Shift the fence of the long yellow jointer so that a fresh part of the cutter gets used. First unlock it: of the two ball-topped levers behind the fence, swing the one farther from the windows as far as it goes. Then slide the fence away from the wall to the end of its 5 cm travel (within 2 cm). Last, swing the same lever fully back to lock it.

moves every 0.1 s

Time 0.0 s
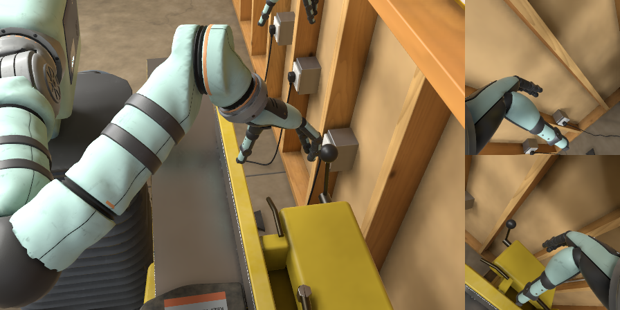C546 R515616365500600500599500516081t513490603i518589604m503589605e444600311 L526612453500600500401500484081t513510603i518411604m503411605e478584519

R498498501t500501500 L498499501m500501500
R504502507t500506501i500494501m500494500 L493504497t500494501i500506501m500506500
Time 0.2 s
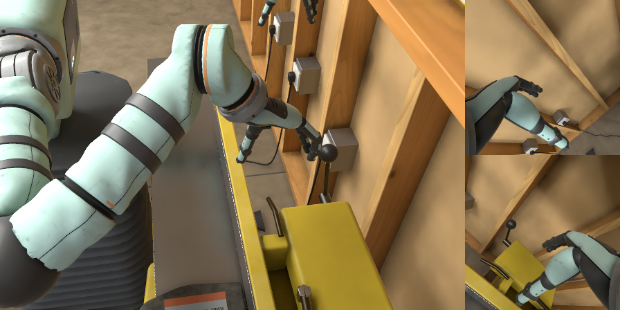C546 R516616365500600500599500516081t513490603i518589604m503589605e444600311 L525612453500600500401500484081t513510603i518411604m503411605e478584519

R513506517t500511501i500489501m500488500 L485513490t500489501i500511501m500512500
R519509522t500513501i500488501m500488500e526496510 L479521483t500488501i500512501m500512500e501503496
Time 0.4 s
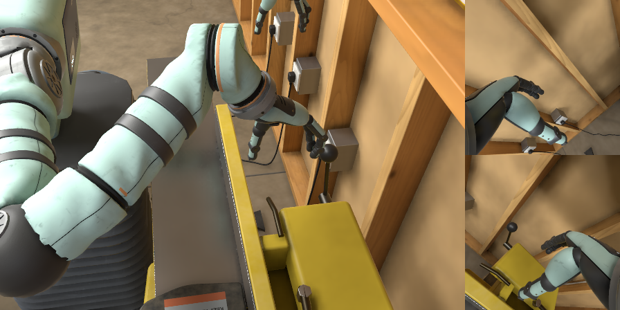C546 R519618369500600499599501515071t513497604i518581606m503582605e447597313 L521617450500600500401500484071t513503605i518419606m503419605e478584518

R522510524t500506500i500496500m500490500e533511513 L475526480t500497500i500501500m500499500e504508488
R522511526t500504500i500496500m500495500e536519516 L472527478t500487501i500507501m500503500e505511485
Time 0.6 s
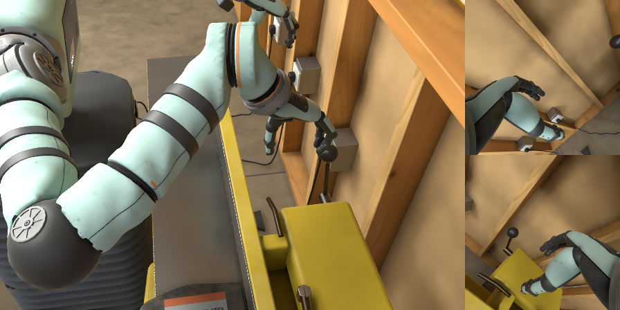C546 R524621374499600500599501515062t513502605i518578606m503576605e454598315 L516623445500600500401500484067t513500605i518421606m503420605e479586516

R522511526t500505500i500497500m500498500e535522518 L471528478t500498500i500502500m500503500
R522510526t501519499i500487500m500495499 L472528478t500497500m500505500
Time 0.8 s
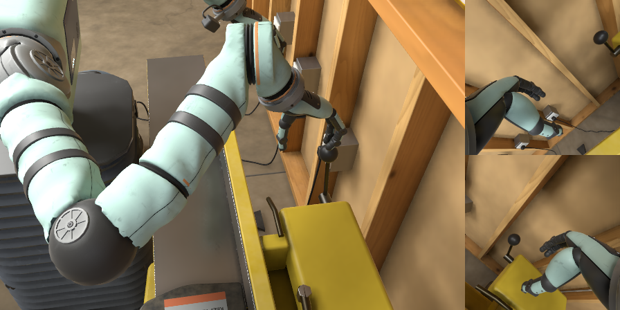C546 R530624380499600500599501516058t513505605i518575606m503575605e462603319 L510629440500600500401500484058t513495605i518425606m504423605e480587512

R521511527t500501500i500501500m500499500 L472529479i500501499m500504500
R520512526i500501500 L473530480t500490500i500505500m500504500
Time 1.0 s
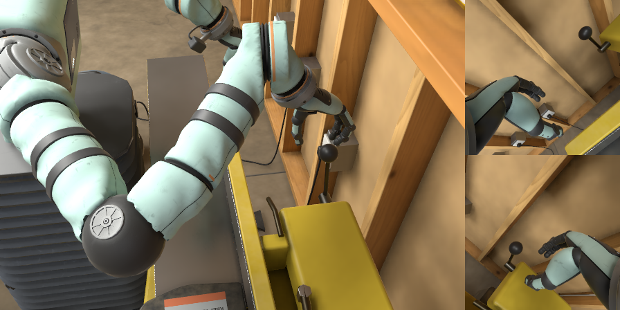C546 R534627385499600500599501516049t513511605i518572606m503573605e469606324 L504636435500600500401500484058t513496605i518425605m504425605e481589507

R520512526 L475532482t501474496i499515499m500509499
R519514523 L480531485t500495500i500504500m500503500e501520481
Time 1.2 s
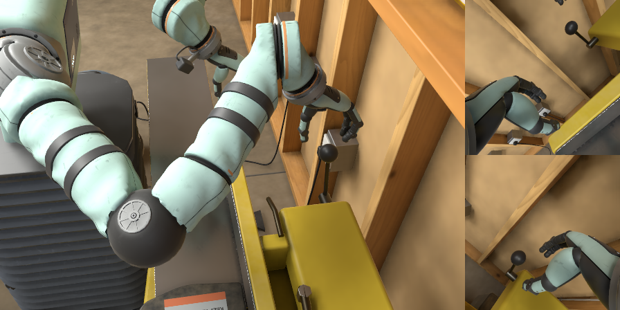C546 R539630391499600500599501516056t513505605i518574606m503574605e474610329 L499644431500600500401500484037t513481604i517433605m504429605e481591502

R516516520 L485526489t500509500i500496500m500498500e501521487
R510512514 L490517494
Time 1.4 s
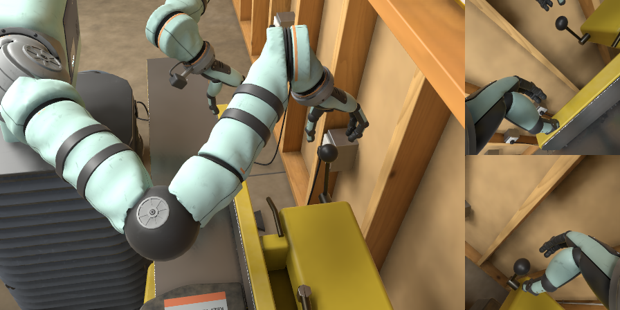C546 R542634394499600500599501516057t513505605i518574606m503574605e477613333 L497650429500600500401500484048t513489605i517429606m504428605e482596499

Lm500497500
hold
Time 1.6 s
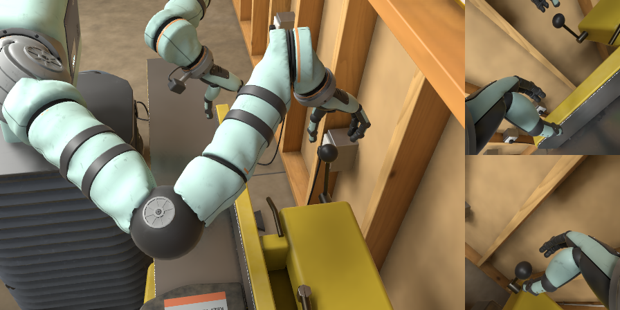C546 R543634395500600500599500516057t513505605i518574606m503574605e478614334 L497651428500600500401500484056t513495605i518427606m503426605e482597498

R498498501
hold
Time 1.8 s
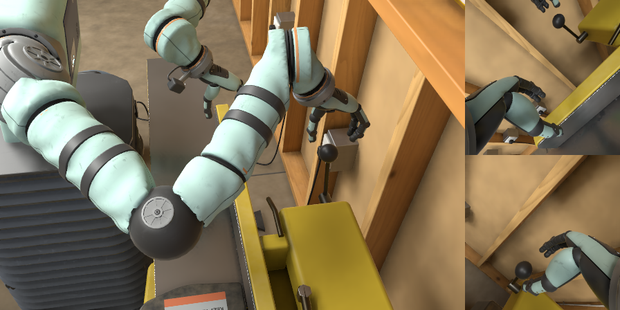C546 R543634395500600500599500516057t513505605i518574606m503574605e478614334 L496650428500600500401500484057t513495605i518426606m503426605e482597498

hold
hold
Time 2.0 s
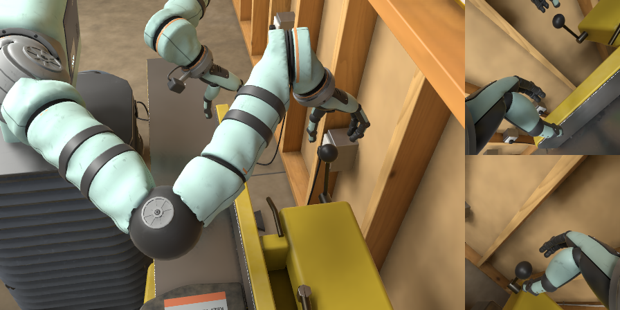C546 R543634395500600500599500516057t513505605i518574606m503574605e478614334 L496650428500600500401500484057t513495605i518426606m503426605e482597498

R498497502 L499498502
hold
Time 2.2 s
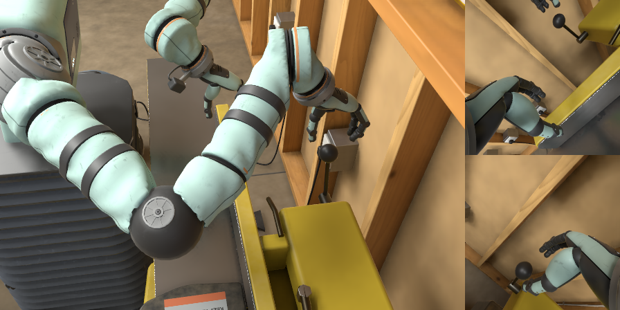C546 R543634395500600500599500516057t513505605i518574606m503574605e478614334 L497650429500600500401500484057t513495605i518426606m503426605e482597499

hold
R499499501i500501500m500499500 L499500501t500501500i500499500m500501500
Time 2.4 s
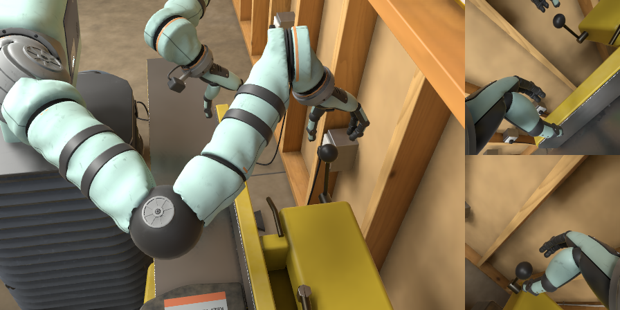C546 R543634395500600500599500516057t513505605i518574606m503574605e479614334 L496650429500600500401500484057t513495605i518426606m503426605e482597499

R500508500t500506500i500496500m500494500 L499509500500500499500
R500518500t500512500i500490500m500488500 L498519500t500496500i500502500m500502500
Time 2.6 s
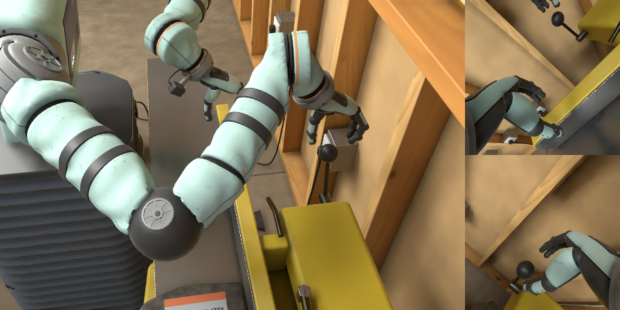C546 R543637395500600500599500516052t513507605i518573606m503571605e478615334 L496653429501600500401501484057t513496605i518426606m503427605e482598498

R499521501m500488500 L498522500t500499500i500501500m500502500
R499519501t500511500i500490500m500488500 L499520501m500501500
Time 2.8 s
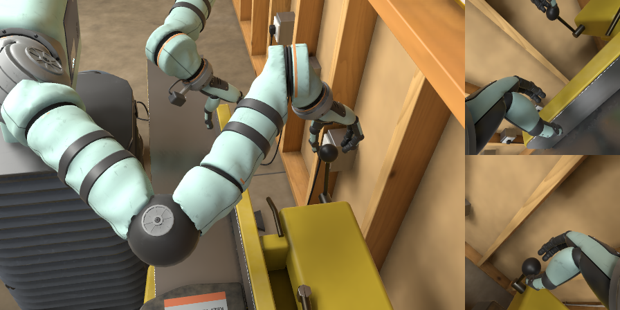C546 R543642395500600500599500516037t513515605i518565606m503563605e477618334 L496659428500600500401500484054t513494605i518427606m504428605e482602498

R499514501t500510500i500488500m500495500 L499515502t500492500i500505500m500504500
R499509501t500508500i500494500m500495500 L498510501t500501500i500499500m500501500
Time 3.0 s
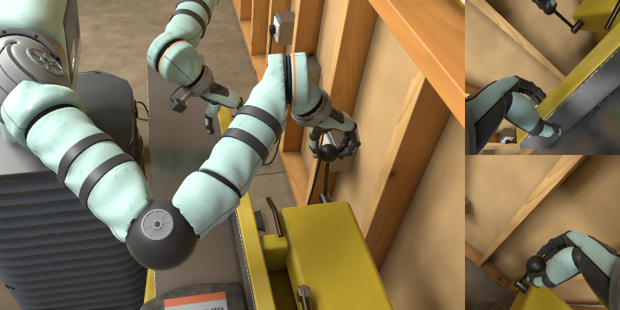C546 R543645395500600500599500516030t512517605i518560606m503559606e477620334 L496662429501600500401501484050t513492605i518429606m504429605e481604498

Rt500500499m500499500 Lt500494500i500504500m500503500
Rt501506498i500495498m500497499 L499500501t500502500i500499500m500499500
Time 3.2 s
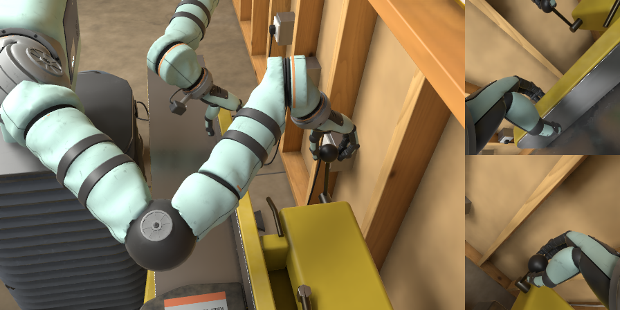C546 R543646395500600500599500516030t512517605i518560606m503559606e476621334 L496663429501600500401501484049t513491605i518429606m504430605e481605498

R499499501t501513497i499490497m500495498
Rt502519496i499488497m500494498
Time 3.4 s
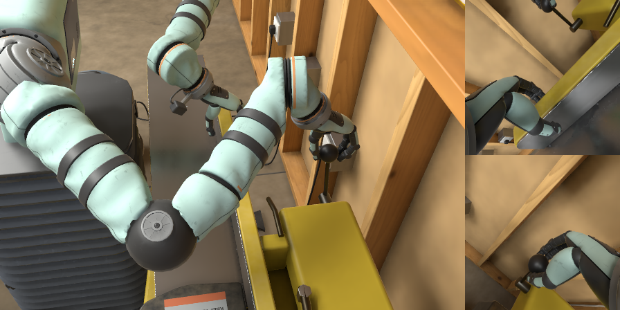C546 R543646395500600500599500516027t512518604i518559605m503557605e476621334 L496663429500600500401501484051t513492605i518429606m504429605e481606498

Lm500499500
R500498501t502518495i500488497m500494498
R506498502
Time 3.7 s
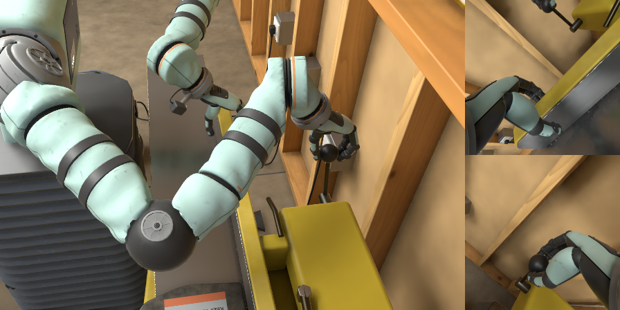C546 R544646395500600500599500516027t512518604i518558605m503557605e476621334 L496663429501600500401501484051t513492605i518429606m504429605e481605498

R514498503
R520500504t502519495
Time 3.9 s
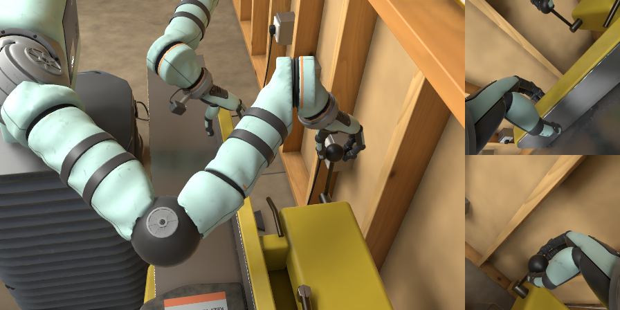C546 R547647396499600500599501516027t512518604i518558605m503556605e478621336 L496663429501600500401501484051t513492605i518429606m504429605e481606498

R522502505
R523503505
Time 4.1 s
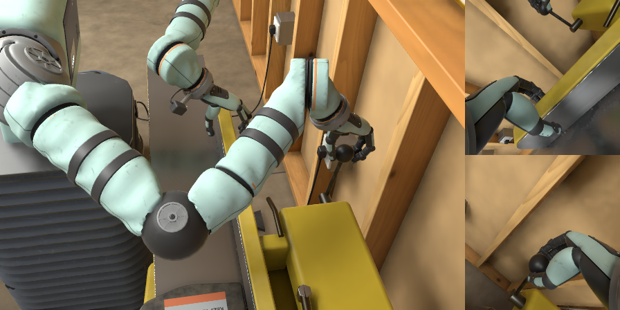C546 R552648397499600500599501516025t512518604i518556605m503555605e480622339 L497663429501600500401501484051t513492605i518429606m504429605e481606498

R523505505
R522506505500501498500
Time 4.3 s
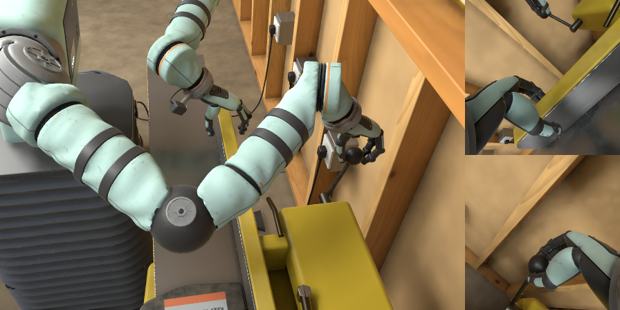C546 R557650397499600500599501516026t512517604i518556605m503555605e482623342 L496663429501600500401501484051t513492605i518429606m504429605e481605498

R519508504
R516507503
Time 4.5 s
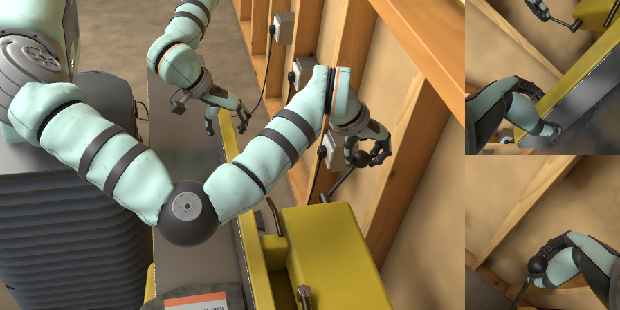C546 R561653398499600500599501515027t512516604i518556605m503555605e484625345 L496663429501600500401501484051t513492605i518429606m504429605e481605498

R513506503i499491497m501497499
R508503502
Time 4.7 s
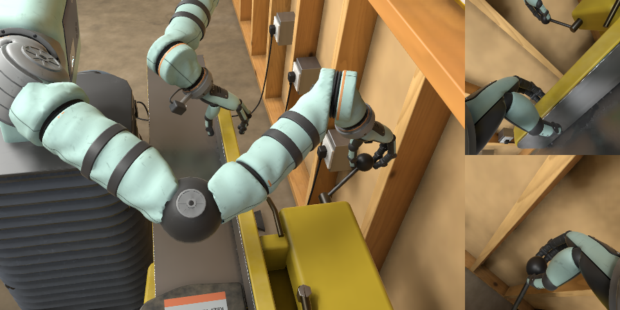C546 R563654398499600500599501515029t512514604i518555605m503554604e485625347 L496663429501600500401501484051t513492605i518429606m504429605e481606498

R504500501
Rt503523495i499494498m500499500
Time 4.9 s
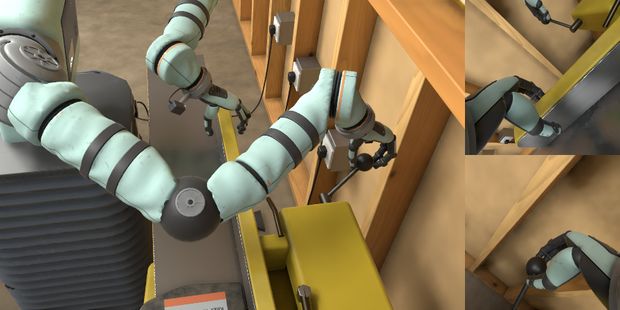C546 R563654398499600500599501515029t512513604i518555605m504554604e485625348 L496662429501600500401501484051t513492605i518429606m504429605e481606498

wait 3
R503500501
L501500501
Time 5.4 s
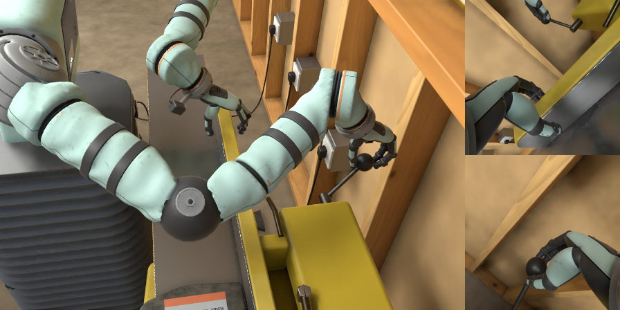C546 R563654398500600500599500515029t512513604i517555604m503554604e485625348 L496663429501600500401501484051t513492605i518429606m504429605e481606498

Ri500495499
Rt504524495
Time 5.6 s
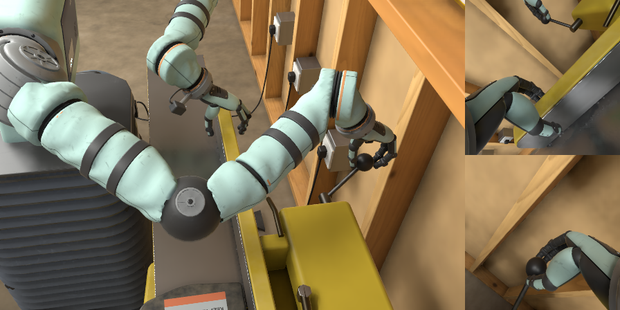C546 R563654398500600500599500515029t512513604i518554605m503554604e485625348 L496663429501600500401501484051t513492605i518429606m504429605e481606498

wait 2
R501500501t502512499i500497500 L501499501t500497500i500504500m500505500
R499500501t499500500i499500500m500501500
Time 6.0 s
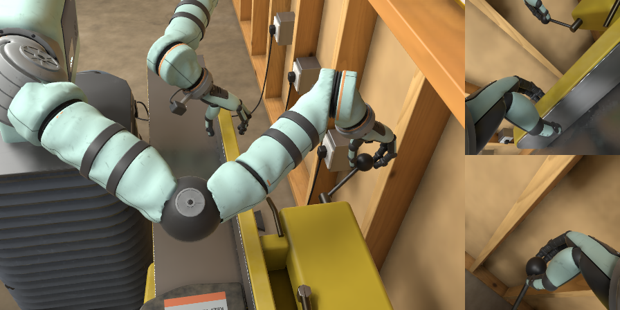C546 R563654398500600500599500515030t512512605i518555605m503554605e485625348 L497663429501600500401501484049t513492605i518430606m504431605e481606498

R498498500t500499500i500501500 Lm500505500
R496494500t500498500i500502500m500502500 Lt500498500i500504500m500505500
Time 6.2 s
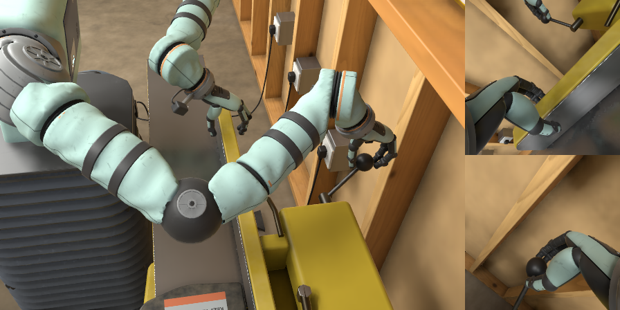C546 R563654398500600500599500515032t512511605i517556605m503555605e485625347 L497663429500600500401500484045t513490605i518432606m504434605e481606498

R495485499t500498500i500502500m500503500 Lt500497500i500505500m500505500
R493477497t500497500i500503500m500503500 Li500505500m500505500
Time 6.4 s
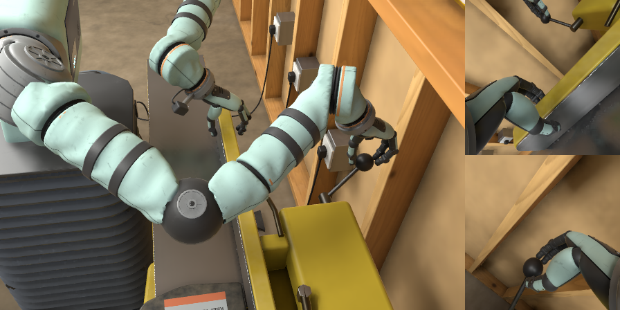C546 R562650398500600500599500515034t512510605i518557605m503557605e485624346 L497663429500600500401500484040t513489605i517435606m504437605e481606498

R484475489t501494500i500511500m500512501 Lt500496500i500506500m500505500
R475478481500502502500t501491500i500516500m500516501e488492480 Lt500495500i500506500m500505500
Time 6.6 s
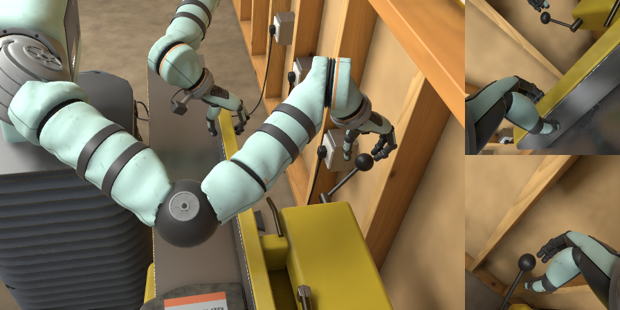C546 R558645395500600500599500514043t512507605i518563605m503562605e483622343 L497663429501600500401501485035t513487605i517439606m504440605e481606498

R467484475501505505500t501495500m500514500 Li500507500m500505500
R463489471501507507500t500499500i500508500m500508500 Lt500495500i500507500m500503500
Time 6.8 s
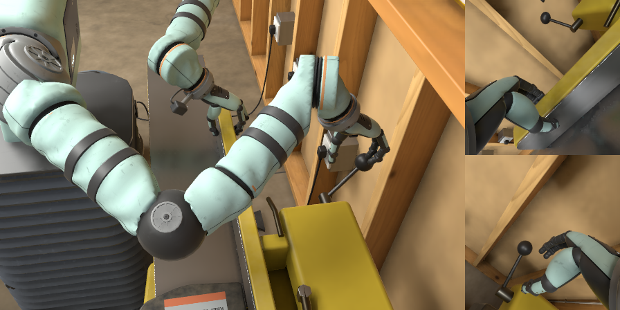C546 R551643389496600501599503510057t512503605i518572605m503572605e479620337 L497663429501600500401501484030t513484605i517442606m504442606e481606498

R461493470500508507500 Lt500494500i500502500m500500499
R461495470500508508500 Lt500497499i500503499m500501499
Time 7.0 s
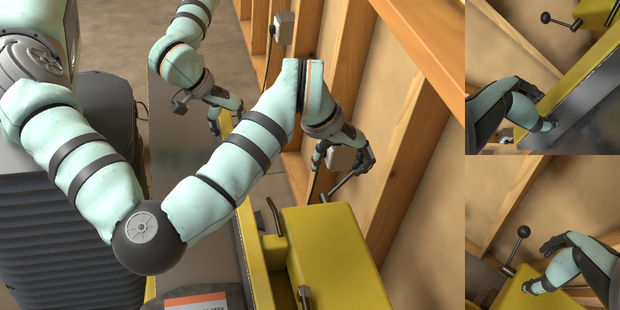C546 R542642382492600501600508504057t512504605i518574605m503573605e474616330 L497663429500600500401501484029t513483605i518442606m504441605e481606498

R460496470501508508500t500501500m500501500 Lt501485496i500511496m500505498
R460497469501508508500 Lt502474491i499519493m500510497
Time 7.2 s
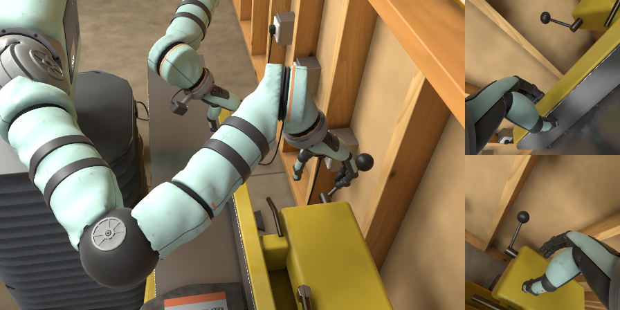C546 R534641375487599503599513498057t512504605i518574605m503574605e467612323 L497663429500600500401501484027t513482605i518443605m504442605e481606498

R460498469501508508500 Lt503466487i499524491m500513496
R460498469501508508500e463471479 Lt503467487
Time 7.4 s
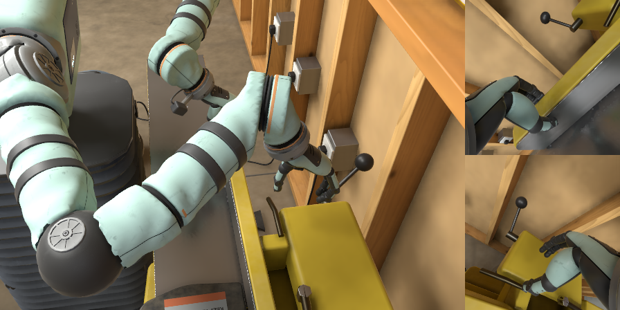C546 R525641368482598505598518492057t512505605i518574605m503574605e458605317 L497663429501600500401501484026t513481604i517443605m503443605e481606498

R460499468501509508500e461466482
R461500469501509508500e458454488
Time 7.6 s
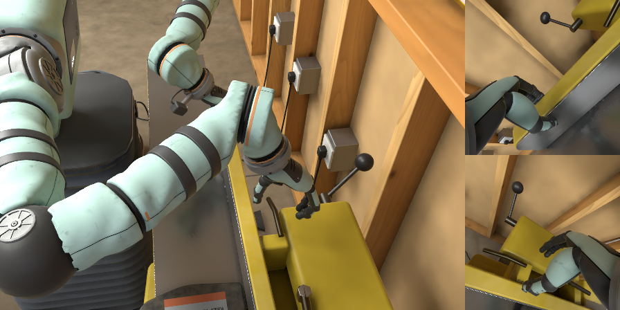C546 R516642361477597507596524486057t512505605i518574605m503574605e449598313 L497663429501600500401501485025t513481605i517443605m503443605e481606498

R466501474500507508500e465464493
R470501479500505507500e473498493
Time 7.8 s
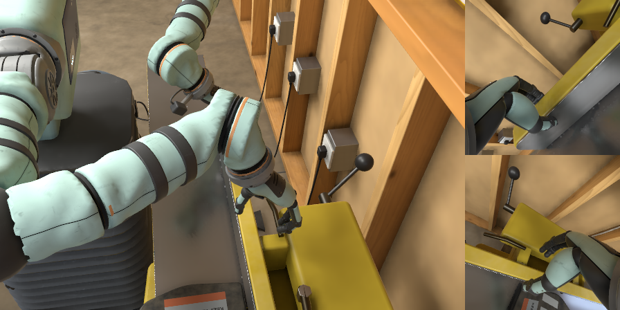C546 R510642356473596508594529482057t512505605i518574605m503574605e441589312 L497663429501600500401501485025t513481604i517443606m503443605e481606498

R470502478500506506500
R466506473500507506500
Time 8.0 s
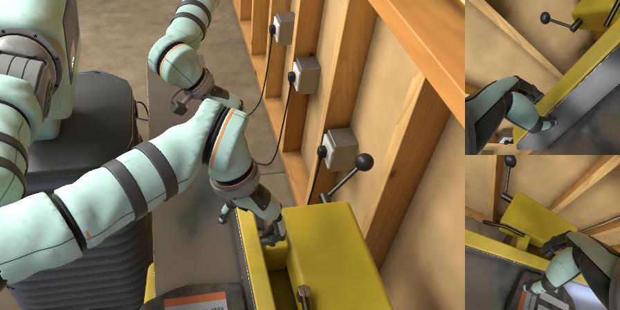C546 R503643351469595510592532477057t512505605i518574605m503574605e435595309 L497663429501600500401501485025t513481605i517443606m503443605e481606498

R463510471500508507500
R464517472500508508500
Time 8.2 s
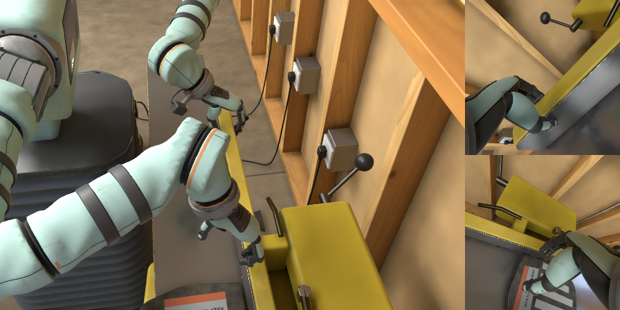C546 R495646344466593513589537472057t512505605i518574605m503574605e427603308 L497663429501600500401501485025t513481605i517443606m503443605e481606498

R468525475500508508500
R475535481
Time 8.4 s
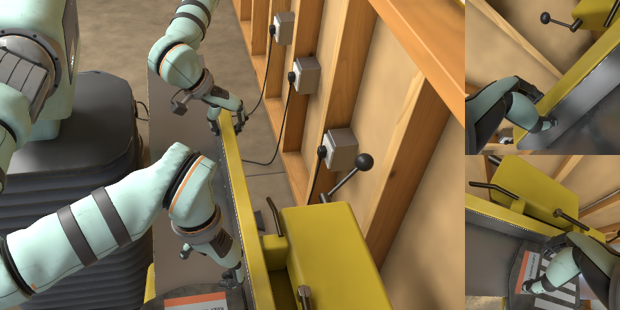C546 R489653339462591515585541468057t512505605i518574605m503574605e420608307 L497663429501600500401501485025t513481605i517443606m503443605e481606498

R482540487e478532504
R489534492e486528505
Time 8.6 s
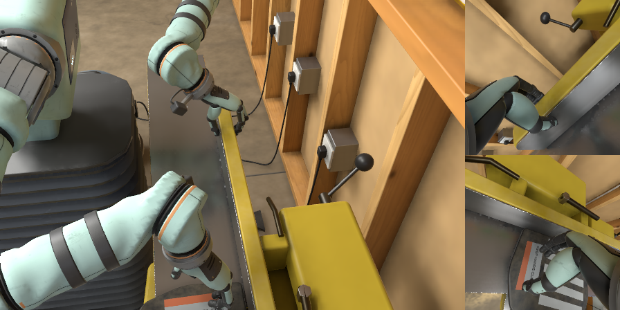C546 R486662336461591515585542468057t512505605i518574605m503574605e415615308 L497663429501600500401501485025t513481605i517443606m503443605e481606498

R494525497e494521505
R496516500
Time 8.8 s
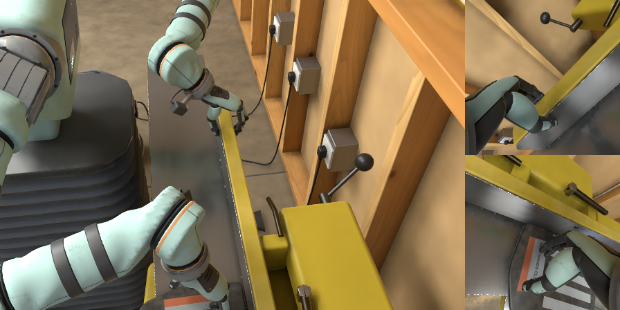C546 R485667336461591515585542467057t512505605i518574605m503574605e413619309 L497663429501600500401501485025t513481605i517443606m503443605e481606498

R498509500
hold
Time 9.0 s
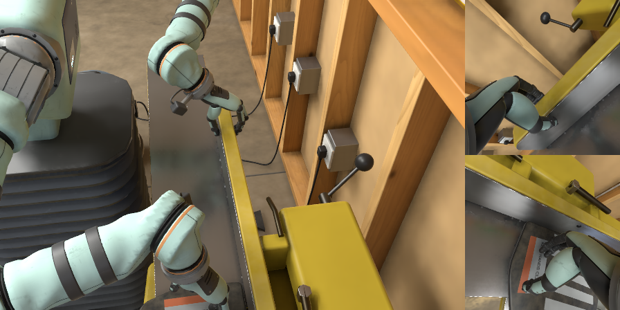C546 R485668336462591515585541467055t512505605i518572605m503573605e412621310 L497663429501600500401501485025t513481605i517443606m503443605e481606498

R498502501i500502500
Ri500503500
hold
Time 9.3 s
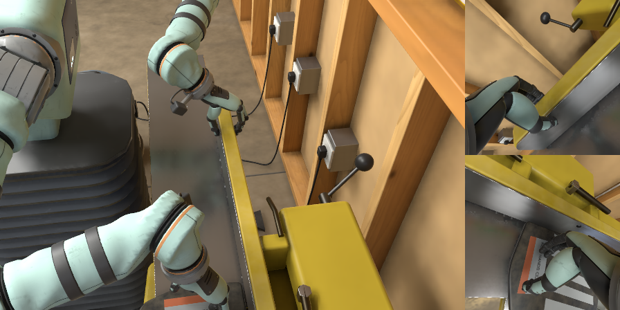C546 R485668336462591515585541467055t512505605i518572605m503573605e412621310 L497663429501600500401501485025t513481605i517443606m503443605e481606498

R496501501i500504500m500502500
R492501504 L497498500
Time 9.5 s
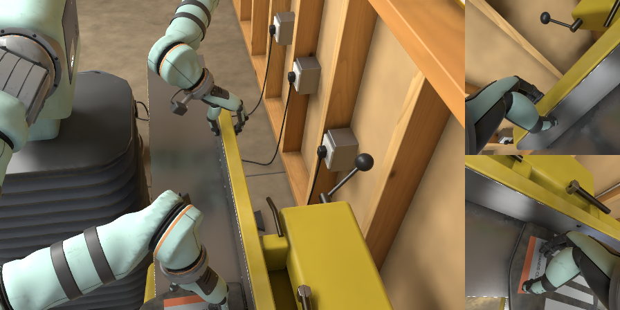C546 R485668336462591515585541467056t512505605i518572605m503574605e412621310 L497663429501600500401501485025t513481605i517443606m503443605e481606498

R488501506i500505500 L495498500
R483501508 L490498500
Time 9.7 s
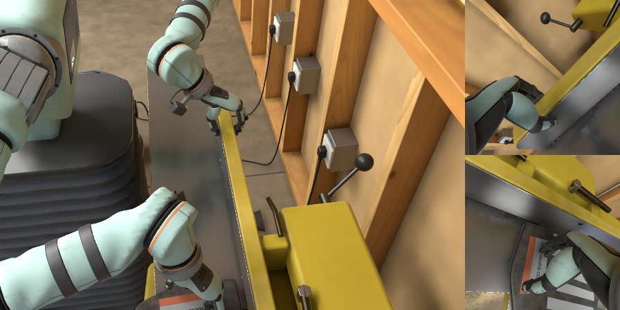C546 R482668337462591514585540467056t512505605i517573605m503574605e410621310 L496663429501600500401501484025t513480604i517442606m503442606e481606498

R481501509 L485498499
R480501508i501505500 L481498498t502471488i500527489m501515494
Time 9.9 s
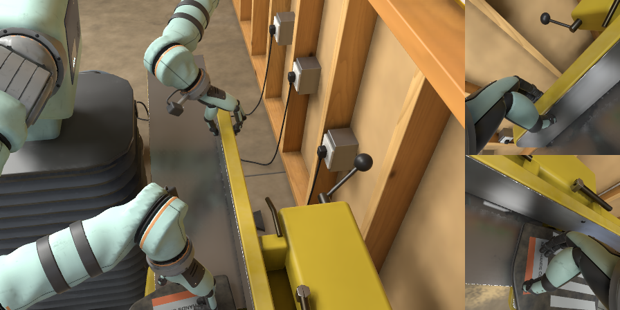C546 R479668339462592514585540467056t512505605i517573605m503574605e407621310 L495663428502600500401502484025t513477604i517439606m503439606e481605497

R481501507 L479499498t502474489i500529488m501518493
R484501505 L479499498
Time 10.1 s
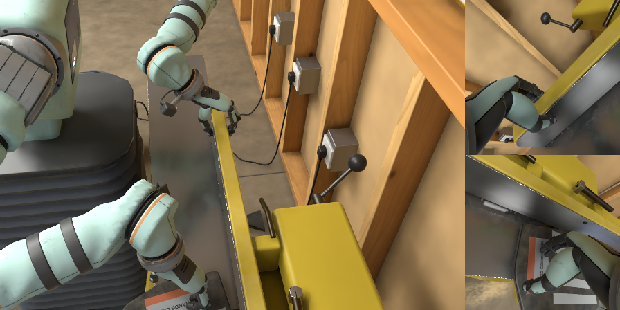C546 R476668340462592514585540467057t512505605i517574605m503575605e404621311 L492663428502600500401502484025t514477604i519440606m504439606e481604496

R488499503501500502500i501504500 L479498497e499502493
R492492502 L480498497e499502493
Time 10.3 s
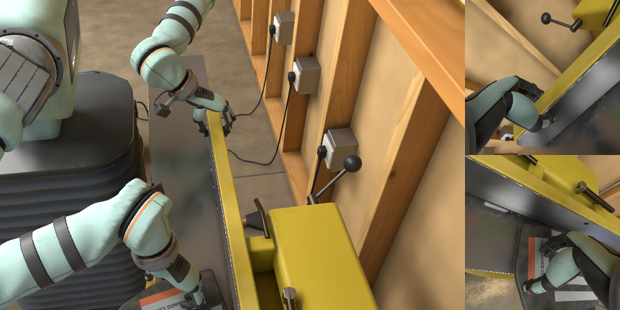C546 R474667340462591515585541467058t512505605i518575605m503575605e402621311 L489663428502600501401502484025t513475603i519438606m504437606e481604495

R497481502m500499500 L479499497t503473488i498528490m500516495e500498493
R499468503500499500500i500499500 L477499497
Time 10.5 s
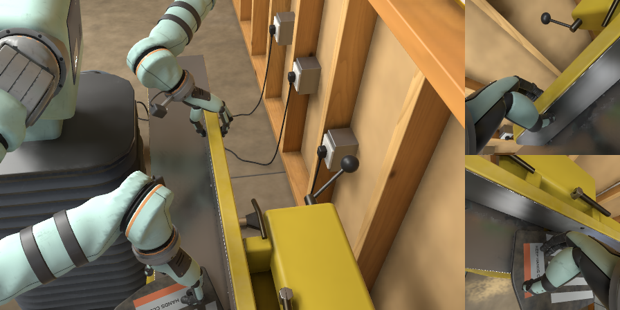C546 R475663341461591515585542467059t512505605i518578605m503574605e403618310 L487663427502600500401502484025t514474603i519436606m504436606e481603494

R501458505500498498500i500497500e514478494 L477498497
R507453509500496496500e520477494 L479499497
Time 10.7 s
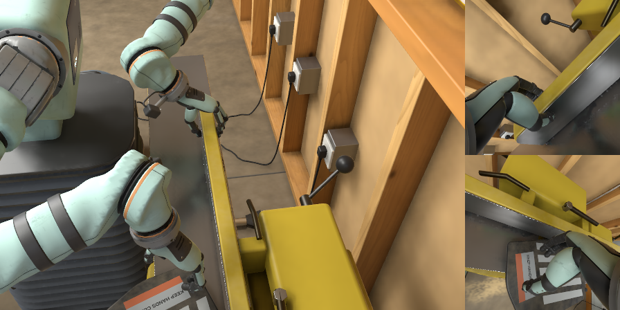C546 R476653342463592514586540469058t512505605i518576605m503574605e404613309 L485663427502600501401502484025t514473603i519435607m504435607e481602492

R515455515500494495500e528475493 L482499498
R525465523499492494500 L485499498
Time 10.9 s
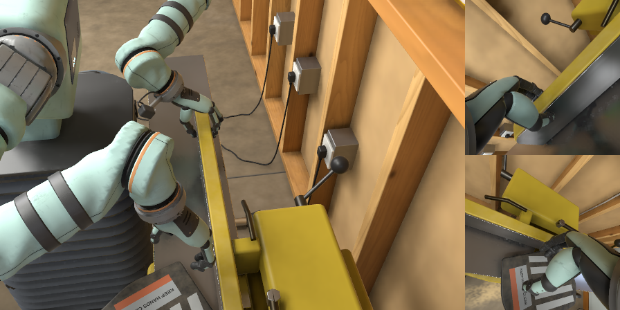C546 R481644346466593511589536473057t512505605i518575605m503574605e410608308 L482663427502600501401502484025t514473603i519435607m504435607e481601491

R534475528499492493500 L488499498
R539483531500492493500 L490499499
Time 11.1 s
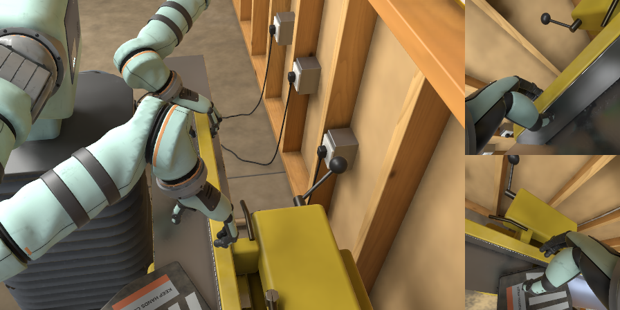C546 R490640352469595508592532479057t512505605i518575605m503574605e419602307 L482663427502600501401502484025t514473603i519435607m504435607e481601490

R539489532500492493500
R538493532500493493500
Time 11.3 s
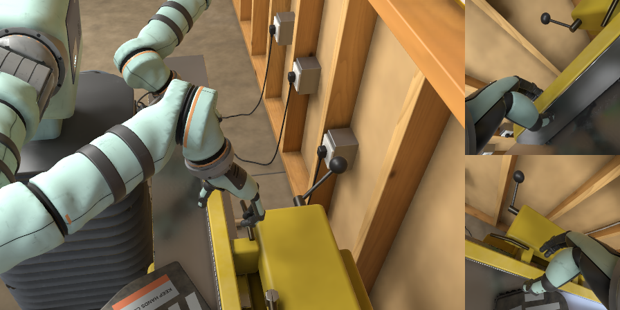C546 R499639359473596506595528484057t512505605i518575605m503574605e430593309 L482663427502600501401502484025t514473603i519435607m504435607e481601490

R538494531500493492500
R539495530500493491500e540429539
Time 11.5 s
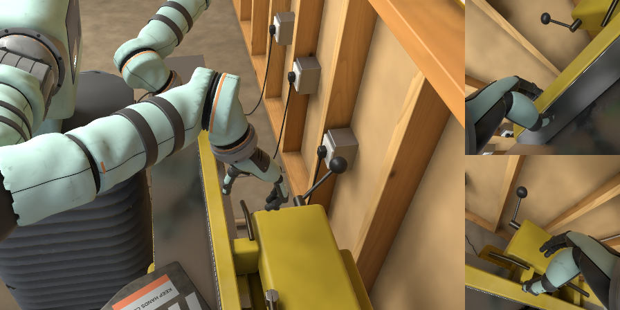C546 R509638366477597504597523489057t512505605i518575605m503574605e439579314 L482663427502600501401502484025t514473603i519435607m504435607e481601490

R539496530500492491500
R539497532500492492500
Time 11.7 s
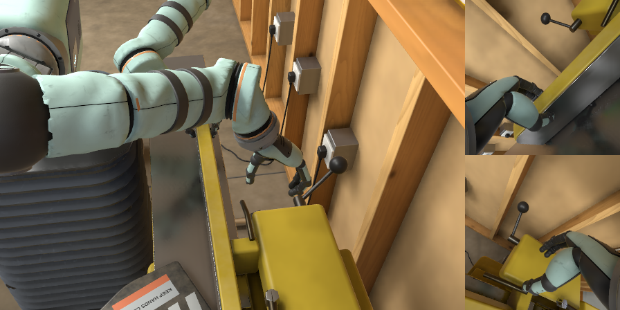C546 R518638373482598502598518495057t512505605i518575605m503574605e447564324 L482663427502600501401502484025t514473603i519435607m504435607e481601490

R539498532501492492500
R539499532501492491500e537493537
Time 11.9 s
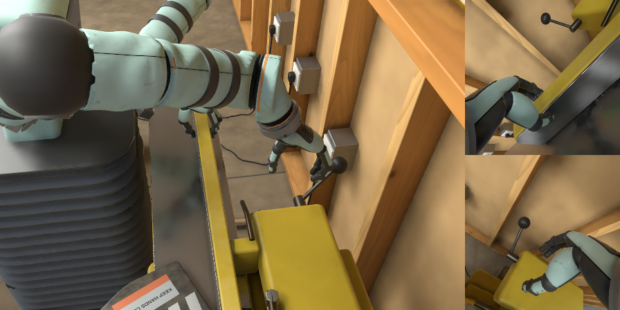C546 R528639380487599501599513501057t512505605i518575605m503574605e455558334 L482663427502600501401502484025t514473603i519435607m504435607e481601490

R539500532500492491500e536508529
R538503532500492492500e535513528
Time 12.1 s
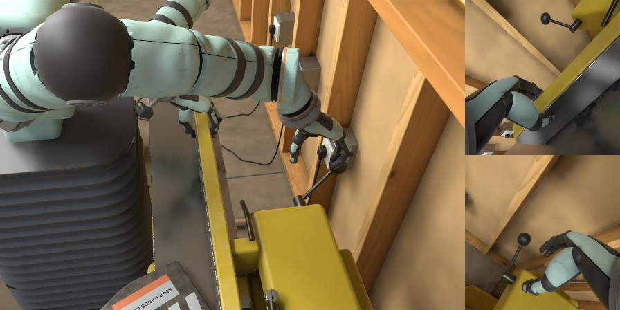C546 R537640387492600500599508507057t512505605i518575605m503574605e463559341 L482663427502600501401502484025t514473603i519435607m504435607e481601490

R536505530500492492500e533520524
R529505525500493493500e528531511
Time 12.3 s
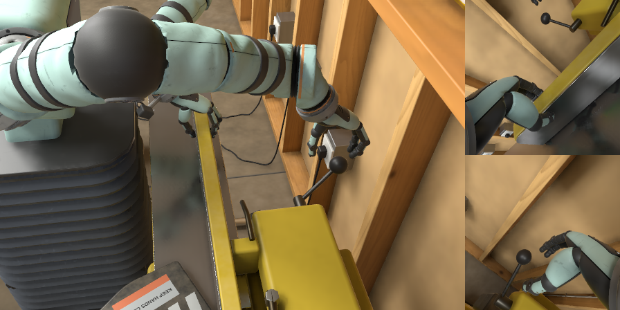C546 R545641393496600499599504513057t512505605i518575605m503574605e470562346 L482663427502600501401502484025t514473603i519435607m504435607e481601490

R520505517501496494500e520536499
R509502507501498496500e510522498
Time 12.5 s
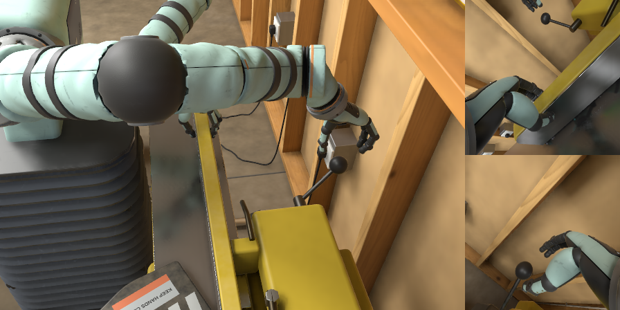C546 R550643396499600499599501515057t512505605i518575605m503574605e474570346 L482663427502600501401502484025t514473603i519435607m504435607e481601490

Re504509500
hold
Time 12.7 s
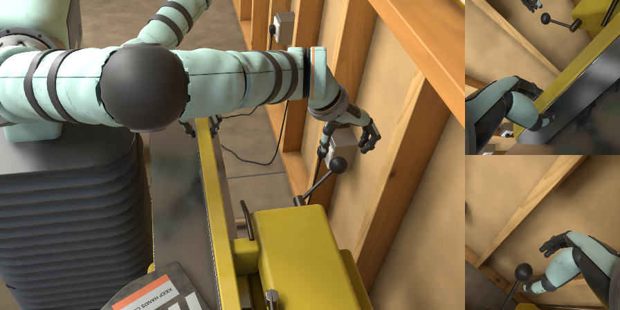C546 R550643396500600499599501515057t512505605i518575605m503574605e474571346 L482663427502600501401502484025t514473603i519435607m504434607e481601490

hold
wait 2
R496496500
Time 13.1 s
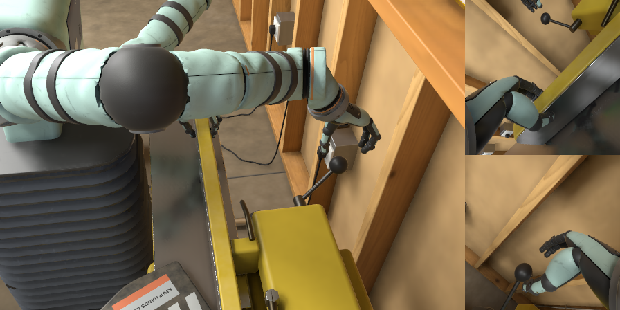C546 R550643396500600500599500515057t512505605i518575605m503574605e474571345 L482663427502600501401502484025t514473603i519435607m504434607e481601490

R494496500
hold
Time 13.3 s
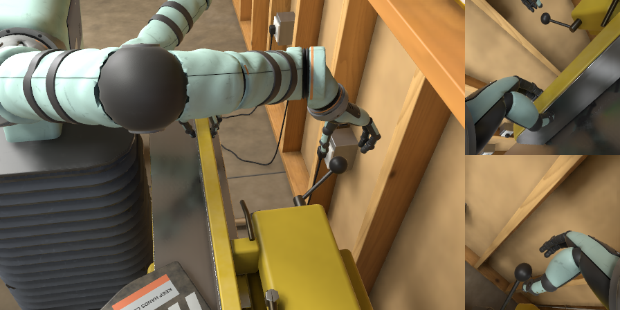C546 R549643396500600500599500515057t512505605i518575605m503574605e474571345 L482663427502600501401502484025t514473603i519435607m504435607e481601490

hold
hold
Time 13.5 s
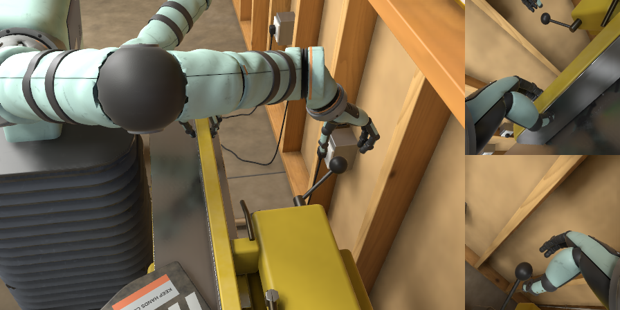C546 R549643396500600500599500515057t512505605i518575605m503574605e474571345 L482663427502600501401502484025t514473603i519435607m504434607e481601490

R496505500507500499500t500505500i500494500m500494500
R495514499514501499500t500510500i500488500m500489500e501509495
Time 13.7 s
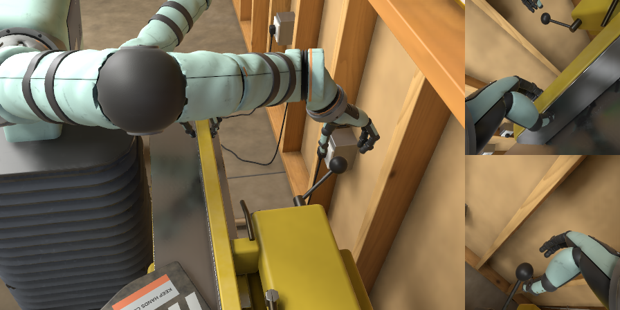C546 R549644396500600504599499515055t512505605i518574605m503573605e474572344 L482663427502600500401502484025t514473603i519435607m504435607e481601490

R495518498516501499500t500511500i500488500m500488500e501505498
R496519498515500499500t500510500i500488500m500488500e503504502
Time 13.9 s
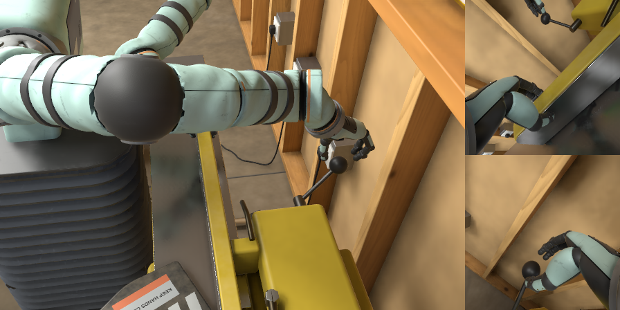C546 R549649396501599516599497514040t512512605i518565605m503565605e473573343 L482663427502600501401502484025t514473603i519435607m504435607e481601490

R496515499511500499500t500510500i500490500m500490500e505505504
R496510500508500499500t500509500i500495500m500495500e506504506
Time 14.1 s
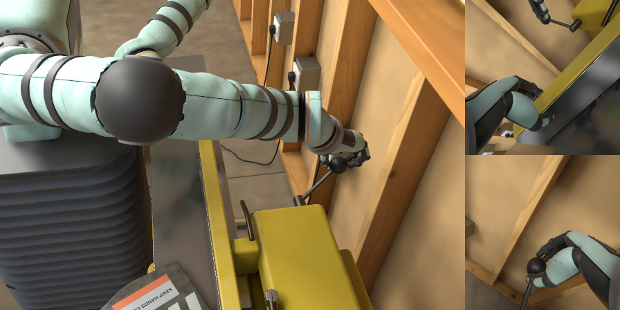C546 R549653396501597525599495514030t512517605i518559605m503560606e473574343 L482663427502600501401502484025t514473603i519435607m504435607e481601490

R495505500t500500499i500499500m500499500
Rt501506498i499495498m500497498
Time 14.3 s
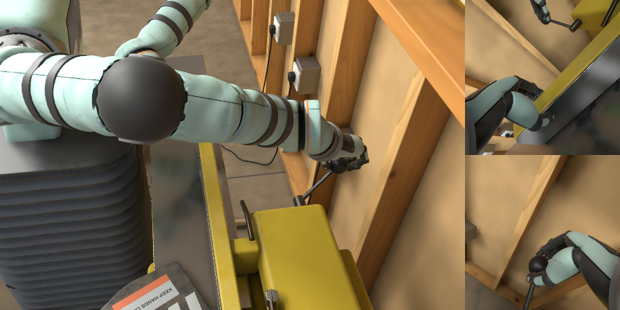C546 R549654396501596528599494514030t513517605i518560606m503560606e474574343 L482663427502600501401502484025t514473603i519435607m504434607e481601490

Rt501513497i499490498m501495498
Rt501517496i499487497m501493498
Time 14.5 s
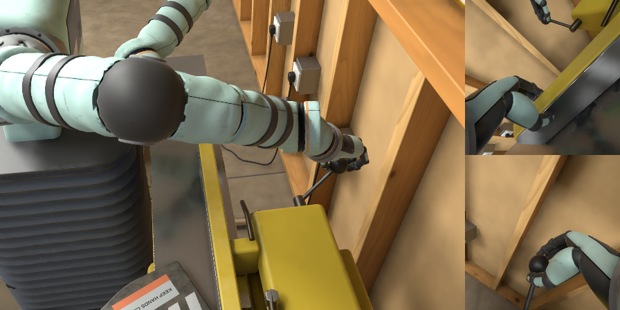C546 R549654396501596528599495514028t513518604i518559605m503559605e474574343 L482663427502600501401502484025t514473603i519435607m504435607e481601490

hold
R495497500t501517496i499487496m500492498
R491494500
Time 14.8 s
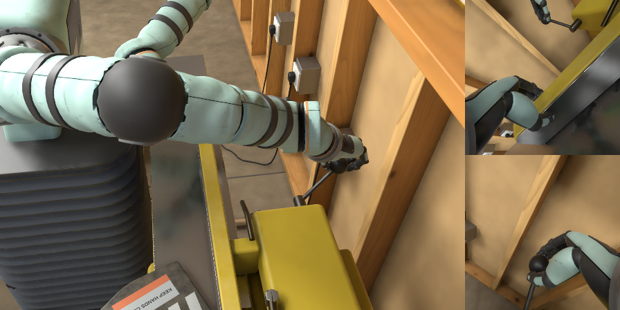C546 R549654396501596528599495514028t513519604i518559606m504559605e474574343 L482663427502600501401502484025t514473603i519435607m504435607e481601490

R486490499
R480486498t501516496
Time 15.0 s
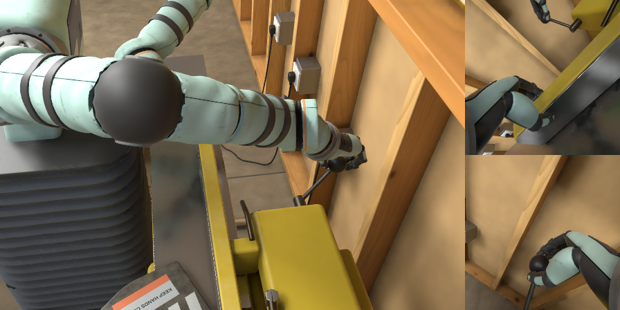C546 R548653396502596528599494514027t513519604i518559605m503559606e472573341 L482663427502600500401502484025t514473603i519435607m504435607e481601490

R476485497e490489494
R474484497
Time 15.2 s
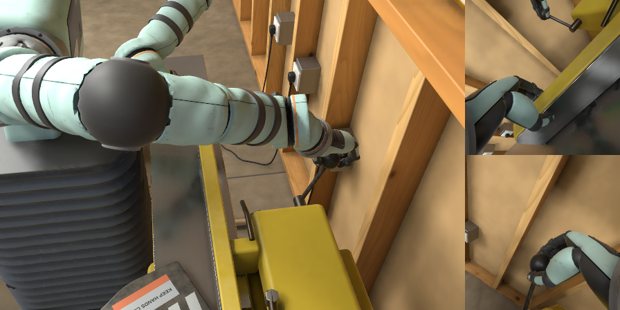C546 R543650395502596528599494514025t513520604i518558605m503557605e469571339 L482663427502600501401502484025t514473603i519435607m504435607e481601490

R473485497
R472487497
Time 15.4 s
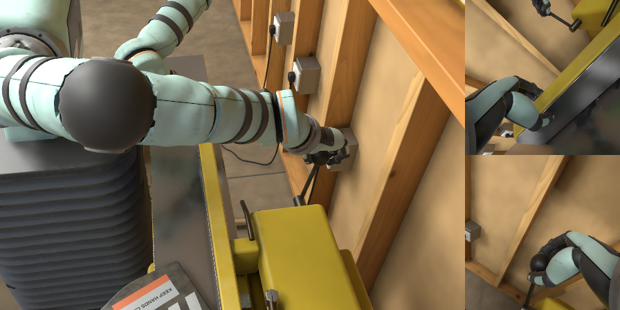C546 R538648395502596528599494514024t513519604i518557605m503555605e466570335 L482663427502600501401502484025t514473603i519435607m504435607e481601490

R472485496e487492492
R475487497
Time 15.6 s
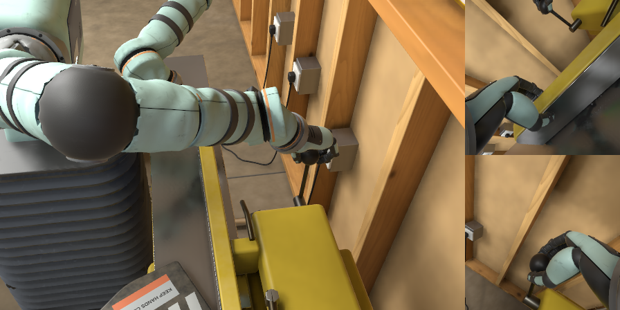C546 R533647394502596528599494514025t512519605i518557605m503556605e462569332 L482663427502600501401502484025t514473603i519435607m504435607e481601490

R480490498
R486492499
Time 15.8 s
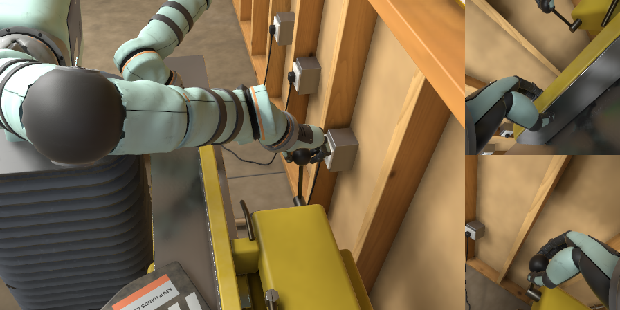C546 R530646393502596528599494514027t512520604i518561606m503560606e460568330 L482663427502600501401502484025t514473603i519435607m504435607e481601490

R489494499
Rt501512497m501489496
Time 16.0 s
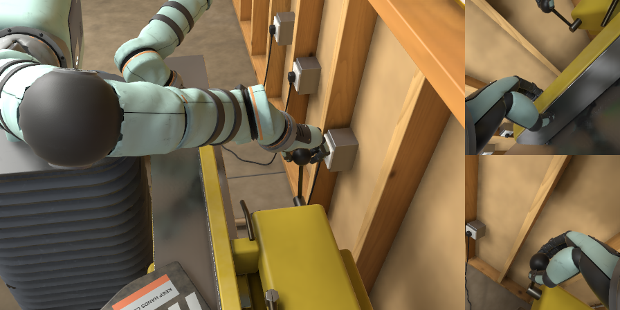C546 R530646393501596528599495514027t513523604i518563606m503562607e459568330 L482663427502600501401502484025t514473603i519435607m504435607e481600490

Rt502513496i499483496m501489496
hold
hold
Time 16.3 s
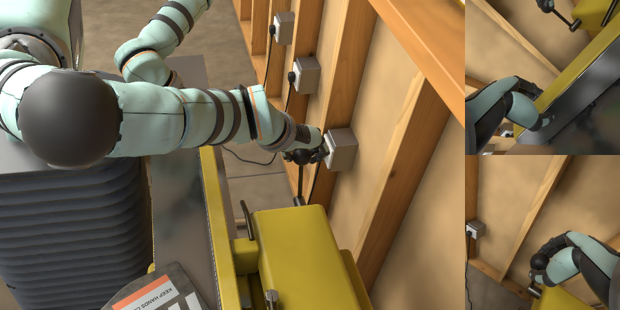C546 R529646393501596528599495514027t513524604i518564606m503563607e459568330 L482663427502600501401502484025t514473603i519435607m504435607e481600490

R495497501t501506499i499491499m500494499 L493499499t501488496i499517497m500510498
R497497501t500499500i500499500m500499500 L497499500t500501500i500501500m500501500
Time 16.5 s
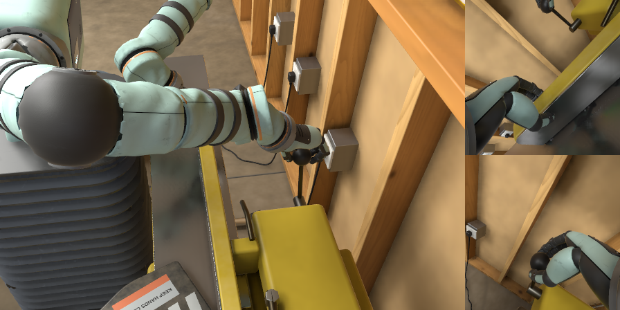C546 R529646393501596528599495514028t513523604i518564606m503563607e459568330 L482663426502600501401502484026t514474603i519435607m504435607e481600490

R498495501t500499500i500501500m500501500 L500498500i500499500m500499500
R500493501t500498500i500501500m500501500 L502497501t500501500i500498500m500498500
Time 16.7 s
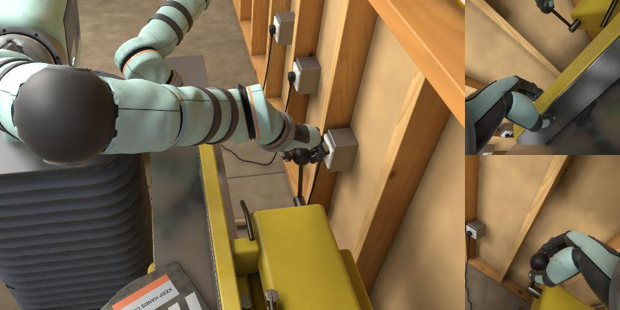C546 R529645393501596528599494514031t513523604i518567606m503566607e460568331 L482663426501600501401501484029t513475603i519433607m504433607e481601491

R502485501t500497500i500500499m500501499 L504490501t500501500i500498500m500498500
R501476501t500496500i500501499m500501499 L504479502t500502500i500498500m500497500
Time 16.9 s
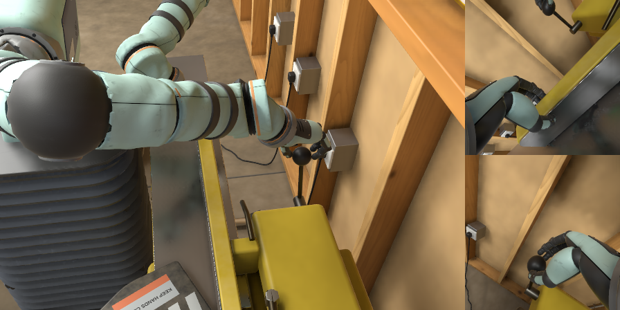C546 R529641393501596528599494514033t513521604i518566606m503566607e459567331 L483660426501600500401501484033t513478604i519433607m504432607e481601492

R497467500t500489500i500507499m501506498 L501467504t500511500i500495499m500493499e501479506
R491460498t500484501i500512500m501510499 L498457506t500519500i499491499m500490499e500470507
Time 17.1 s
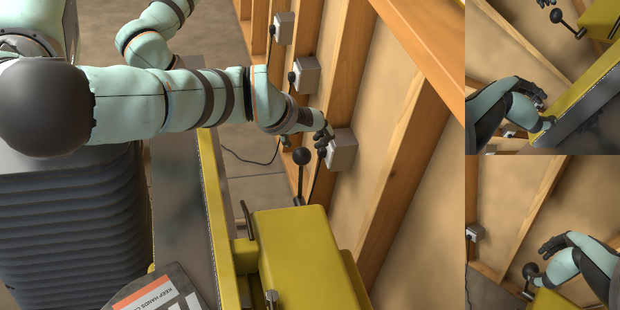C546 R529634392502596528599494514041t513516604i518570605m503569606e457565330 L484652427501600500401501484040t513482604i519430606m504428606e481596493

R481459495t500481501i499515500m501514499 L493452508t500522501i499488499m500486499e498462508
R472463492t500480500i499515499m500515499 L489450509t500521501i499485499m500484499e495458508
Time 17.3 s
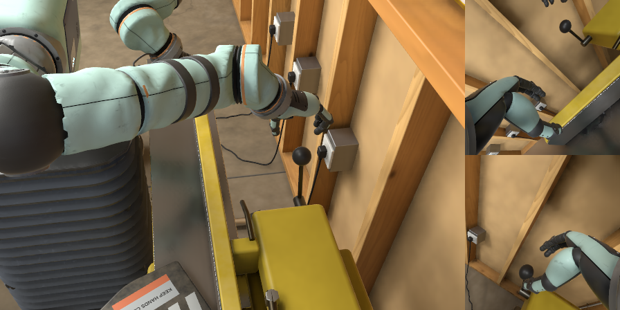C546 R524625391502596528599494514062t513504605i518580606m504578606e451566325 L482642429501600500401501485063t513496605i518422606m504420606e481587495

R471471493t500483499i500511499m500515500 L489457508t500517499i500487498e493460508
R476479494 L492468506i500491498m500493499e491463504
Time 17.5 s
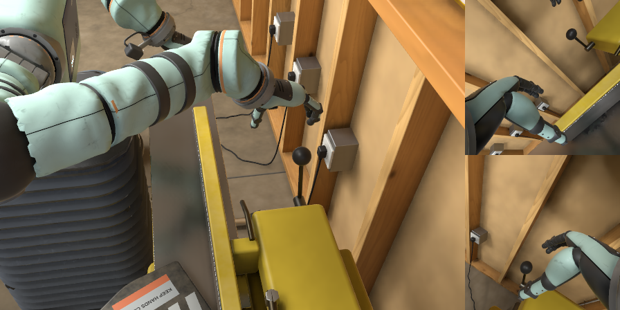C546 R518620389502596529599494514081t513493604i518588605m503587605e445570320 L480633431501600500401501485081t513507604i518413605m504412605e479578497

R487489497t500494499m500505500 L496482504i500496499e494476502
R496496500i500501500 Lt500503499
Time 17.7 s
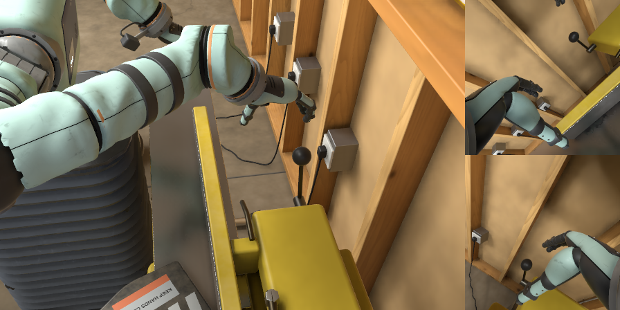C546 R516618388502596528599494514081t512490603i518589604m503590606e443572318 L479630431501600500401501485081t513509604i518410604m503411605e477572497

hold
L499499501
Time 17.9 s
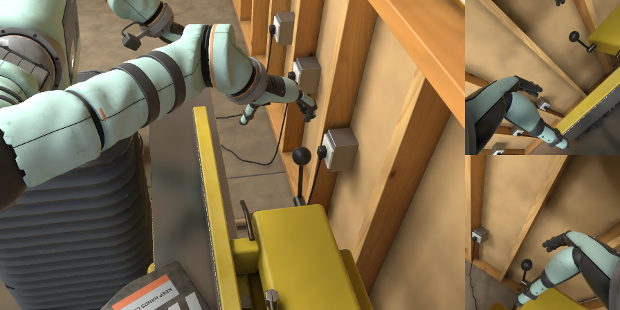C546 R517619389501596528599494514081t512489603i518589604m503590605e443572318 L480631431500600500401500484081t513511603i518410604m503410605e477572497

hold
hold
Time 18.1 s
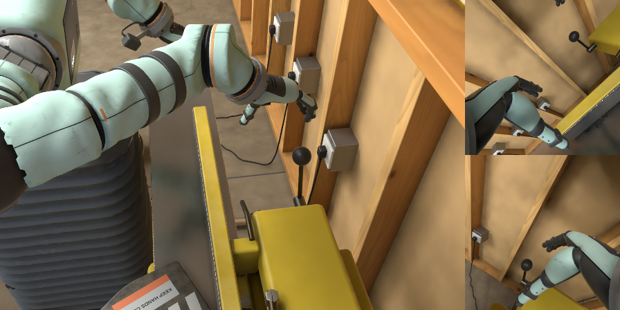C546 R517619389501596528599494514081t512489603i518589604m503590605e443572318 L480631431500600500401500484081t513511603i518411604m503410605e477572497

R498498501 L497498500
L497498500
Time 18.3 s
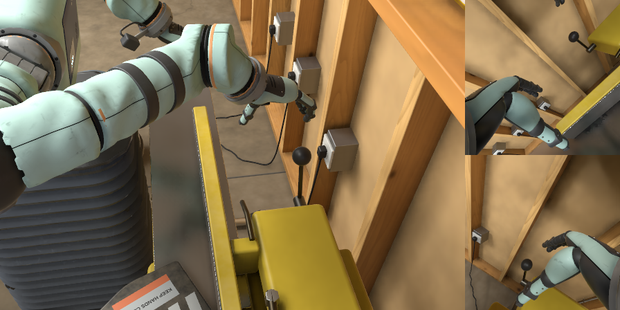C546 R516619389501596528599494514081t512489603i518589604m503590605e443572318 L479630431501600500401501484081t513511603i518411604m503410605e477571497

R500499502 L497498501
L498498501
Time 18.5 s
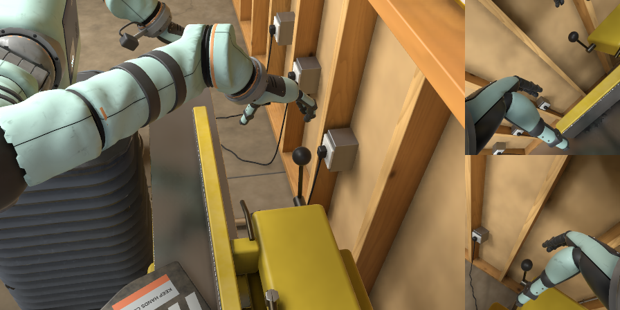C546 R517619389501596528599495514081t512489603i518589604m503590605e443572318 L479630431501600500401501484081t513511603i518411604m503410605e477571497

R499498501
hold
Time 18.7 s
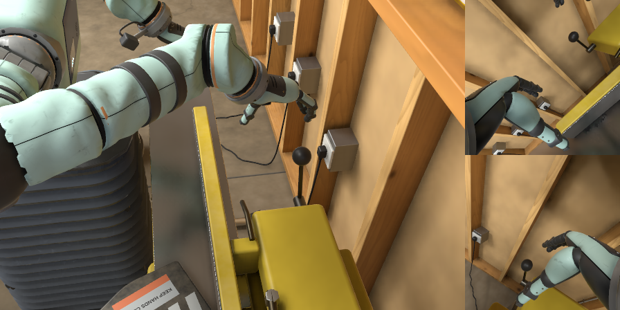C546 R517619389501596528599495514081t512489603i518589604m503590605e443572318 L479630431501600500401501484081t513511603i518411604m503410605e477571497

hold
hold
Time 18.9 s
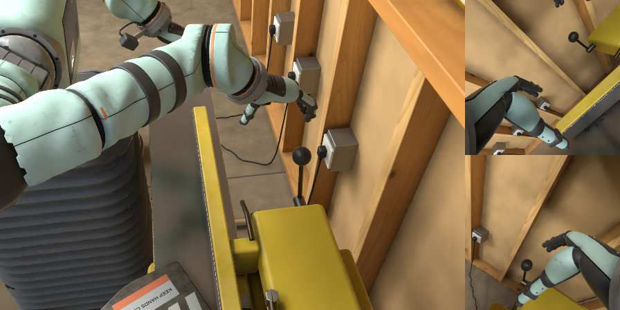C546 R517619389501596528599494514081t512489603i518589604m503590605e443572318 L479630431501600500401501484081t513511603i518411604m503410605e477571497

hold
hold
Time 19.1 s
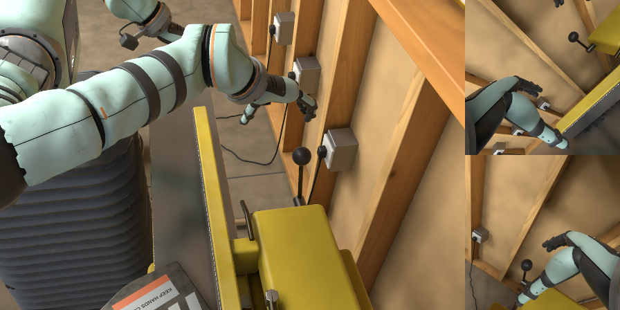C546 R517619389501596528599494514081t512489603i518589604m503590605e443572318 L479630431501600500401501484081t513511603i518411604m503410605e477571497

hold
hold
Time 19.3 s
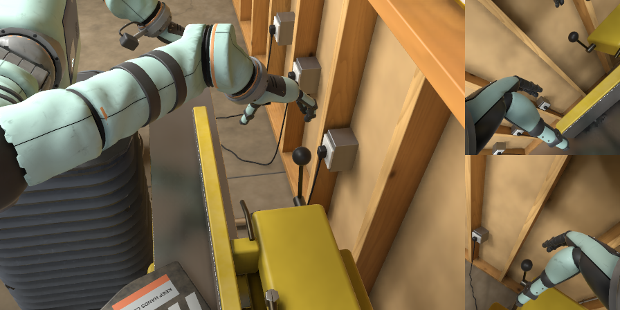C546 R517619389501596528599494514081t512489603i518589604m503590605e443572318 L479630431501600500401501484081t513511603i518411604m503410605e477571497

done
